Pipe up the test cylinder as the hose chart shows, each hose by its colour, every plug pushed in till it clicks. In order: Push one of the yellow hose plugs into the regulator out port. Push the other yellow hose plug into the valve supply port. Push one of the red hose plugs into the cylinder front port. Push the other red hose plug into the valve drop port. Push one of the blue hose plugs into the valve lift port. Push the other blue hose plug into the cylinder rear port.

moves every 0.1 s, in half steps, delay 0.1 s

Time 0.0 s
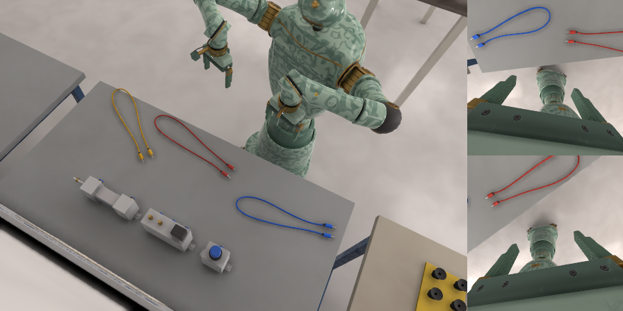C561 R499728459500600500434500575110e487684529 L555724397500600499433501575110e624685384

hold
B501499500
B502496502
B504493504
R499500502 L499500502 B507489505
B509485506
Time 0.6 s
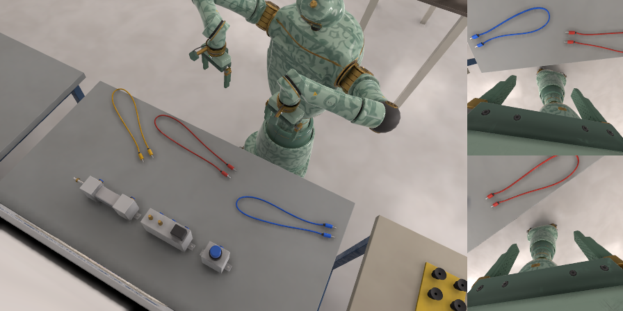C561 R497728459500600500433500574110e483684529 L554724398500600499433500574110e622685385

B511481508
B513478510
B515475511
B517471513
B519469514
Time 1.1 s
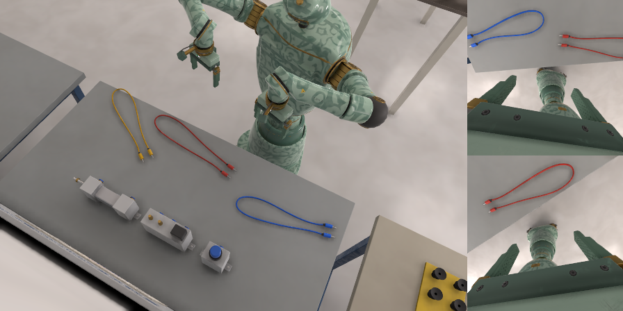C561 R485728459500600500430500572110e469684529 L544724400500600499430500571110e613685390

B521466515
B522464516
B523461518
B524460518
B525458519
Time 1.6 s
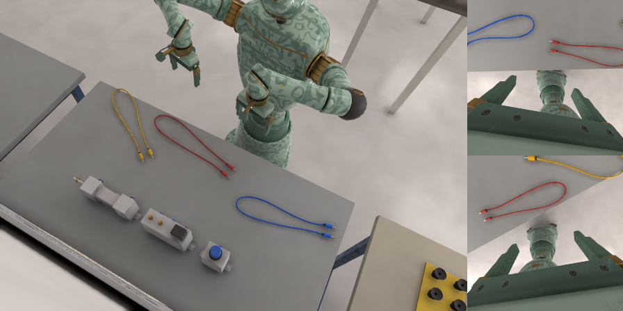C561 R465728458500600500426500567110e445684526 L528724403500600499425500567110e598685398

B526458519
B527456520
B527455520
B527456519
L502498501 B527456520
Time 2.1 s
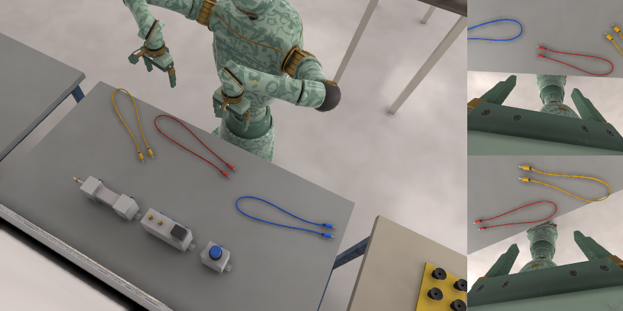C561 R442728455500600500421500562110e417684522 L509724405500600499421501561110e579685405

B526456520
B527456520
B526459518
B525459518
B523461518
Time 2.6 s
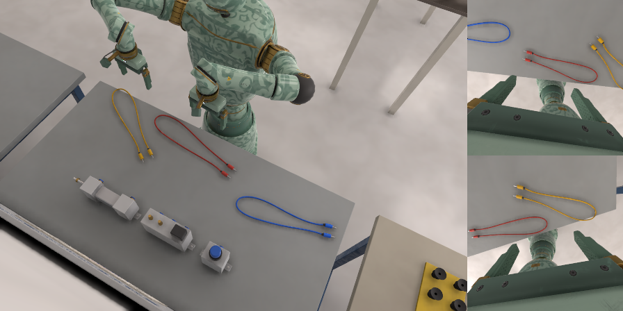C561 R422729451501600500417500556110e396684517 L492724406500600499417501556110e564685409

B522462517
B521466515
B520468514
B518470513
B516473512
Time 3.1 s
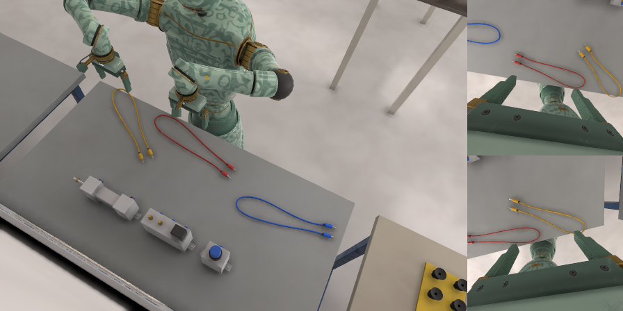C561 R403729446501600500414500551110e370684509 L476724405500600500413501550110e546685414

B514477511
B511480509
B510483507
B508487506
B505491504
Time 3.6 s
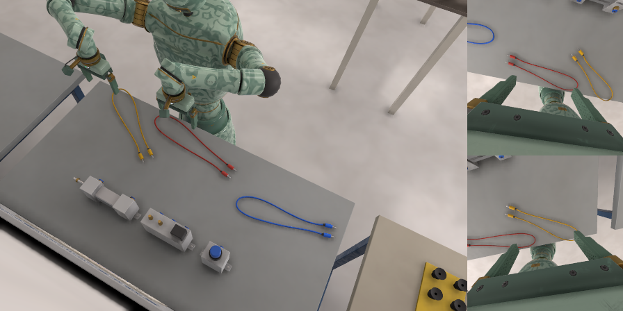C561 R394729443501600500412500548110e359684505 L468724405500600499412501547110e537685416

B503495502
hold
hold
hold
hold
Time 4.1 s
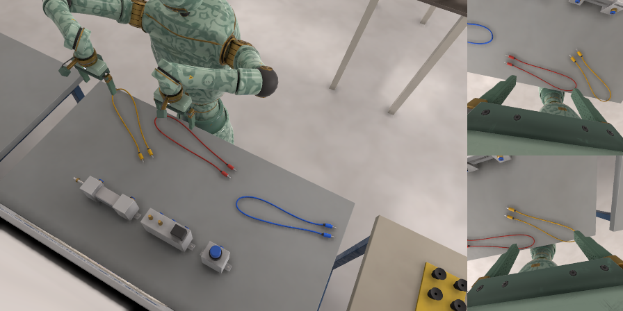C561 R393728443500600500412500548110e357684504 L467724404500600500412501547110e536685416

R496498507497508488500 L476500503510488512500
R493496512495516474500 L444498507520474528500
R507494509495524460500 L400492519533464543500
R525490501496532447492 L365480531541456559492
R542480493497538437500 L345460526544454571500
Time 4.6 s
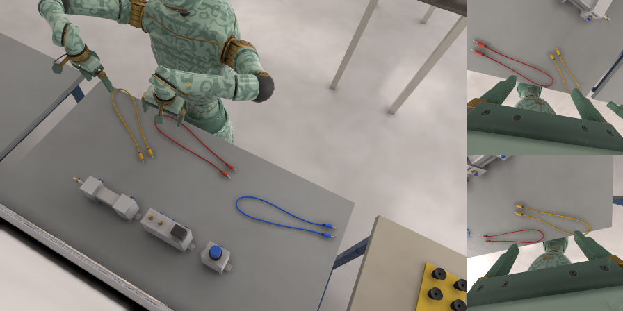C561 R395727444528596494426525562102e350693510 L447722408469593518408465520102e532691412

R550468486502540431490 L340440515545456579490
R553452481508542423500 L341418496538458585500
R550438478513542418490 L355400478529460590490
R541424474518542416500 L378388465515466591500
R531412469526542412491e488552510 L405380458501470593491e480540489
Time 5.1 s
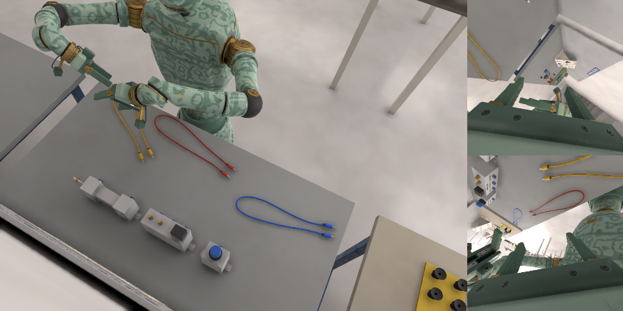C561 R407713438579558479485551585082e343711512 L407700405409537516460412475082e524704407

R517406462532540412500 L440380463481476590500
R501406460536536413491 L466382476466480586491
R488414458537530417500 L489396499453484579500e486498502
R476422457536526422493 L503410518445486571493e489474505
R464430454539524423500 L517422541436488568500e486494502
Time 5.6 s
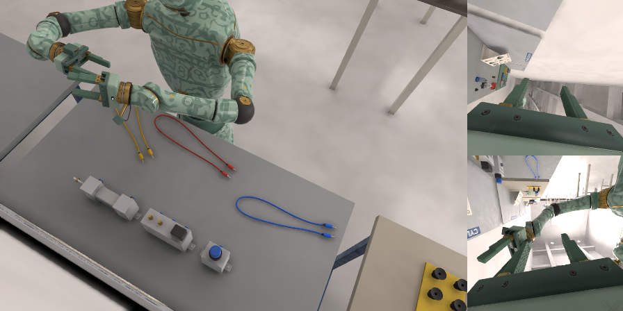C561 R406690427592500460540509591057e342721513 L398672402406467503533406506057e520707406

R455438450543522424493 L528434557429484565493e476526496
R448450446544518426500 L534454578422486563500
R443462445544516426494 L539472595417488560494
R441476444543514430500 L539496612416490558500
R440490446542514434494 L540516622418492556494
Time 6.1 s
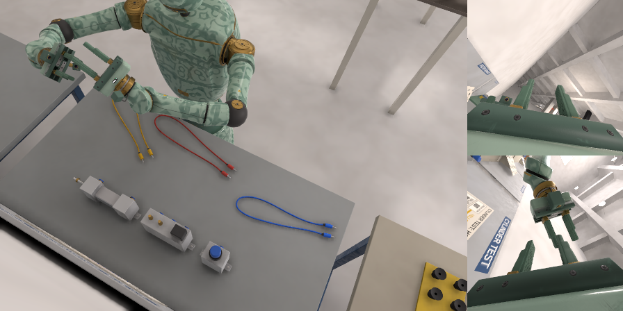C561 R392679413570465438539445574044e342727512 L406662423433433532568463563044e513714405

R439502444542512434500 L541542628415496554500e478512502
R439514444541512437494 L541564628413498555494e480504503
R443526445541512439500 L542584623412502555500
R446538446542512441500 L541606617412506555500
R448550448542512443500 L539624603415510552500
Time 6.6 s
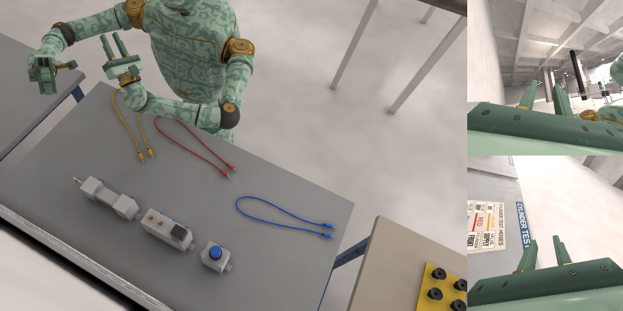C561 R375684398540461417501410543032e343730511 L417680456464453580563551558032e508718406

R451560449543512445500 L539638589415514552500e476496504
R456568454543514447500 L541652572415522552500e479486506
R460576459544514449497 L542660553417528552497e477484506
R463590463546518448500 L531666529416530548497e477478508
R465606464550520447500e505494486 L514674506415530544500e472474512
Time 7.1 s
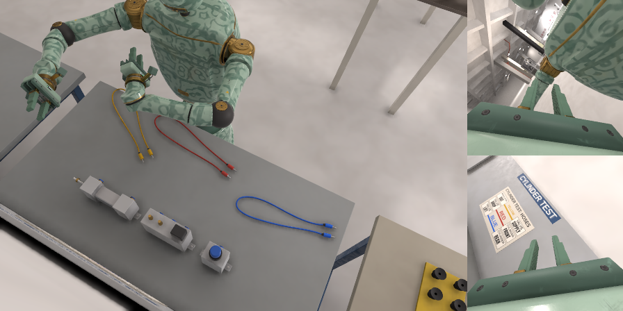C561 R363704386513485402457410508029e344728509 L426722472491515598530595488029e502716407

R472616473553522450500 L507674481413532538500e468466513
R479628483555522452500 L507668459412538535500e467462515
R493632496558522455500 L510652437415546532500e464454520
R506630507558518461500 L514632422420554524500e462446527
R521628517558514463500 L516610406420562518500
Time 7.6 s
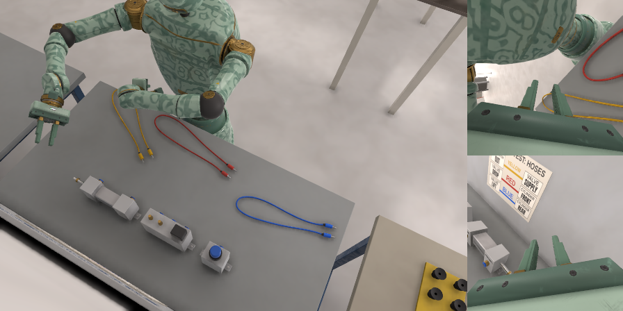C561 R358738383497534406421441482029e345726505 L429765459509580559483560422029e493706412

R535620528557510468500 L513586397425566512500
R550618538558506470500 L509564390427570506500
R560606544559500471500 L504538385431572498500
R571592547555496473500 L494518396435572491500
R581576546549490476500 L484502413442568487500
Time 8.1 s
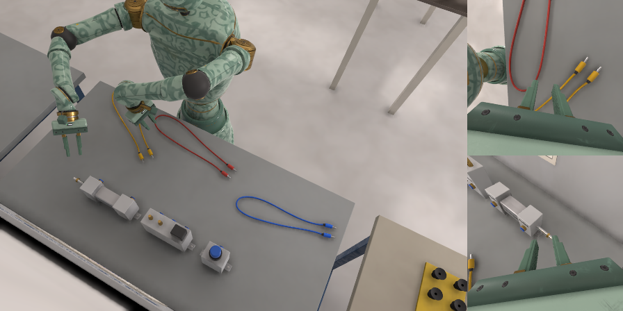C561 R372768393509575435409481464029e349725498 L431780430523597488429508430029e480694423

R577558537538488481500 L481492439455556486500
R567540525527488486500 L481490462466542489500
R544520515517492493500 L488492480479524493500e481498520
R521508507 L494496493491512498500e496506501
R507502502504500499500 Le501506496
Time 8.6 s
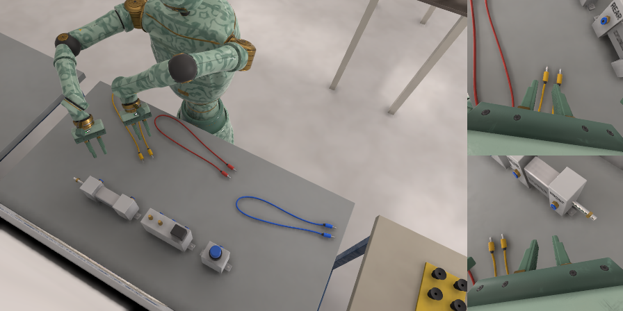C561 R386778399522586455411499455029e353727493 L427779420522587456410500457029e473690431

L501498502498500501500
hold
hold
L503518495500498500500
L505538488500496500500
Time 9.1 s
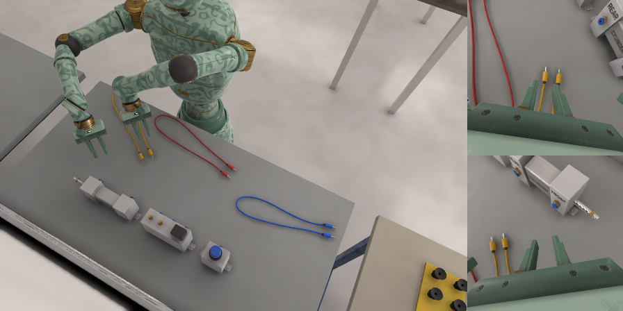C561 R386778399522587456411500455029e353727492 L427780420522586455410500456029e473691431

L510554476500492500500e500554471
Re500498500 L514562467500488500500e505564465
L512566474
L506560490500496500500e496550487
L500540500e497540490
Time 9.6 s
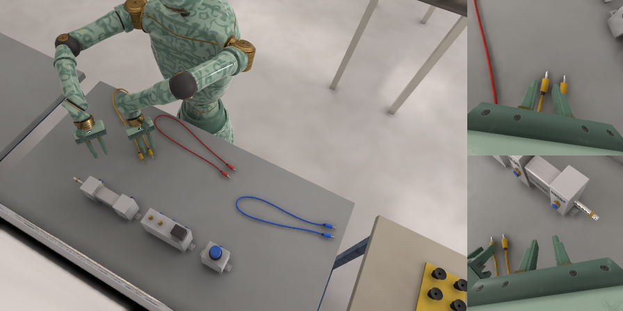C561 R386778399522587456411500455029e353727492 L429796414526587457413501450029e472706425

L500524500e502528491
L501510502
L501508502501500502497
R499500498
hold
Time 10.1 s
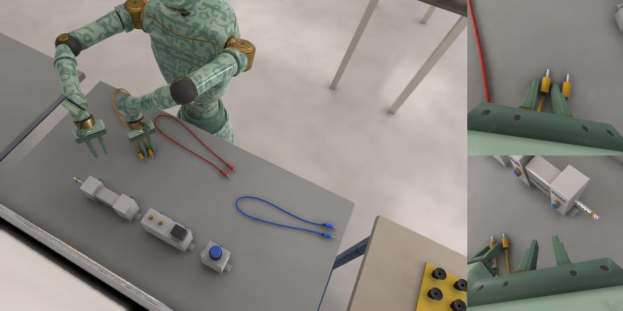C561 R387778399522587456411500455029e353727492 L429798414525586456414499449026e472709424

L500508500502500499474
hold
L502508499
hold
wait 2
R500496500 L502486501
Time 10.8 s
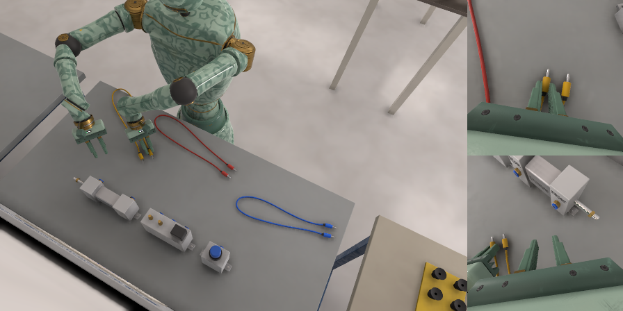C561 R386778399522587456411500455029e353727492 L429798414525587457414500449013e472709424

R502492501 L502460501
R510486506 L508426506500502500500
R520484513498498501500 L519406516
R540484524498496501500 L540408531499502498500
R561488535500496500500e496480507 L559424548499504498500
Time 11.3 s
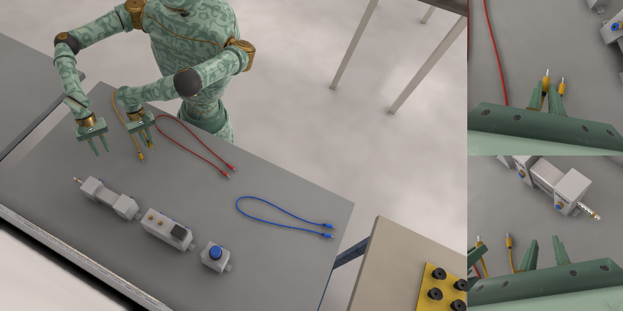C561 R391775402523586455411500454029e352725493 L433780417524587456413499451013e479694424

R579492545500496500500 L577456562499506498500
R589498550500494500500 L587484567501506498500
R584504549501494498500 L582502563501504498500
R569508541501496498500 L567510554500504500500e518502489
R547514528500496500500 L546516539e506512490
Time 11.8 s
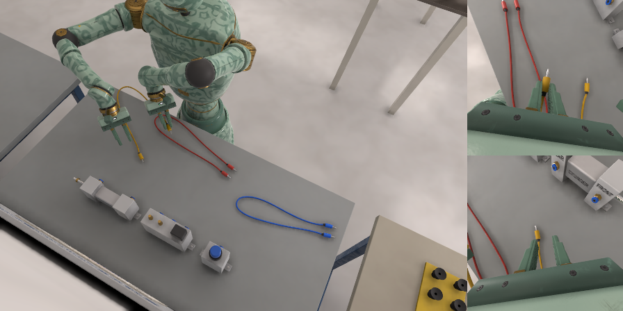C561 R412775414525586456413500451029e353722493 L453776433521587455410499456013e488686423

R529514515 L527518522e496514495
R514510506 L513514511501500498500e494508500
hold
R501500502
hold
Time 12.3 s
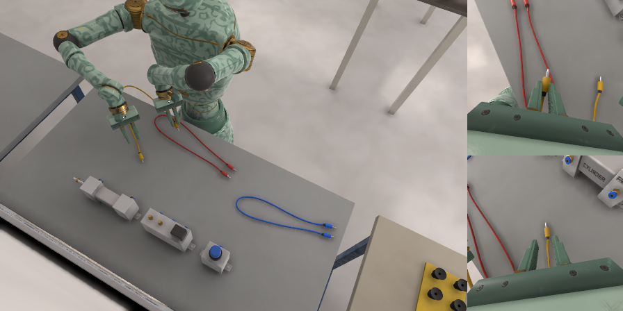C561 R416778416525586456414500450029e353723492 L457778436522587455410500456013e487688422

hold
hold
R503520495
R508540490502504499500
R515556477500508500500
R519564470500510500500
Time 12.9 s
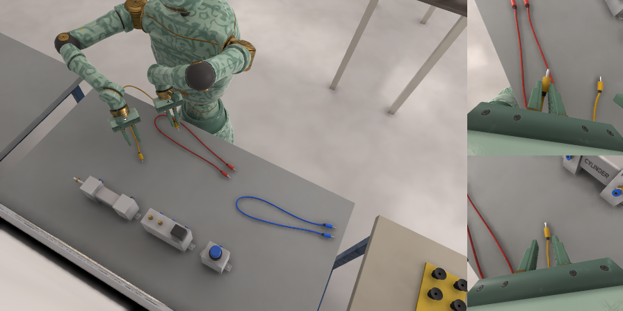C561 R417783414524587457413500451029e356727489 L457778436522587455410500456013e487688422

R515566477
R506560490
R499544498498502501500
R502526499
hold
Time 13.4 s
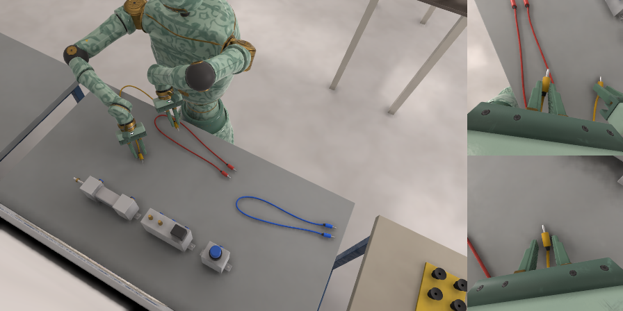C561 R419799410522587456411500455029e360736486 L457778436522587455410500456013e487688422

R501502502
R500502500500500500497
hold
hold
R500502500500500500474
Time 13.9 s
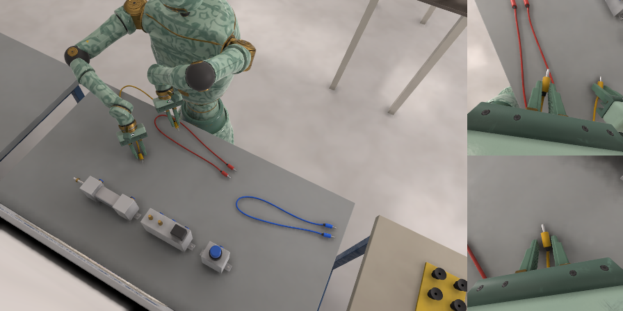C561 R419799410522587455411500455026e360736486 L457778436522587455410500456013e487688422

hold
hold
hold
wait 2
R501472502e498476499 L501480502502500501500
R501440502e495456497 L501456502
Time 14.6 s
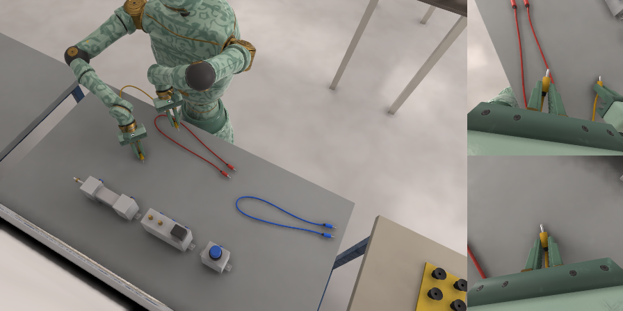C561 R419799410522587455411500455013e359735486 L457778436522587455410500457013e488687422

R501408502502500501500 L502434501505500503500
R501390504507502502500 L502422501505502503500
R499380504509502504500 L502416499507502502500
R500376506509504504500 L503414497506504500500
R500376506509506504500 L507412494504506501500
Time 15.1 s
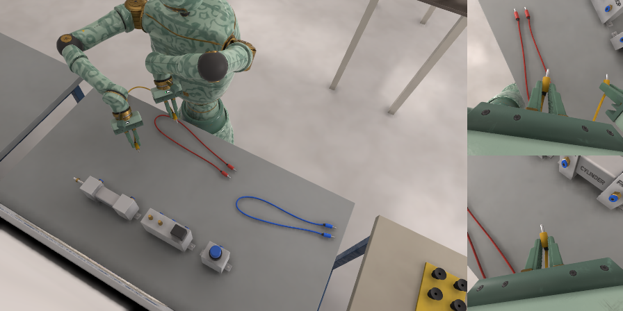C561 R419772410520589458410500457013e359715486 L457758436519590459409500458013e502675425

R500374506507508504500 L508412492500508500500
R500376508505512503500 L511414487498512499500
R499374513502518501500 L513412478495518497500
R501380518498532499500 L523416463491532496500
R506394528491548498500 L530424444487546497500
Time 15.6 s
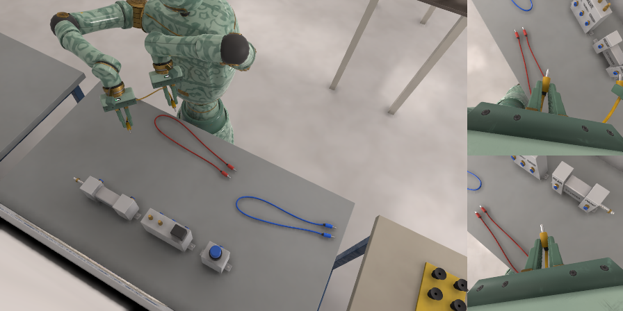C561 R418738413513591460405500469013e364692489 L460735432513589456404500471013e519664432

R514436538490562501500 L532454427483560498500e605516490
R520474544490572501500 L527480416481570499500e614548469
R526496541492570500500e568414521 L519496418484568502500
R529500538494562502500 L509498429487562504500
R526498532498548501500 L501498452490548503500
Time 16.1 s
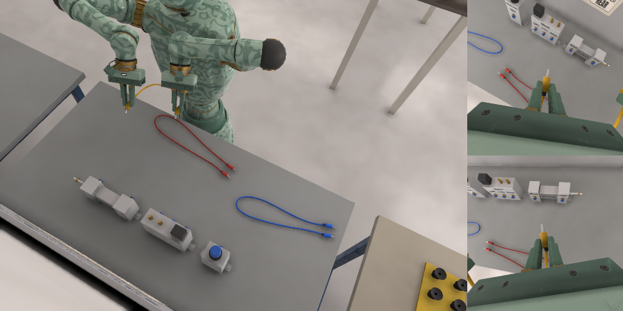C561 R423726422486586451404500528013e379669496 L467726412483581444404499528013e548674427

R518498522500532500500 L498500469494530502500
R507500511500516500500 L496502485498514501500
hold
hold
hold
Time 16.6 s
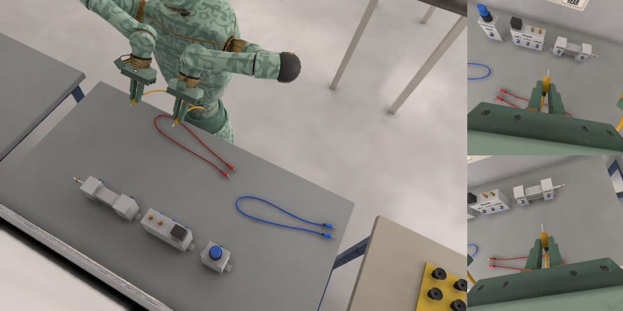C561 R427726426476586454412500547013e386665496 L466726406471579446412500547013e554679426

hold
hold
hold
hold
hold
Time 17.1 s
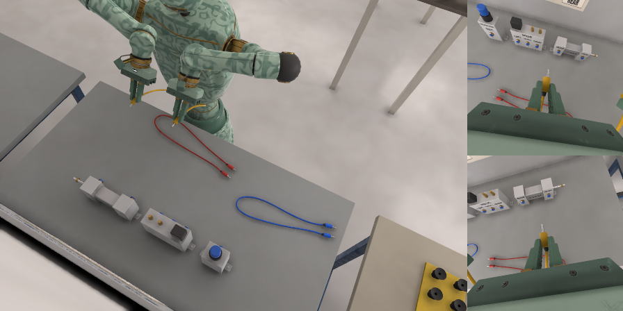C561 R427726426476586454412500547013e386665496 L466726406471579446411500547013e554679426

hold
B500501500
B501507500
B503516500
B504527500
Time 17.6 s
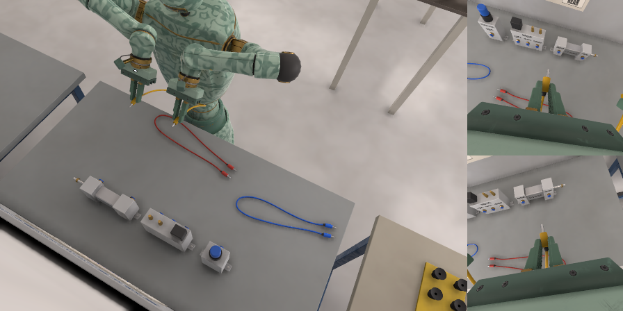C561 R428726426476586454412500547013e388665494 L467726405472579446411500547013e556679424

L505500496500502500500 B505536500
B507543500
B508549500
B508554500
B508555500
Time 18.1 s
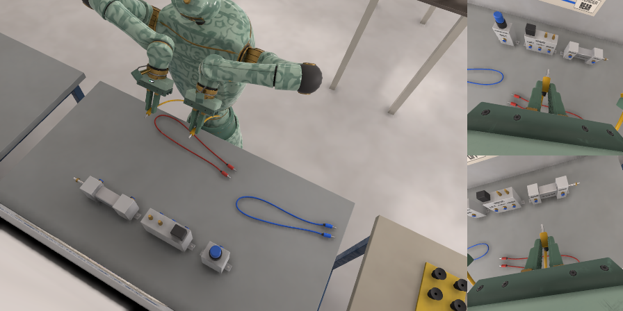C561 R446726412476586454412500547013e408665480 L486726391471579446412500547013e576679409

B509555500
R501498502 B508553500
L498500501 B507548500
B506541500
B505533500
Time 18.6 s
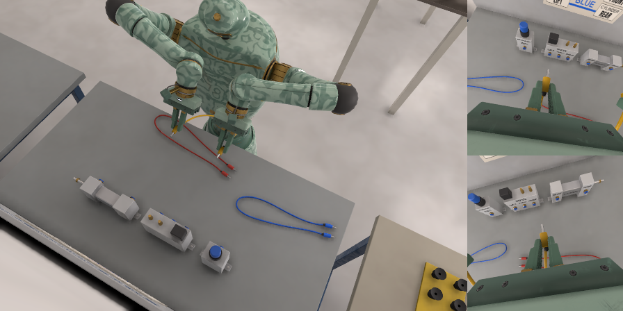C561 R469726394476586454412500547013e430665464 L509726374471579446412500547013e598679393

B504523500
B502512501
hold
hold
hold
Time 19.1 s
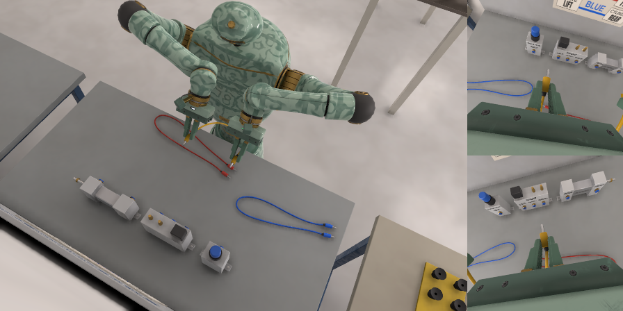C561 R476726390476586454412500547013e435665460 L516726369471579446412500547013e603679389

hold
hold
hold
hold
hold
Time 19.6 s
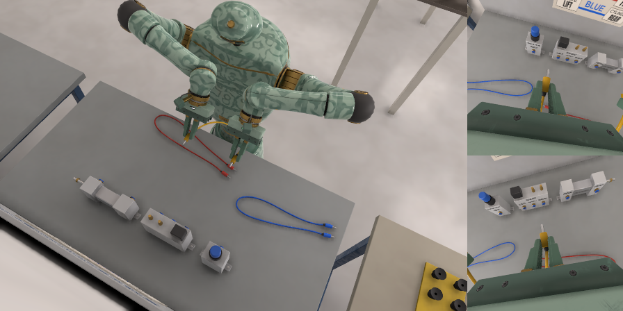C561 R476726390476586454412500547013e435665460 L516726369471579446412500547013e603679390

hold
hold
hold
hold
R501522496 L501522496
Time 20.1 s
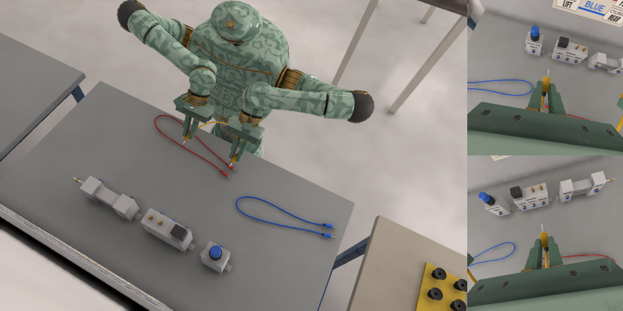C561 R476726390476586454412500547013e435665460 L516726369471579446412500547013e603679390

R500546485 L500546485
R501572465 L498572463502500499500
R500586446 L500590446504500499500
R501596435 L500598434504500499500
R502596431499500498500 L499598430504500499500
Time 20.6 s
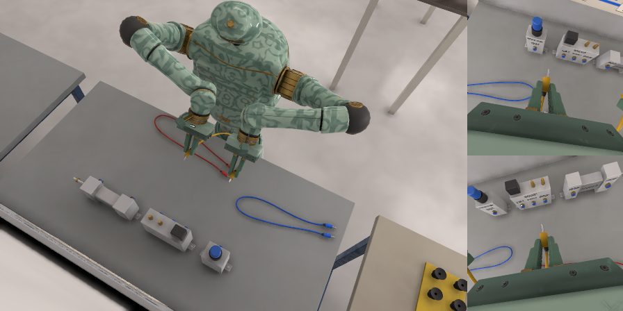C561 R476746379475586455412499547013e437675447 L515746358472580448412500547013e601689382

R501596429 L499598430504500499500
R501594427 L499596430
R501596429 L499598428502500499500
R502596431499498498500 L499598430503500497500
R501592437 L500594438
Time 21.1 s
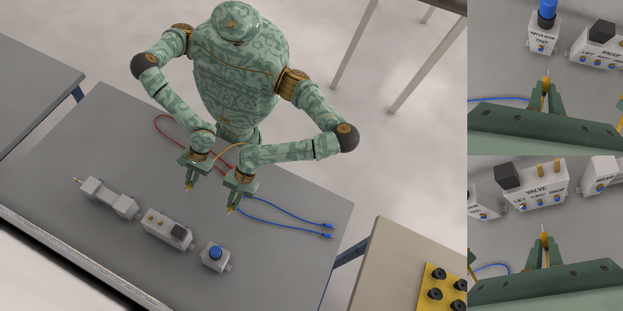C561 R476773360476587456412500547013e443698432 L515773338474583451412500547013e597704375

R498582449 L498582449502502499500
R499560467498500501500 L499562467
R500538484 L500538485
R500520494 L501520496
Le496498499
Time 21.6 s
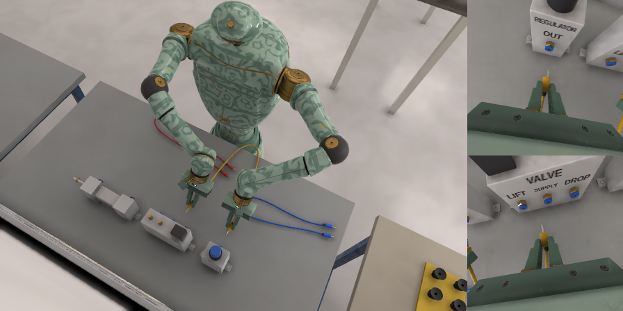C561 R476788351476586456412500547013e448712427 L515788330474583451412500548013e593712372

R501500502 L500500500
hold
hold
R500498500
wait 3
R502498501 L501498502
hold
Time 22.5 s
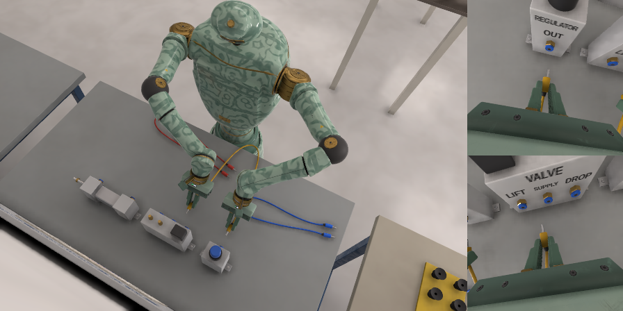C561 R476788351476586456412500547013e448712427 L515788330474583451412500547013e592711372

hold
hold
R478496496 L496494487502500499500
R458494489 L492492471
R458494483 L487492468502500499500
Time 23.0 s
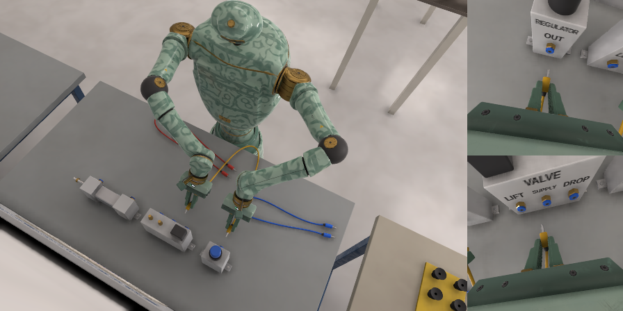C561 R472787350476586456412500547013e445712428 L514787327474584452412500547013e591711372

R469496479 L486496471
R480498481 L489498476
R488502485 L493500483
R492502488 L494500487
R493502489 L495500489
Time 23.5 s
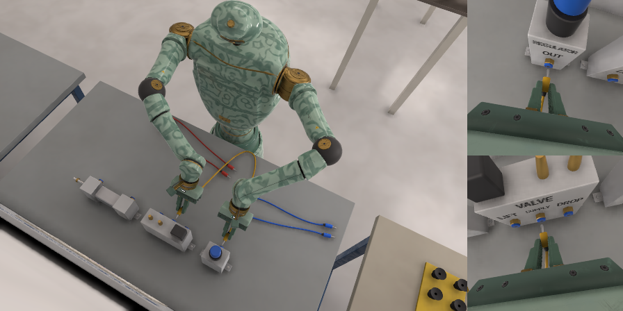C561 R466788345476587456412500547013e445715428 L511787321474584453412500547013e587712371

R495500489 L495500489
R495498491 L493498491
L495498495500500500500
R499496496
hold
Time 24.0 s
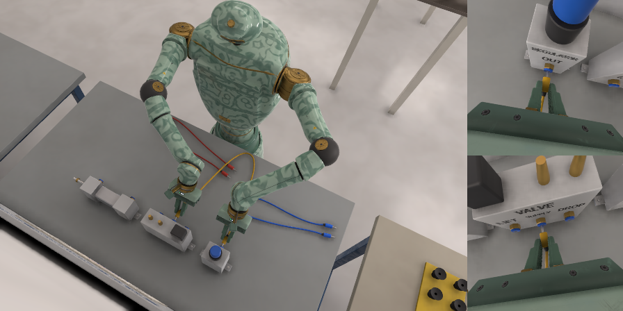C561 R465788344476587456412500547013e446717427 L511788319475585453412500547013e585712370

L498498499
hold
R499496496 L497498497
R495496491499500498500 L493498491
R491496484 L489498484
R488498478 L488500478
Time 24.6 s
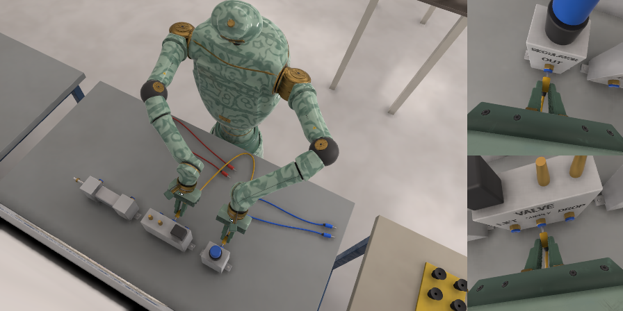C561 R465788343477588458412500547013e446718427 L510788318475585453412500547013e584712370

R485500475 L485502477496500501500
R484502473495498504500 L484502471
R481504468 L483504467495502504500
R481504468 L483504469
R484502473494500502500
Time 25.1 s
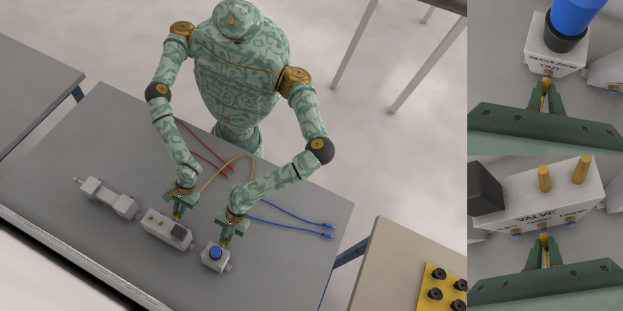C561 R464788341477587457412500547014e449721427 L509788316475585453412500547013e582713370

hold
hold
R493498489498500501500 L492500488497500503500
R498496501499500498500 L498496499500500500500
R502496506 L501496504
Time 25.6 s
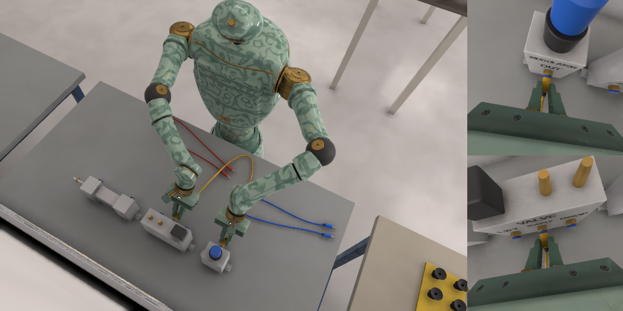C561 R464788340477588458412500547013e448721427 L509788316475585453412500547013e582713370

R502496508500500500500 L502496506
L502496506
hold
hold
R502496508500500500517 L502496506500500500517
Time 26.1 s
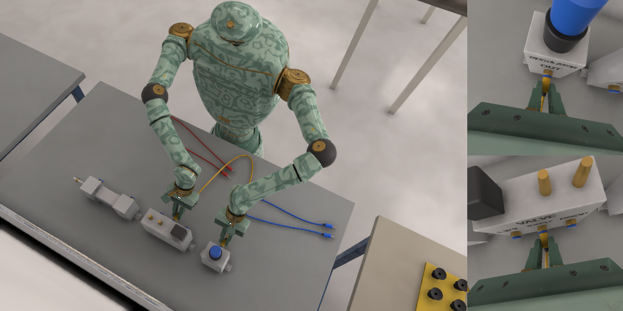C561 R463788340478588457412500547013e446719427 L509788316475585453412500547013e583712370

L502496508
hold
hold
R501488502500498500500e498484501 L502488501
R504466507500496500500 L505466505500496500500
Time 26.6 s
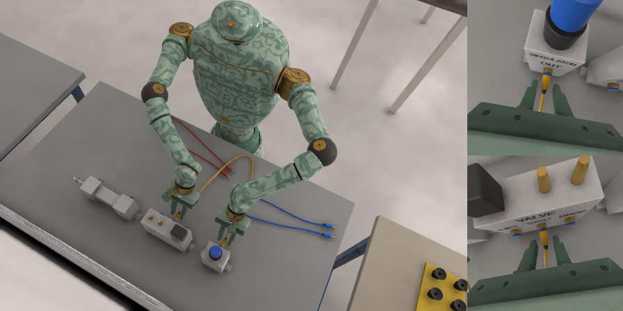C561 R464787341478588457412500547030e446717427 L510787317475585453412500547030e584712370

R520450526500482500500 L519450524500482500500
R540446553500460500500 L542444548502460499500
R556454576500444500500 L561454570502442499500
R569470591500434500500 L573472584501430498500
R575488600500428500500e441480533 L579488590501426498500
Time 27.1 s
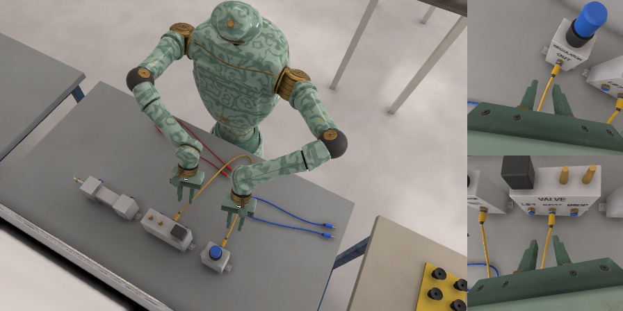C561 R475775356495587451400500510030e432705434 L522775331495585448400499509030e590702373

R578496603500424500500e446490531 L582496594501424498500
R578500603500426500500e457502524 L580500594502424499500
R579502605500424500500 L581502598502422499500
R573504598499428498500 L577504593504426499500
R564508590499436498500 L569508585504434499500
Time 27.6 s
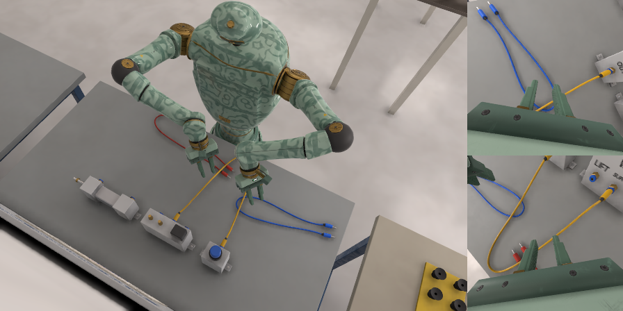C561 R496775383527587458417499445030e421706440 L542775356528586458417499444030e593698375

R551512573499450498500 L552512569501448498500
R534516547502468499500 L533514545501466498500
R517512524502482499500 L517512524502482499500
R510506512 L509508510502492499500
hold
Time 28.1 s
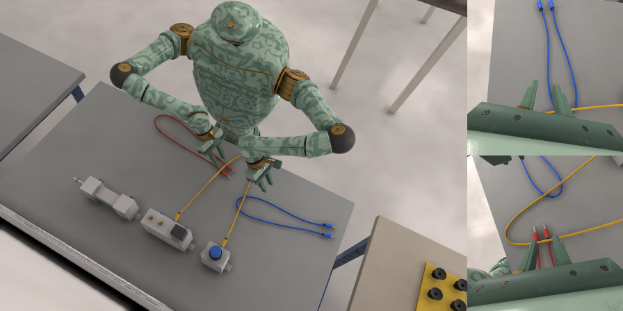C561 R504778394538587467435500424030e420710440 L551778367538587468437500423030e595701375

R501500504500498500500 L501500504
R501500502
hold
hold
R501522496500494500497
R502542491500486500496
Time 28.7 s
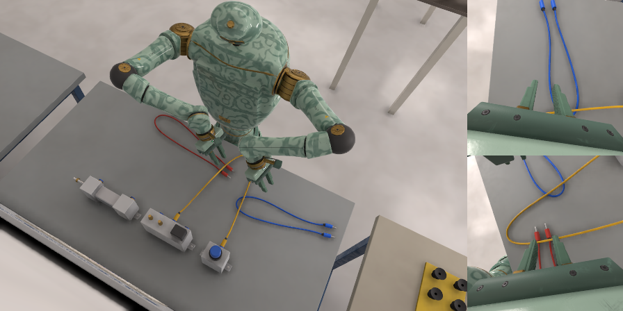C561 R504779395538587468436500423030e420712440 L551778367539587469437500423030e594701375

R502544491500486500500
R500534494500490500500
R501520498500494500500
R500508500
hold
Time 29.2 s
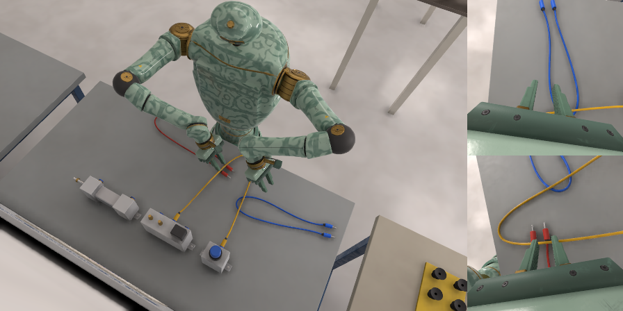C561 R504788393541587472444500417026e420718438 L551778367539587469437500423030e594701375

R500500500
hold
hold
R511516493500508500500
R521534486500514500500
R520540488500514500500
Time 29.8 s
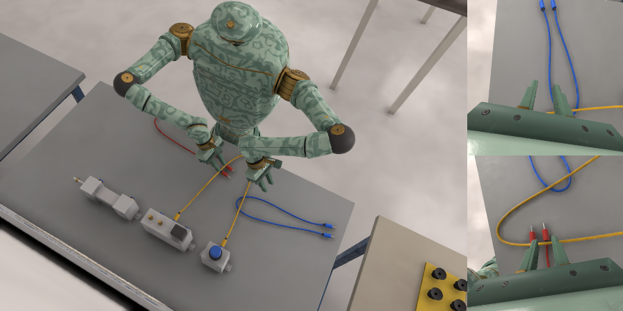C561 R506791392540587471441500420026e423721436 L551778367539587469437500423030e594701375

R511534493498508501500
R504526499498504499500
R502518499
R500516500500500500500
R501514502
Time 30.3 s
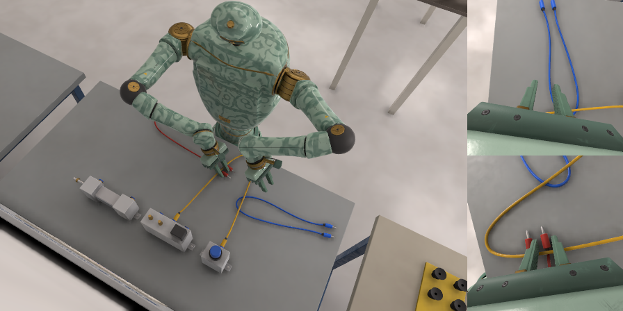C561 R508798390539586468436500423026e425726435 L551778367539587469437500423030e594701375

R501510502
R501508502500500500497
R501508502501500502496
hold
R501508502500500500503
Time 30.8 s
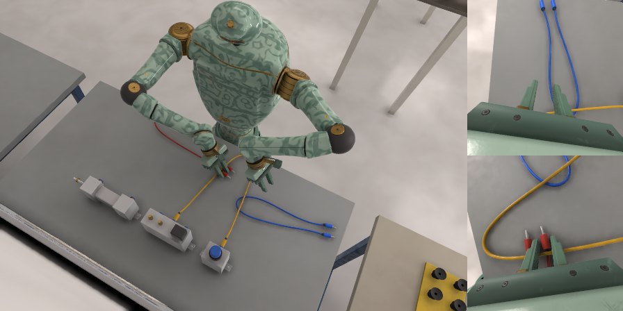C561 R508799390539586468436500423022e425727435 L551778367539587469437500423030e594701375

R501508502500500500478
hold
hold
hold
hold
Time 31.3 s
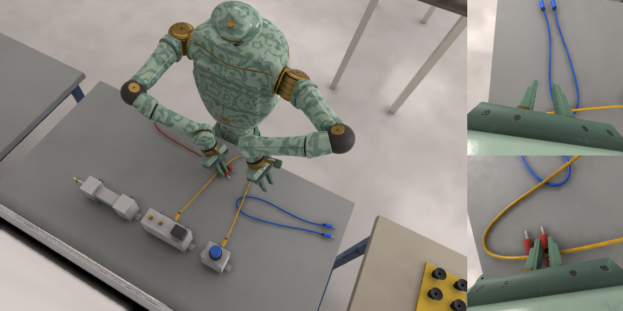C561 R508799390539586467436500423013e425727435 L551778367539587469437500423030e594701375

hold
R487500489 L497500513
R469492471 L490500532
R447488444 L471498560
R438488426 L452498582
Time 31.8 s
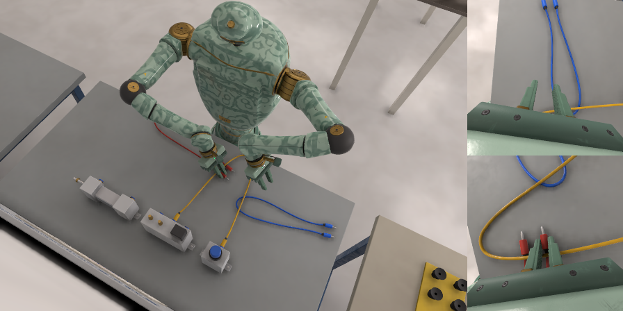C561 R504798386539587468436500423013e423726437 L549778372539587469437500423030e590701374

R447490419 L432498591
R461492419 L417500589
R479492431 L405502578
R493490444 L398500567
R503492458 L400500552
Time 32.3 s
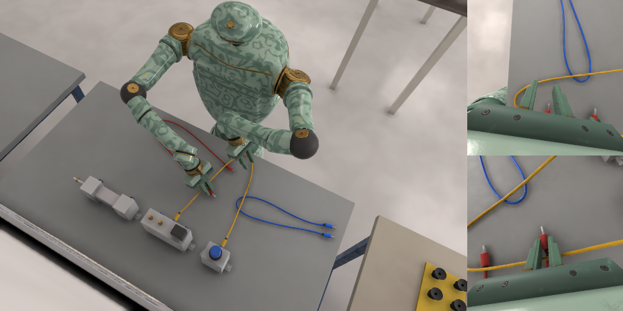C561 R493796365539587469436501423013e427729435 L528778394539586468437500423030e556703372

R507494471e525498487 L409500538
R510494483 L432500523
R508494492 L456500514
L477500506
R502498499 L490500503
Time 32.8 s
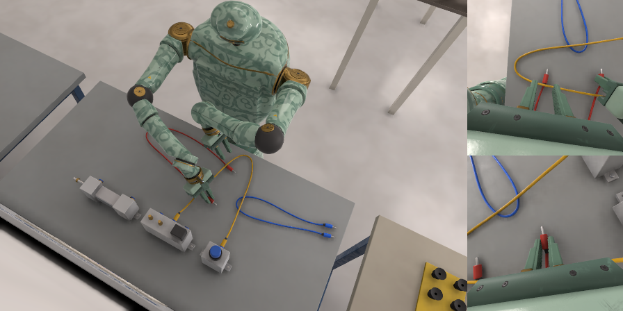C561 R494795359539586468436500423013e431729432 L509778401539586469437500422030e540705377

hold
hold
hold
L505516495501500504500
L511534489504500505500
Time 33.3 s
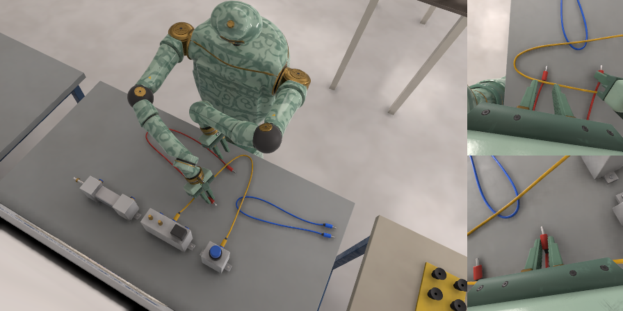C561 R494795359539586468436500423013e431729432 L509779401538587469437500422030e541706376

R500500500 L525546479509500510500
L534552472512500515500
L529556476511500516500
L517556485507500511500
L504540499
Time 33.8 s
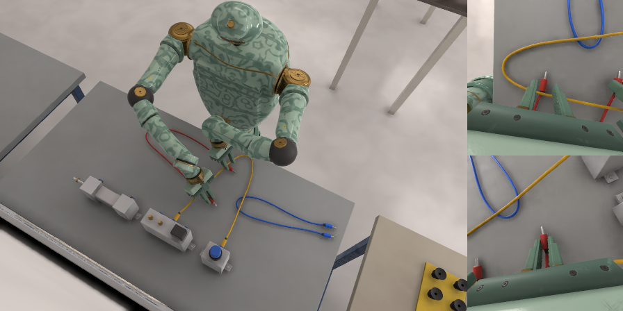C561 R494795359539586468436500423013e431729432 L515794395528593477437500422030e554716370

L493524506
L492516508
L494514508
L497508505
L499504502
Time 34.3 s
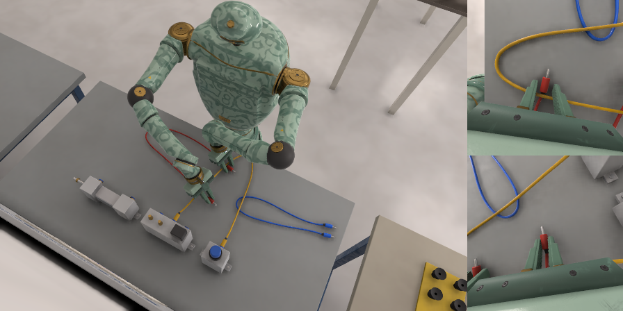C561 R494795359539586468436500423013e431729432 L514799397528593477437500423030e552720370

hold
L500500500500500500495
hold
hold
hold
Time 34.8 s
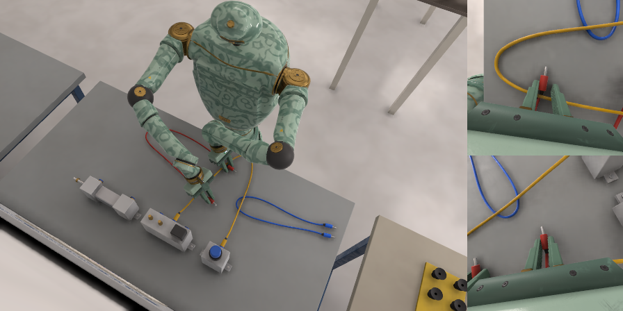C561 R494795359539586468436500423013e431729432 L513799397528593477437500423025e552720370

L501498502500500500490
L501498502500500500490
L500500500500500500485
L500500500
hold
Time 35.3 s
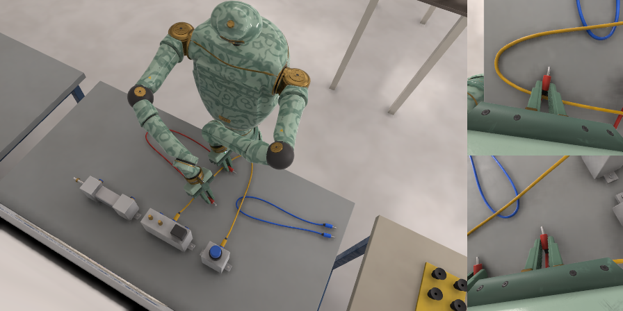C561 R494795359539586468436500423013e431729432 L513799397528593477437500422013e552720371

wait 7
R502478499 L505480496e513490496
R504454499499502498500 L514454492499502498500e522472496
R508432498497504497500 L534430480496504495500
R511416495497506497500 L552414469493508491500
R515412496496508495500 L564408460491508490500
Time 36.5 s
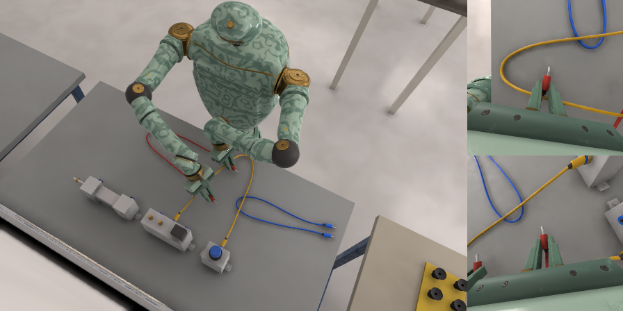C561 R495784358539585466435500424013e430721433 L518788393529592475435500424013e560709370

R520412497494508493500 L568408454491508490500
R522412496494510493500e504444505 L569406448490510488500
R522414498495510495500 L568408446490510486500
R527414501494510493500 L570408444489508489500
R528414505494508493500 L567410442489510489500
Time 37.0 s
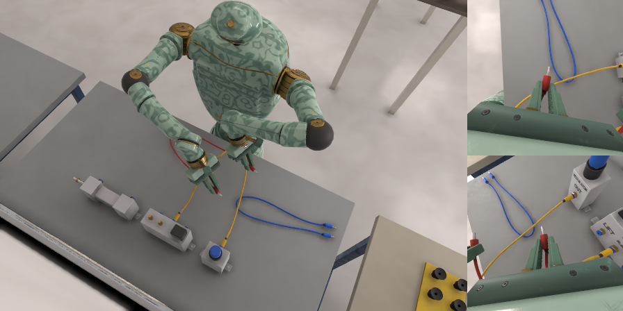C561 R501760357540581458428500431013e431707434 L536763380534587464428500430013e583688377

R530414504494508493500 L562410439489510489500
R533414506495510495500 L557408437487510489500e572460551
R537412506493510496500 L557404435487510489500e570480545
R539414508492510494500 L553406436487510489500e560492537
R541412507494510493500 L548404435489508489500e550496532
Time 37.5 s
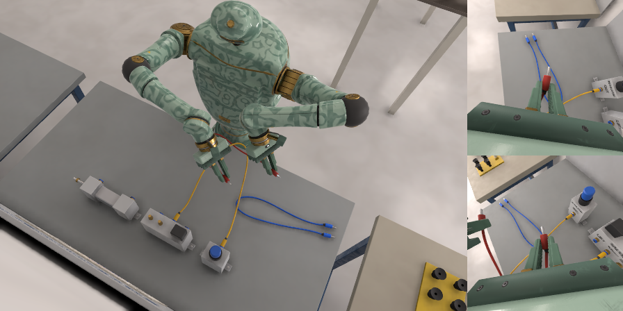C561 R510737358541576449422500438013e436694436 L552738363537579452422499438013e604680390

R541408507495510495500 L543400436489508489500e540490533
R539414508493508496500 L537406446487508491500e527486530
R535420507493506496500 L530414457490508492500e520486526
R524436504 L519432470492504494500e507486519
R511458501 L508454483
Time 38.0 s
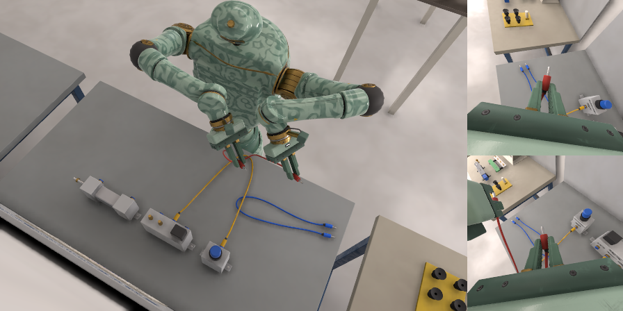C561 R520714360540571442417500444013e445682439 L563714349539572442417500444013e611677397

R502478499 L502474493
R500492500500502500500 L500490500
hold
R501498502
hold
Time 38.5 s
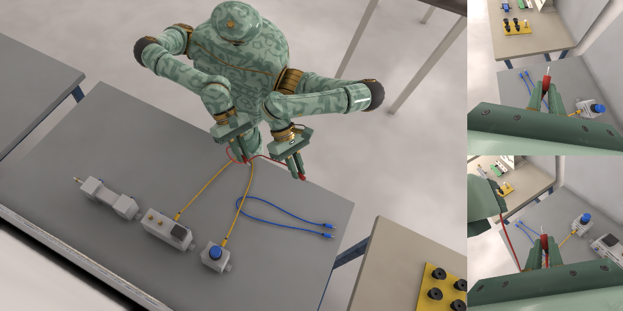C561 R521710360539571441417500444013e446681439 L563710347540571441417500444013e611676398

hold
hold
hold
hold
hold
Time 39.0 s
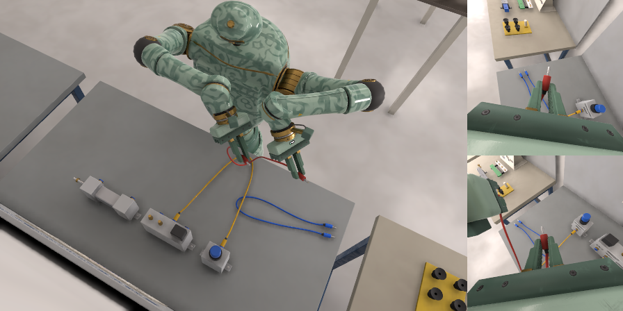C561 R521710360539571441417500444013e446681439 L563710347540571441417500444013e611676398

hold
hold
hold
hold
hold
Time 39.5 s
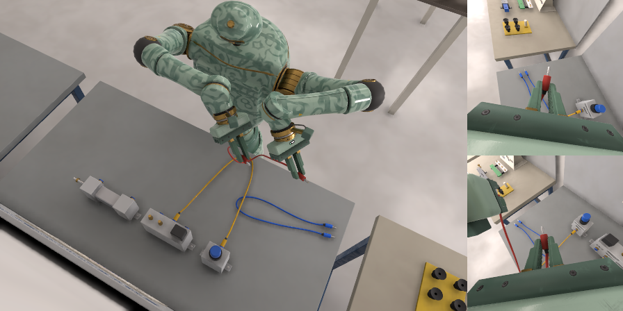C561 R521710360539571441417500444013e446681439 L563710347540571441417500444013e611676398

hold
hold
hold
hold
hold
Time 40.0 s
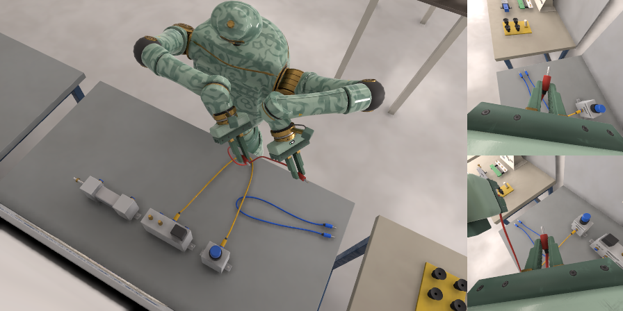C561 R521710360539571441417500444013e446681439 L563710347540571441417500444013e611676398

hold
hold
R479494506500506500500 L482494503501506502500
R452490513500512500500e470478525 L458488507502514501500
R420488524502520501500e452468542 L432488517504522501500
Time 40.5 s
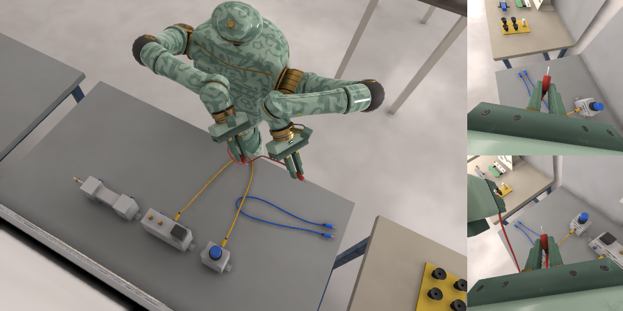C561 R516709361537571439414500448013e443679442 L559709348536571440415500448013e609675397

R398490536505526503500e440466554 L414492526505528503500
R391494555505530503500e434462568 L409496540507530504500
R393498571507532502500e437460580 L413498555507532504500
R400500581507532502500 L421498565507532504500
R404500587507532504500 L424500571509532504500
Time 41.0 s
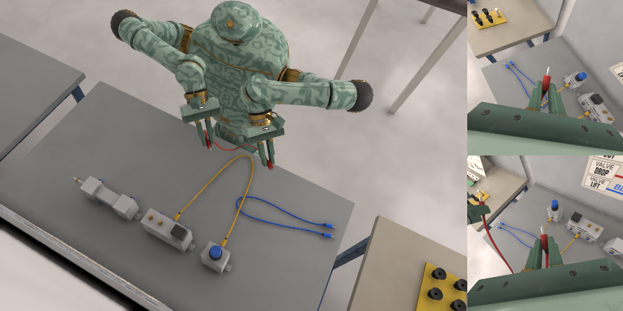C561 R488708376519573434404501473013e426669461 L536708359518575437404500473013e598672393

R405500586509532504500 L424500571511532503500
R405500586509532502500 L424502571511532501500
R402502587509534502500e454498587 L420504570511534501500
R399504586511534501500e448518574 L419504568513534501500
R399510578511532501500e442536562 L417510560513532501500
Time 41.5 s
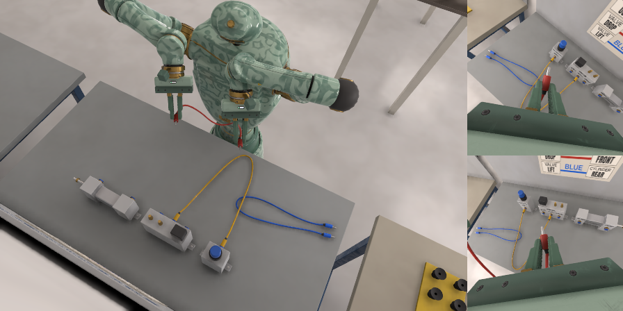C561 R462708399499577437400501503013e412668485 L515708378499581442400500503013e585669391

R395520570511532501500e443544557 L412520551513532501500
R393538556510532499500e450546553 L409538538512532499500
R396554543510530499500 L410556527512530499500
R405572532510526499500 L418574518512526499500
R413588524508524500500 L426588510510524499500e432556465
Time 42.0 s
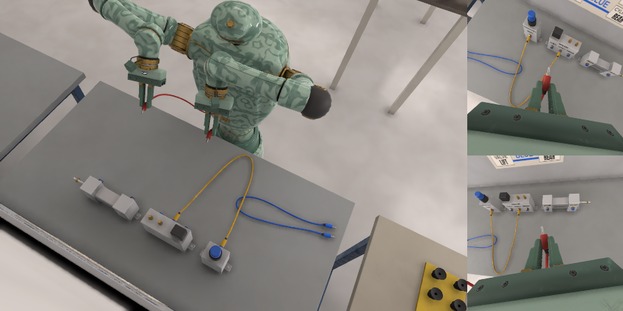C561 R435720414484583446405501530013e398681499 L491721387486587453405500530013e565675385

R423594507506520498500 L432596496508520498500e440564465
R430596488506514498500 L436598480506516498500
R435598474506512498500 L439602465504512501500
R439600465504510499500 L443602458504510501500
R445600459502508499500 L450602454502508499500
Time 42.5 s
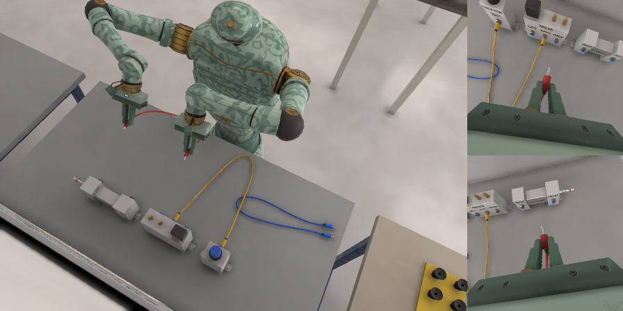C561 R416747410478586453410500543013e391696498 L473747381482590461410500543013e551692377

R451602457500506500500 L454602455502506499500
R454604455500504500500 L456604452502506501500
R458604453500502500500e496542455 L460606451e472580489
R464600454500502500500 L466602451500504500500e474576495
R471590456 L473594456e477572498
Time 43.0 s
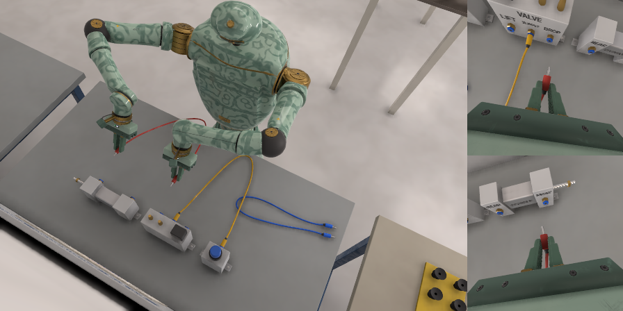C561 R403776398476587456412500547013e389708486 L462775368481591464412500547013e542711375

R480572464 L480574464e482556501
R487552475 L487554475
R494524485 L494526485
R498508494 L498510494
hold
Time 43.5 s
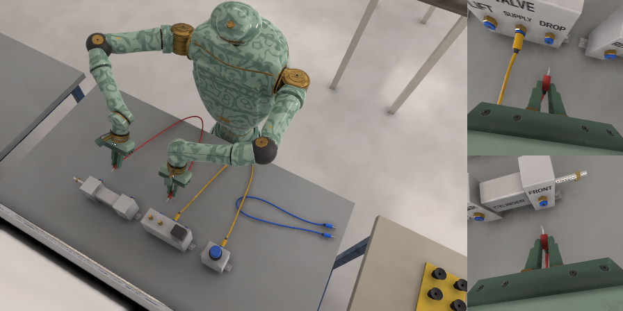C561 R400788392476586455412500547013e390714480 L458788362480591463412500547013e539721375

hold
hold
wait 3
R485498490 L499498482502500499500
R470498481501500498500 L496496462
R468498474 L490496457502500499500
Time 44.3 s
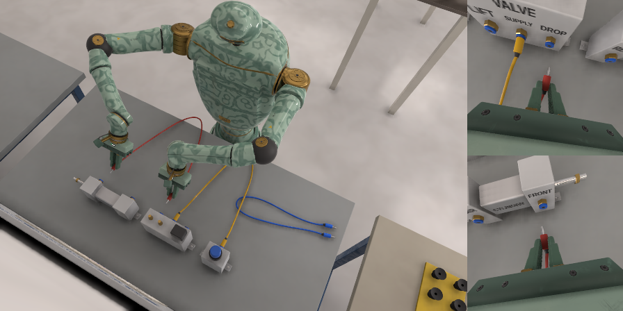C561 R397788390477587456412500547013e390714479 L458788358481591464412500547013e539721375

R476498471 L487496462
R484500480 L491498474
R490502486 L493502481
R492502488 L494504487
R494500487 L495502489
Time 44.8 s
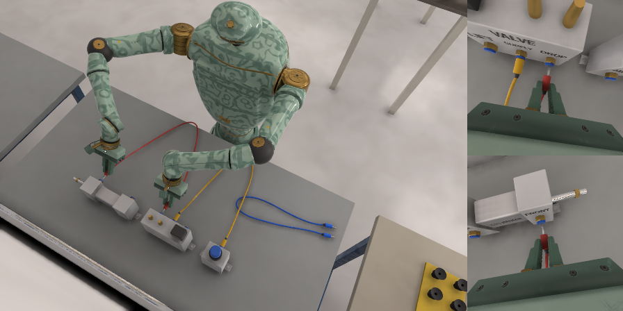C561 R392788384477587456412501547013e392716475 L455788351481592464412500547013e536723376

R495498489 L495498489
R495498491 L492498488500502500500
R496500493
L496500495
hold
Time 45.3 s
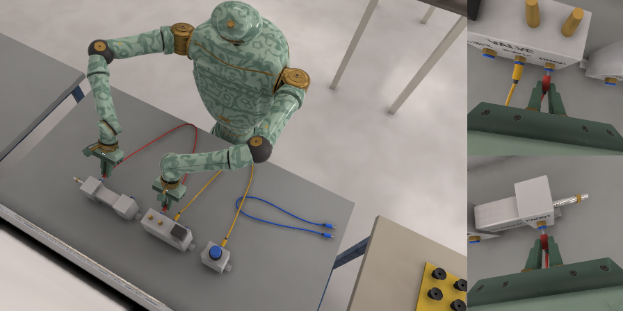C561 R391788383477587456412500547013e392716473 L454788349481592465412500547013e535723377

hold
R495498491500500500500 L494498493502500499500
R491500484502500499500 L492498488
R488500478500500500500 L488500480
R487502477496500501500 L487502475
R483504469495500504500 L483504469495502504500
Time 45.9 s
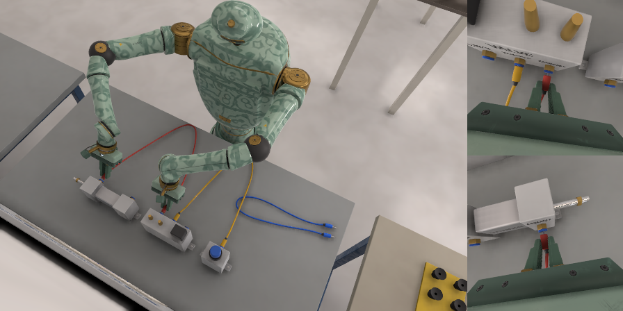C561 R390788381478588458412500547013e393717471 L454788348483593467412500547013e532724378

R480504466 L480506464493502504500
R483504469
R487504475494500502500 L484504473
hold
hold
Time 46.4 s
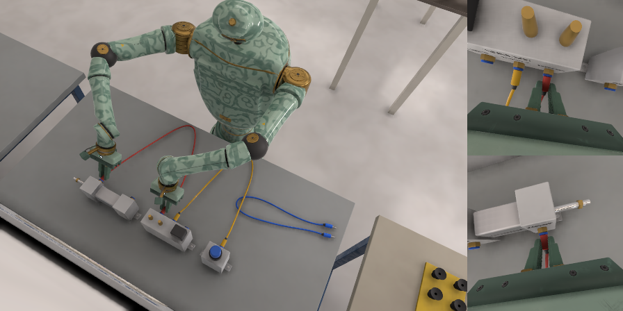C561 R390788380477587457412500547013e394717469 L453788346483593466412501547013e531725379

R492500488498500501500 L492500486497502503500
R498498499500500500500e497488511 L498498499499502502500
R501498504e498490507 L501496504
R504498505e499492504 L504496505
Re499496504 L504496505500500500500
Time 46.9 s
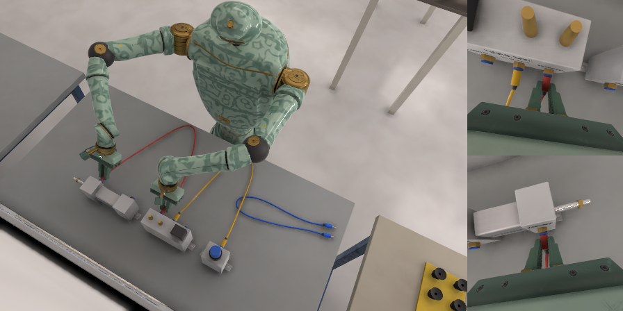C561 R390788380477588458412500547013e393715471 L453788346482592466412500547013e533723378

hold
hold
R504496505
R504496505501500498517 L504496505500500500516
hold
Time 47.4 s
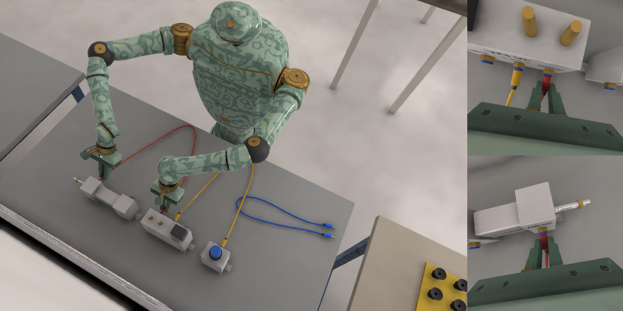C561 R390788380477587457412500547013e393715471 L453788346482592466412500547013e533723378

R504496507500500500500
hold
R500498500 L501498502
R506480498500496500500 L506480507500496500500
R516458498500490500500 L519460516498490501500
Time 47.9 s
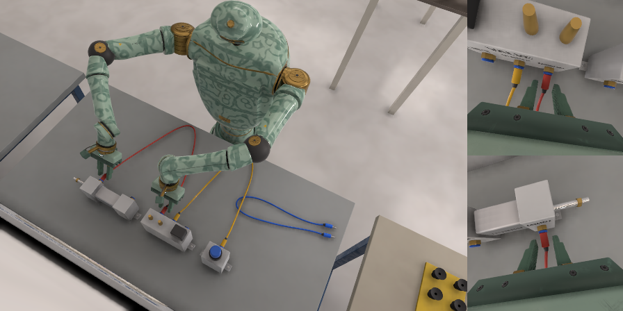C561 R390788381478588457412500547030e393715472 L454787347482593467412500547029e534722377

R538448496500476500500 L544452538498474501500
R563452489500462500500 L569456562498458501500
R583464483500450500500 L583466575496446501500e538460487
R596476480498442501500 L589476581496440499500
R608486477498438501500 L589486583495432497500
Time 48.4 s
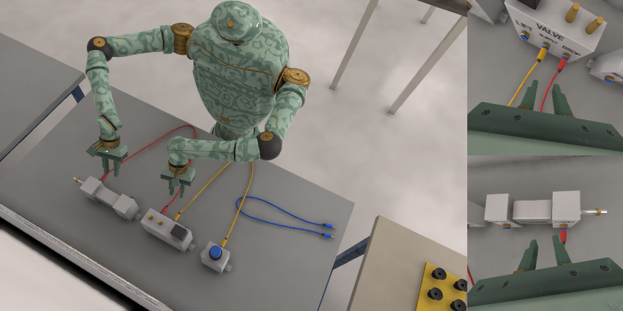C561 R403777378490588453402500521030e393711472 L467777359491591460402499520029e542712374

R619492471500434500500 L589492583495426497500
R623496466500430500500e527512447 L583496575497424497500
R622498462498430501500 L575498560497424497500
R623500456498430499500 L563500547496424495500e488506503
R618500453499430498500 L551502534496426495500e492514500
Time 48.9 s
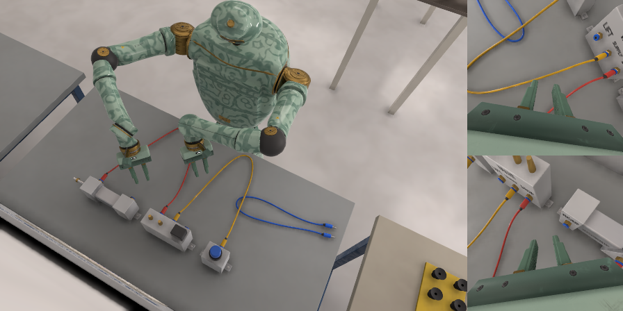C561 R438775368522587457411500454030e402717456 L491775381522590461414499449029e543707375

R615500450498430499500 L542502517496424495500e497522497
R612502448498432499500 L535502505496424495500
R599508452498438501500 L526506495498432494500
R588508457498444501500 L520508490498440494500
R560514471498460501500 L514514490499458496500
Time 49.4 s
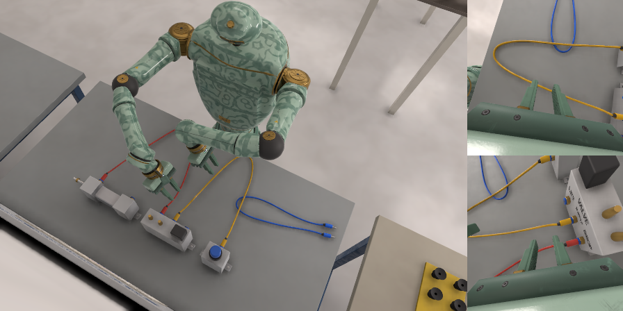C561 R467776355545587478456501410030e427726434 L500776383545587483465500406029e543713374

R537514484498474501500 L509514493499474498500
R517510493 L503508497499488498500
hold
L499498502500500500500
R498498501
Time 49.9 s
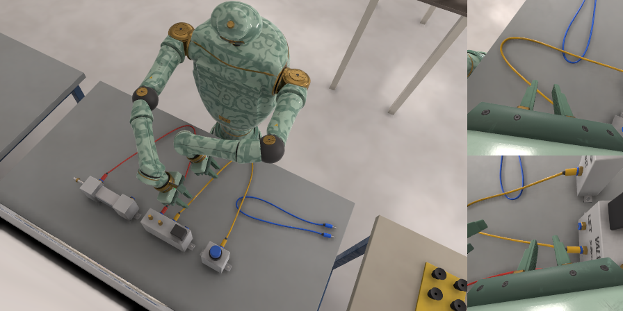C561 R474779351548587486471500404030e436728430 L501779381549586491481500402029e543715373

R500498500500500500500
hold
B500502500
B500507500
B499513500
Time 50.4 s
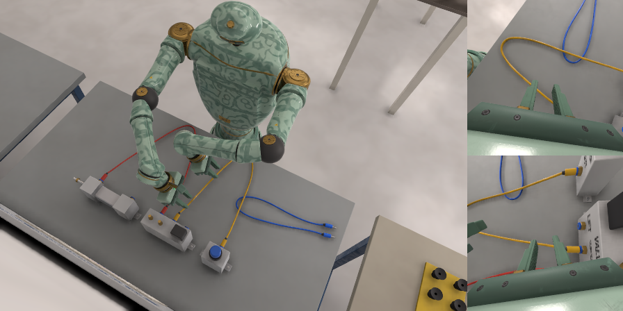C561 R474778351548586486471500404030e437728430 L502778381549587491482500402029e545715373

L504500499 B498519500
B497526500
B497533500
B497538500
B496543500
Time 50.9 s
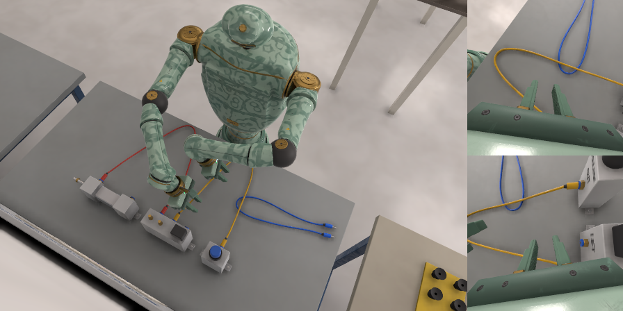C561 R487778346548586486471500404030e451728424 L515778376549587491482500402029e559715367

B496548500
B496552500
B495556500
B495558500
B495560499
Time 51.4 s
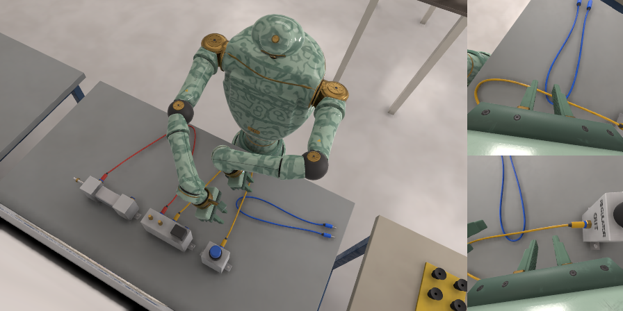C561 R513779335548586486471500404030e478728412 L540779365549587491482500402029e585715356

B495559500
B494560500
B494559500
B495558500
B496556500
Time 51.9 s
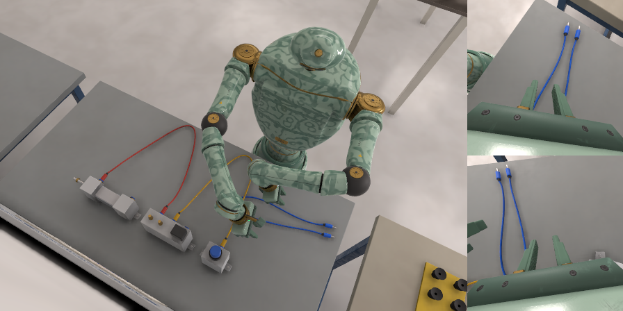C561 R543778322548587486471500404030e507728400 L570779352549587491481500402029e615715343

B496552500
B496547500
B496543499
B496538499
B497532500
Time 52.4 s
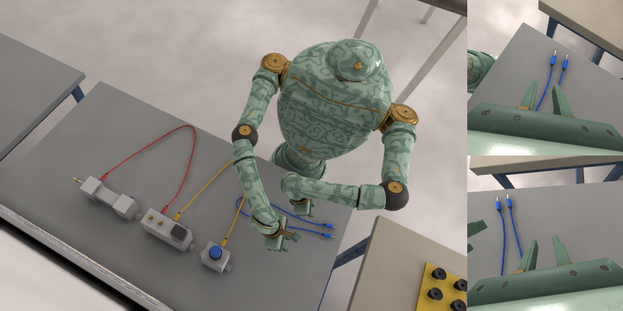C561 R567778312548587486471500404030e530728390 L594779342549587491481500402029e638715333

B498527500
B498520500
B499513500
L499498502
hold
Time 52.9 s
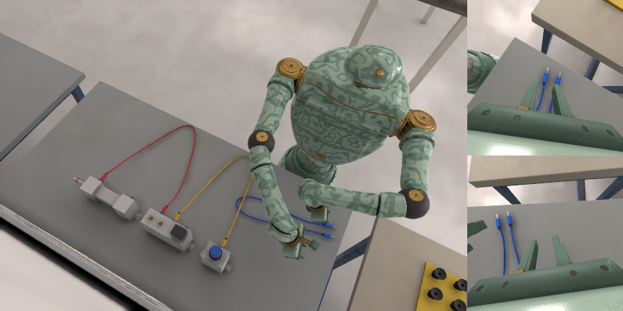C561 R577778307548587486471500404030e539728386 L605779337549587491481500402029e647715329

hold
hold
hold
L506516498500502500500
L510536497500504500500
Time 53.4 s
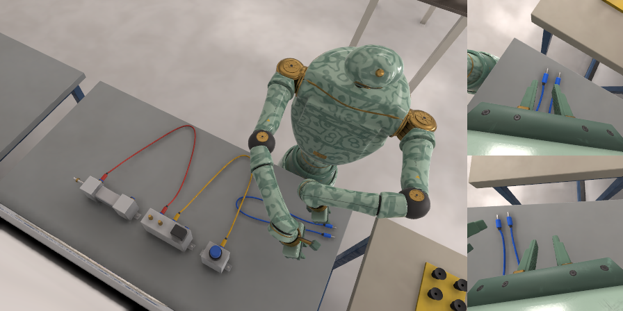C561 R577778307548587486471500404030e539728386 L605779337549587491481500402029e647716329

L521554494500506500500
L530564490500508500500
L523564492500506500500
L510556497
L502540501
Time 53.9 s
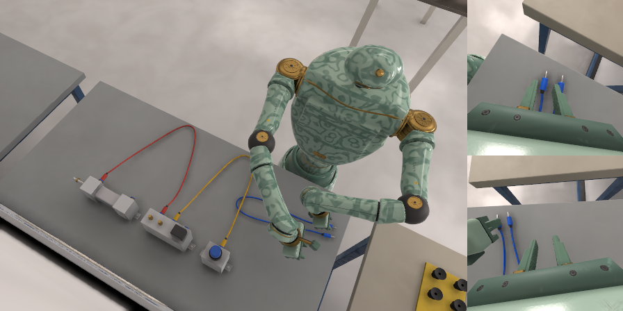C561 R577778307548587486471500404030e539728387 L610794335549586488476500403029e650726328

L501524502
hold
L500504500501502502496
hold
hold
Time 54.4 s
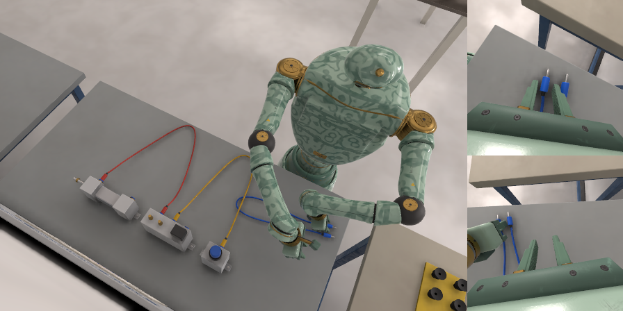C561 R577778307548587485471500404030e539728387 L610799335548587488476500403025e650727328

L501504504500500500475
hold
hold
hold
hold
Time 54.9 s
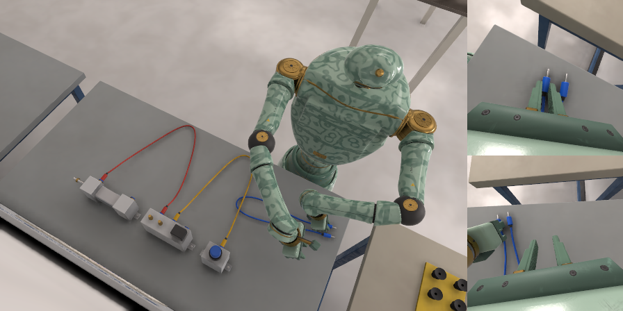C561 R577778307548587485471500404030e539728387 L610799335549587487476499403013e650727328

hold
R500496500 L501482502
R501492502 L501458504
R506486507 L501426512500504500500e508456498
R512484513 L503408524500508500500
R526486526500498500500 L501410549500514500500
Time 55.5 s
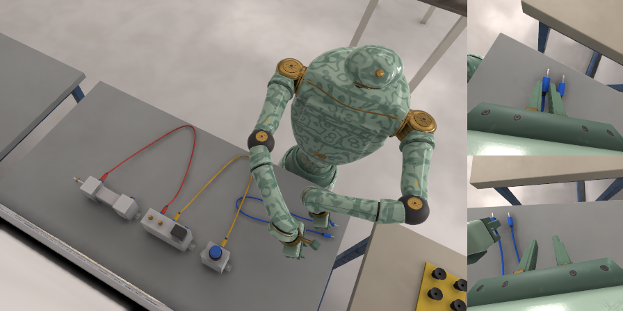C561 R578777308548587485471500404030e537727387 L610788337548587486473499404013e651718328

R542490538500496500500 L500428575501522498500
R556494551500496500500 L499458594501530498500
R565496561500496500500 L497484602499534498500
R565502563500496500500e476490511 L494500597500534500500
R558506559502496499500 L492508583502530499500
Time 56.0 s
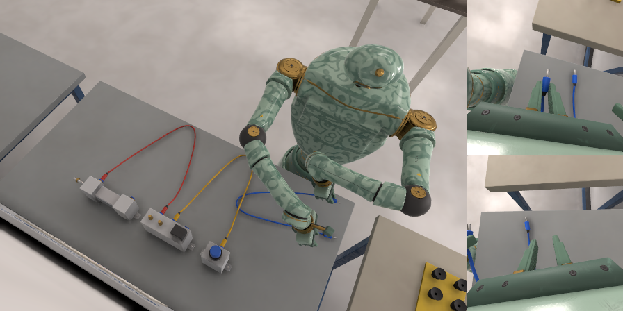C561 R589775319548587486473499404030e531726390 L609775356544586476453499412013e644712331

R538512541 L495514555502520499500
R523514525 L496516532500510500500
R513510511500498500500 L498512517500504500500
R505504505
R502500501 L501500502502502501500
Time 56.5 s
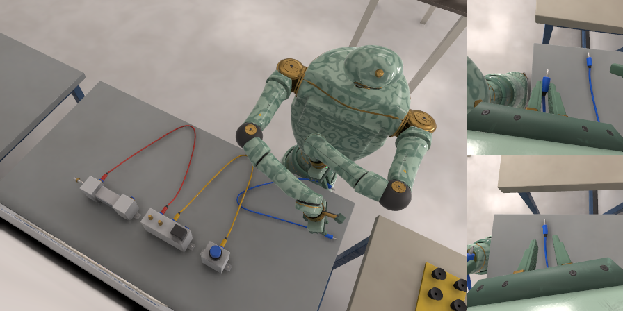C561 R599778328548587488475500403030e528725391 L608778370540586469439500420013e634715336

hold
L500500500500500500500
hold
hold
hold
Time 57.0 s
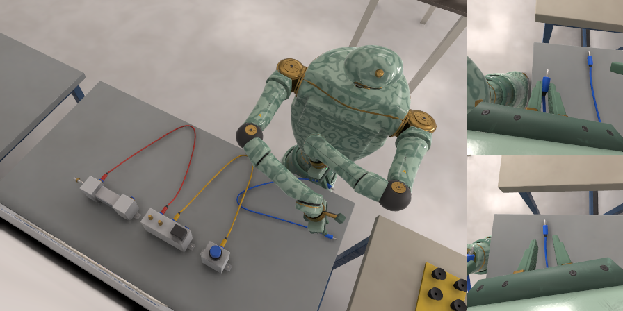C561 R599778328548587488476500403030e529726391 L608778370540587470439500421013e634715335

hold
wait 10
R508518500500504500500
R520540497500510500500
R536556494499518498500
R546564494499522498500
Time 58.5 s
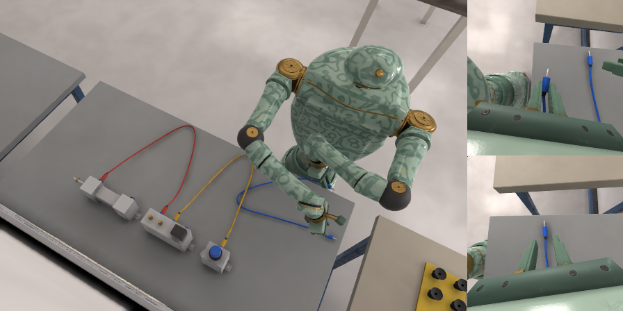C561 R603786327547587484468500405030e531729390 L608778370540587470439500421013e634715335

R536564496500516500500
R520564497500510500500e521528494
R506546498
R500528500
R501512502
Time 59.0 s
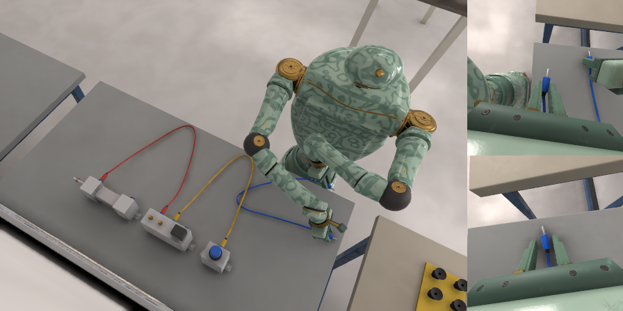C561 R608799326546586481461500408030e536736389 L608778370540587470439500421013e634715335

hold
hold
R501504502501500502495
hold
hold
hold
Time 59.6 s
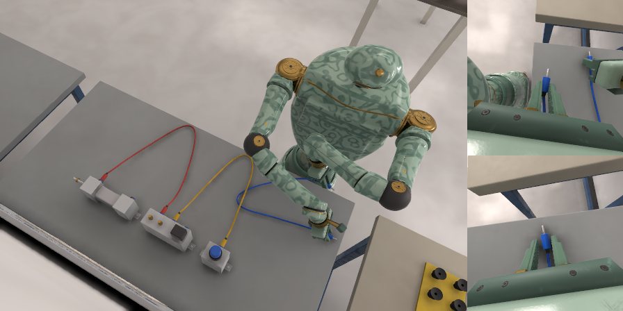C561 R608799326546587480461500408025e536736389 L608778370540587470439500421013e634715335

R500504500500500500475
hold
hold
hold
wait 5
R501478502 L501480502501500504500e507498496
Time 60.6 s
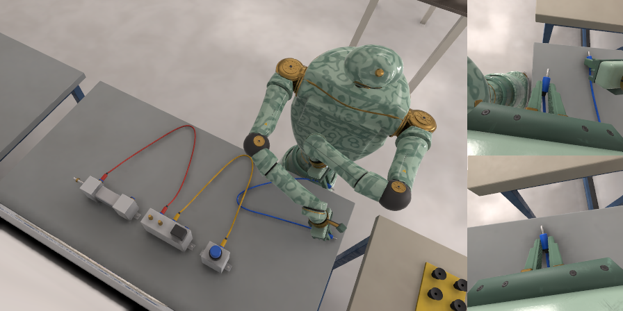C561 R608799326546587480461500408014e536736389 L608778370540587470439500421013e634715335

R501446502501500502500 L501458502504500505500
R499412502502500506500 L499436502507502509500
R495396504505500511500 L497424505509502510500
R488386503509502518500 L497418505509502510500
R482384503512506522500e526396497 L497418503507504511500
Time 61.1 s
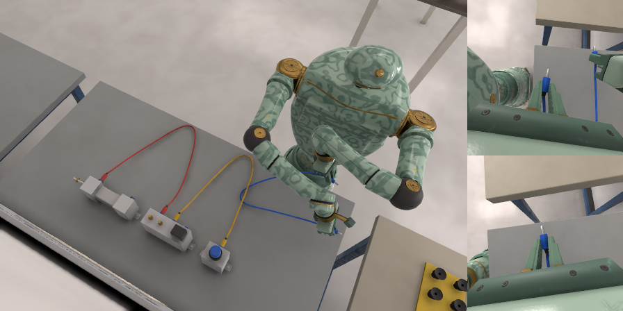C561 R607777327539590483460500409014e536720388 L607762371532591475438500422013e640706334

R476382504512508522500 L495416504507508509500
R471384506512510520500 L495416505506510507500
R464386506509514516500 L493418506503512503500e512448515
R456386506507518511500 L493420504498514501500e512440522
R444392507505522503500 L491424505496518499500e510432530
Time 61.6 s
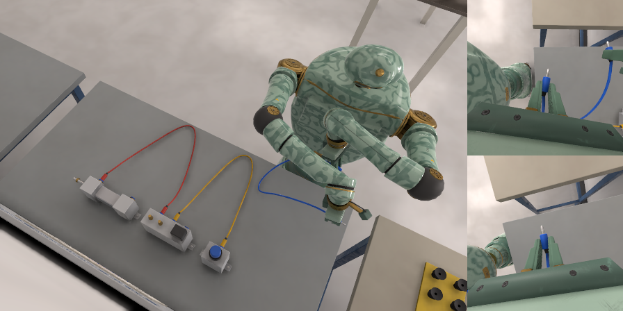C561 R598746328523596487449501414014e541696391 L605739371524594475430499428013e646690337

R434400510501526498500 L489428505495522497500e511432534
R423410513498534492500 L486436502493528498500e510438537
R412426518497540490500 L484448496491532498500
R399446524495544489500 L481462491491536498500
R394466529493546489500 L480476487492540500500
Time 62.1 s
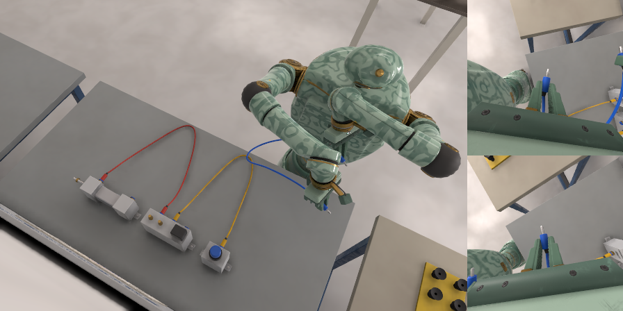C561 R576724332524594477424504435014e526685405 L602723371517591463414496450013e648675346

R388480537493550489500e421484588 L474486480492542500500
R390488545493550491500 L470494475490542503500
R392494551492550492500 L465496470491542505500
R395496556492552492500 L459498466493544504500
R399498561492554494500 L451498459495544504500
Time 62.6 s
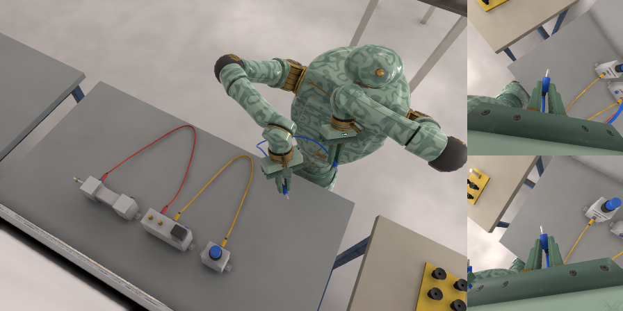C561 R546721344517590459403508477014e506683431 L593721363499588452401492488013e651673347

R399498569493556496500 L444500455495546505500e508524477
R405498576495556497500 L433500452498548507500e501534473
R412498580495558497500 L424498450498548507500
R422498579497556497500 L420498451500546506500
R437498571499548496500 L422500459502540506500
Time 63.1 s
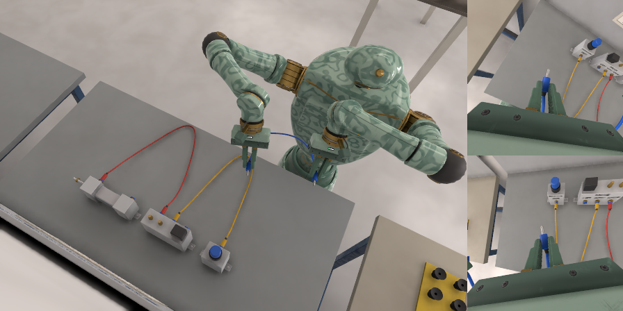C561 R522721364497586449405513529014e498687458 L574721350475586456406488532013e652680341

R457498553499536498500e493516543 L440500469502530506500
R474498534500524500500e496512524 L459500480501520504500
R490498515502512501500 L479498491501510502500
hold
hold
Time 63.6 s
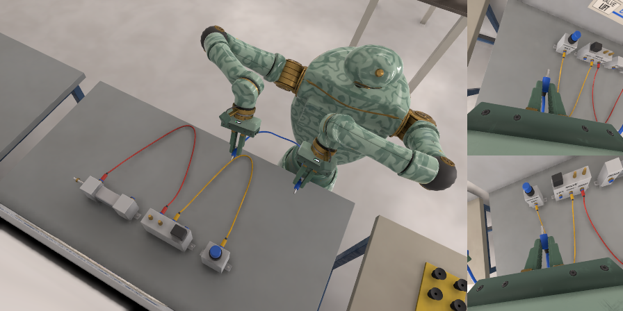C561 R515721372487586451413514547014e497690465 L564721345466586462413486547013e649684339

hold
R501500502
hold
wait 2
B500496500
B500489500
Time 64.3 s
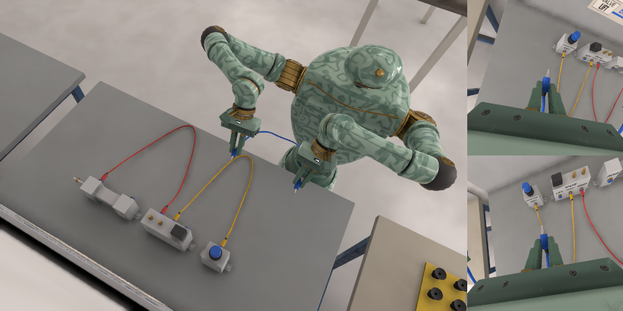C561 R515721373487586451413514547014e496690465 L564721345466586462413486546013e648684339

B500481500
B500474500
B500467500
B500461500
B500455500
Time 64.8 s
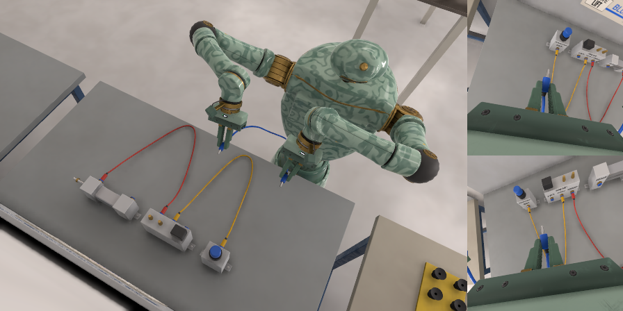C561 R502721380487586451413514547014e483690473 L550721353466586462413486546013e635684347

B500451500
B500449500
B500448500
B500448500
B499449500
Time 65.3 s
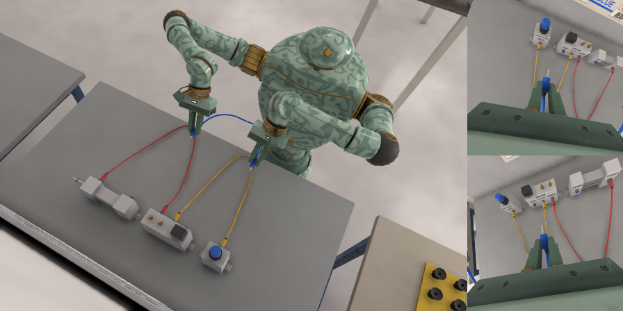C561 R477721393487586451413514547014e458690486 L526721366466586462413486546013e610684360

B499452500
B500455500
B500459500
B500467500
B500473500
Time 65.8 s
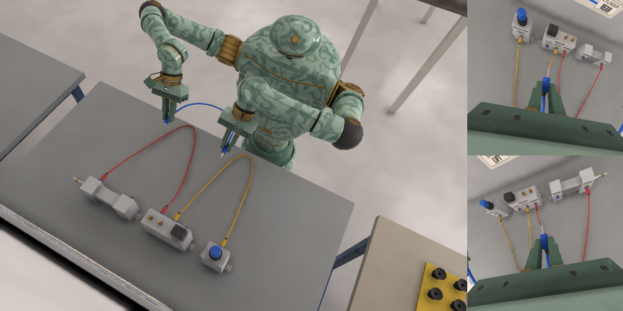C561 R456721404488586451413514547014e438690497 L505721377466586462412486546013e590684371

B500480500
B500488500
R504498499
hold
hold
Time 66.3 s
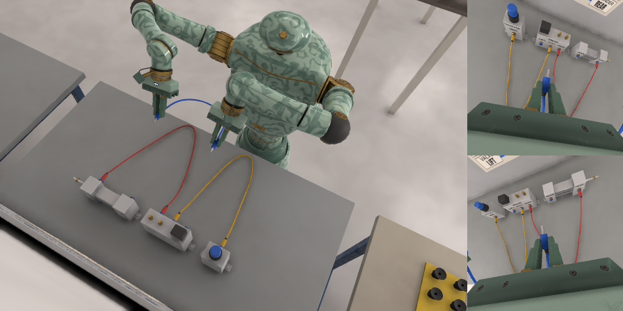C561 R452721407487586451413514547014e433690499 L500721380466586462412486546013e585684374

hold
hold
R498518499 L498518499
R497540490 L497540490
R489564476 L488562478
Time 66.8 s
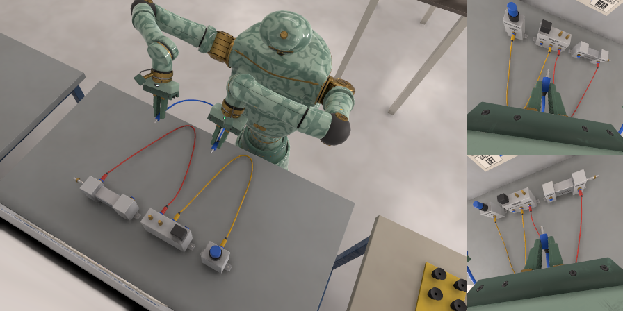C561 R451725406487586451413514547014e432691499 L500725379466586462413486546013e585687372

R480580464 L480580466
R473590456 L474588457
R472592452 L470590452
R472592450 L470590450
R469590448499500498500e494526454 L472590450e484566486
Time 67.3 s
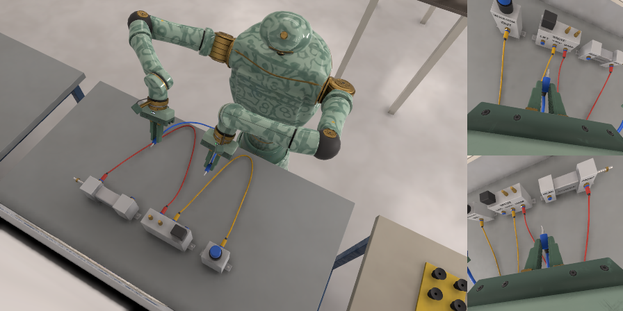C561 R444750394487587452413513547014e429700489 L493749367467586462412487546013e580701368

R469590446 L471590448e483570490
R469592446 L469590448e482570495
R469594446 L470590450
R472592450 L472590452
R476582459 L476582459
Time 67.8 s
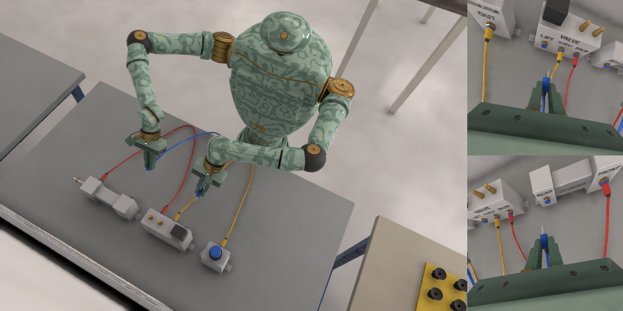C561 R436775380488587452413514547014e429709475 L485774353467586462412487546013e575719367

R481572468500498500500 L481572468
R488552478 L489552482
R495534489498500501500 L495532491
R499516496 L499516496
R500506500 L500506500
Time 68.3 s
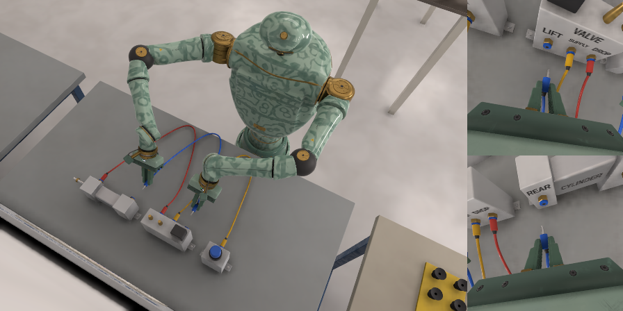C561 R433788374488587452413514546014e430716468 L482787348466586462412486546013e572728369

hold
hold
R501498502
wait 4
L501496502
hold
hold
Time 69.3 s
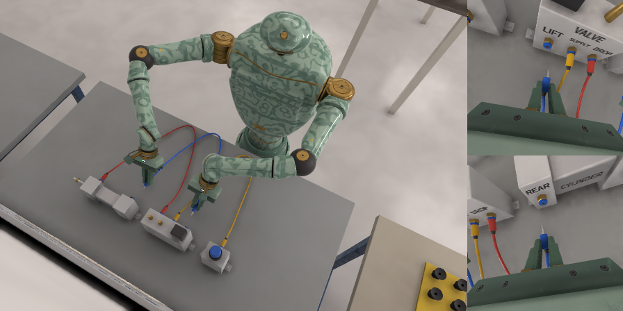C561 R433788375488587452413514546014e430716468 L482787348466586462412486546013e571728369

hold
R485498490e504492493 L499498482499500502500
R469496479e507500479 L496498464
R469496471e508506477 L492498457499500502500
R476498471 L489498461
R483498478500500500500 L490498472498500501500
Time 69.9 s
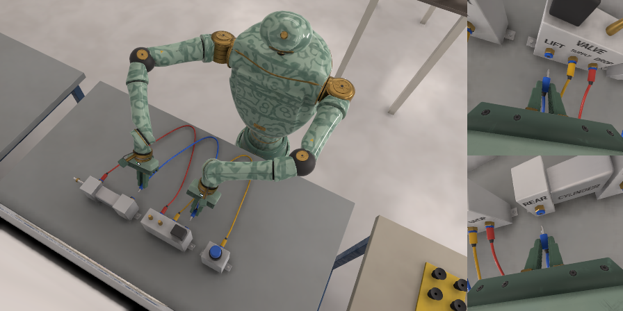C561 R427788370489587452413514546014e432717463 L480787341465585461413486547013e570729370

R489500484 L493500483
R494502487 L495502489
R495502489 L494502487
R495500489 L493500489
R495498489 L493498491
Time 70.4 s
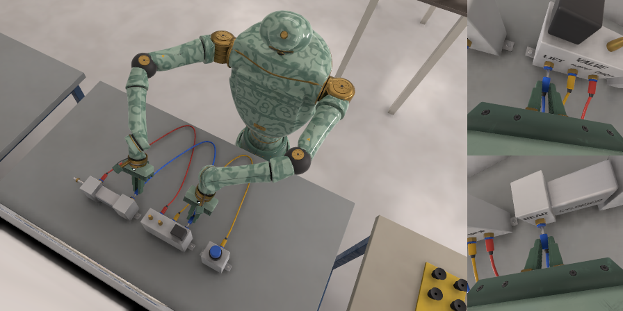C561 R424789365489587452413514546014e433718460 L479787336465585461413486546013e567730372

L494498493
hold
hold
R492500488496500501500 L490500488497502503500
R490500480 L488500478495502504500
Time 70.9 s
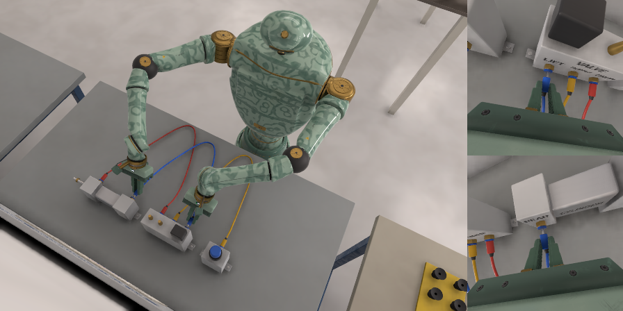C561 R424789365489587452413514546014e434719459 L478787335466585461412486546013e566730372

R488502478495502504500 L485502477
R486502473 L482502472495500504500
R483504467494502502500 L479504468
R483504469494500502500 L481504470493502504500
L481504468
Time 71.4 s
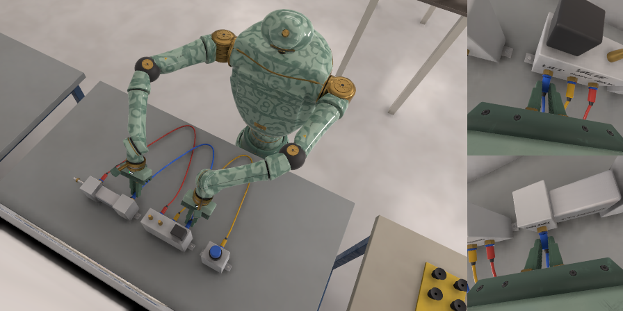C561 R423789362487587452413514547014e436721456 L477788333466585460412486546013e563732375

hold
R484504471
hold
R486504473 L482504472
R491502484496502501500 L489502484497502503500
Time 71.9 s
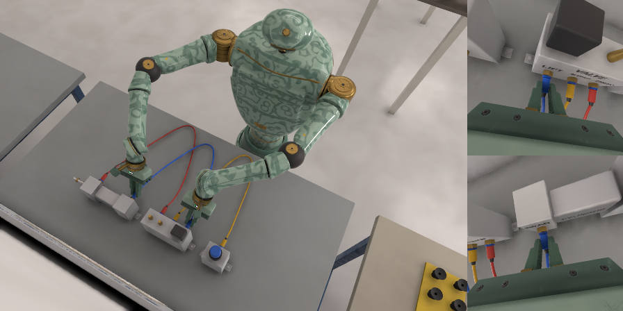C561 R423789362488587452413513547014e435721456 L477788333466585459412487546013e563732375

R497500497498500501500 L498500499499502502500
R501498502 L501498504
R501498504498500501500 L502498506
R501498504 L502498506
hold
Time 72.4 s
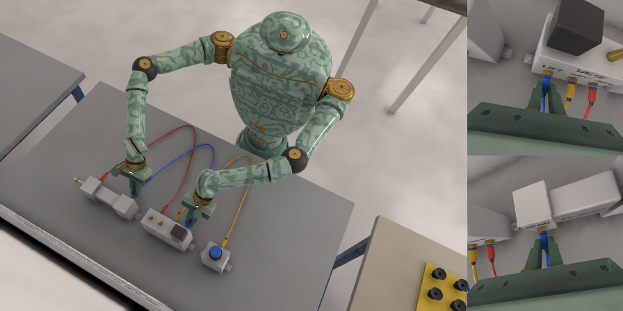C561 R423789362488587451413514547014e434719458 L477788333464584459413486547013e566730372

hold
R503498503500500500516 L502498506500500500516
hold
hold
hold
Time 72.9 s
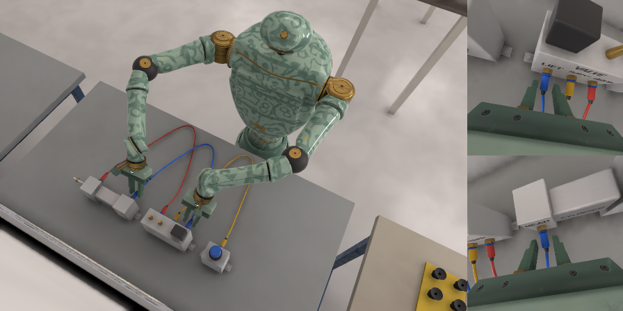C561 R423789363488586451413514547030e434719459 L477787334464584459413486547029e566730373

R501488502 L502488501
R501466504 L503468503
R509446518e492464523 L511448518e515474486
R522432542 L523436539
R533426561 L533428559
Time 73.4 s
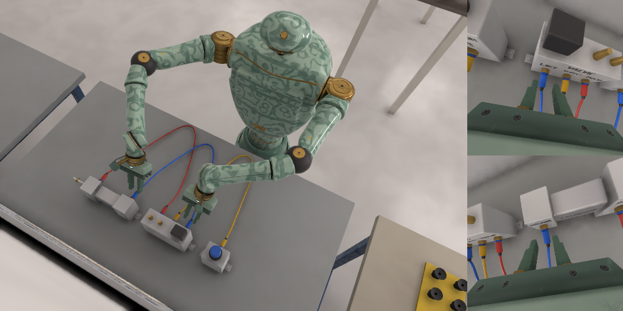C561 R425779367488586451413514547030e432713464 L479778338464584459413486547029e570725369

R539424574 L539420572
R537426573 L539422572
R532430562 L533426561
R525440545 L525440545
R516454527 L516456527501500498500
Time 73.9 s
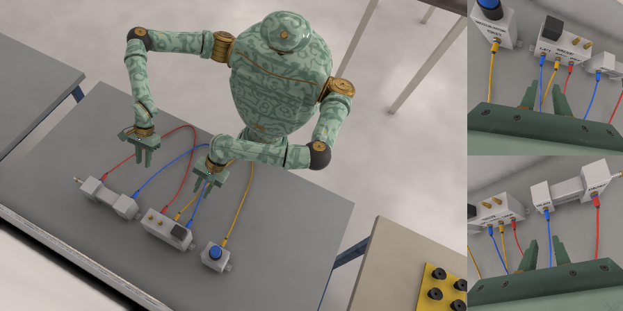C561 R434760384488586451413514547030e429704481 L488759354464584459413486547029e579709366

R508472512 L508472512
hold
L501496502
hold
hold
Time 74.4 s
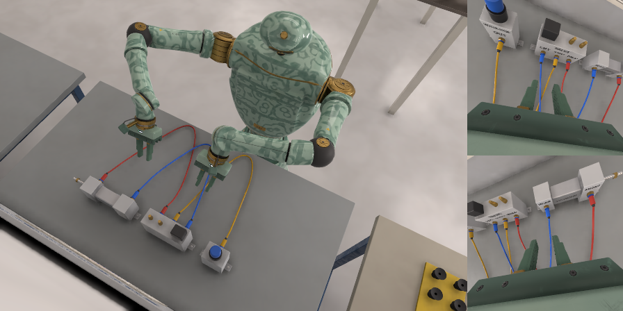C561 R435756385488586451413514547030e429703483 L489755356465584459413486547029e580707367

hold
hold
hold
hold
hold
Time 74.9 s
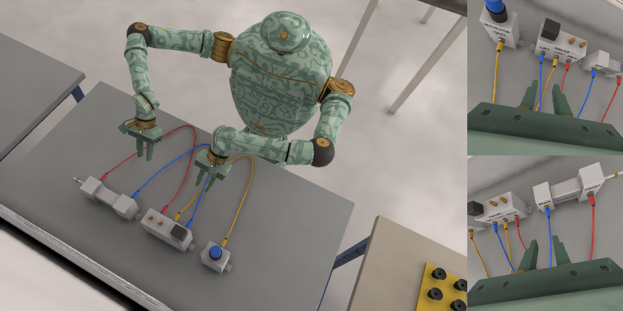C561 R435756385488586451413514547030e429703483 L489755356465584459413486547029e580707367

hold
hold
hold
hold
hold
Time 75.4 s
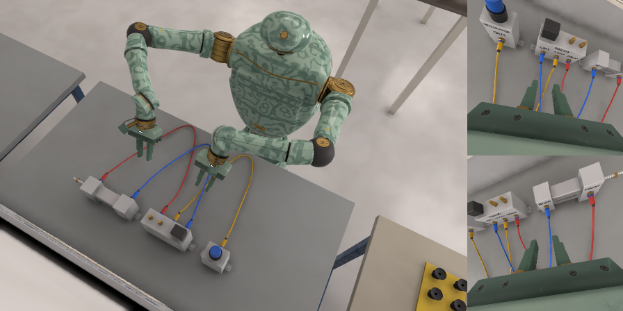C561 R435756385488586451413514547030e429703483 L489755356465584459413486547029e580707367

done
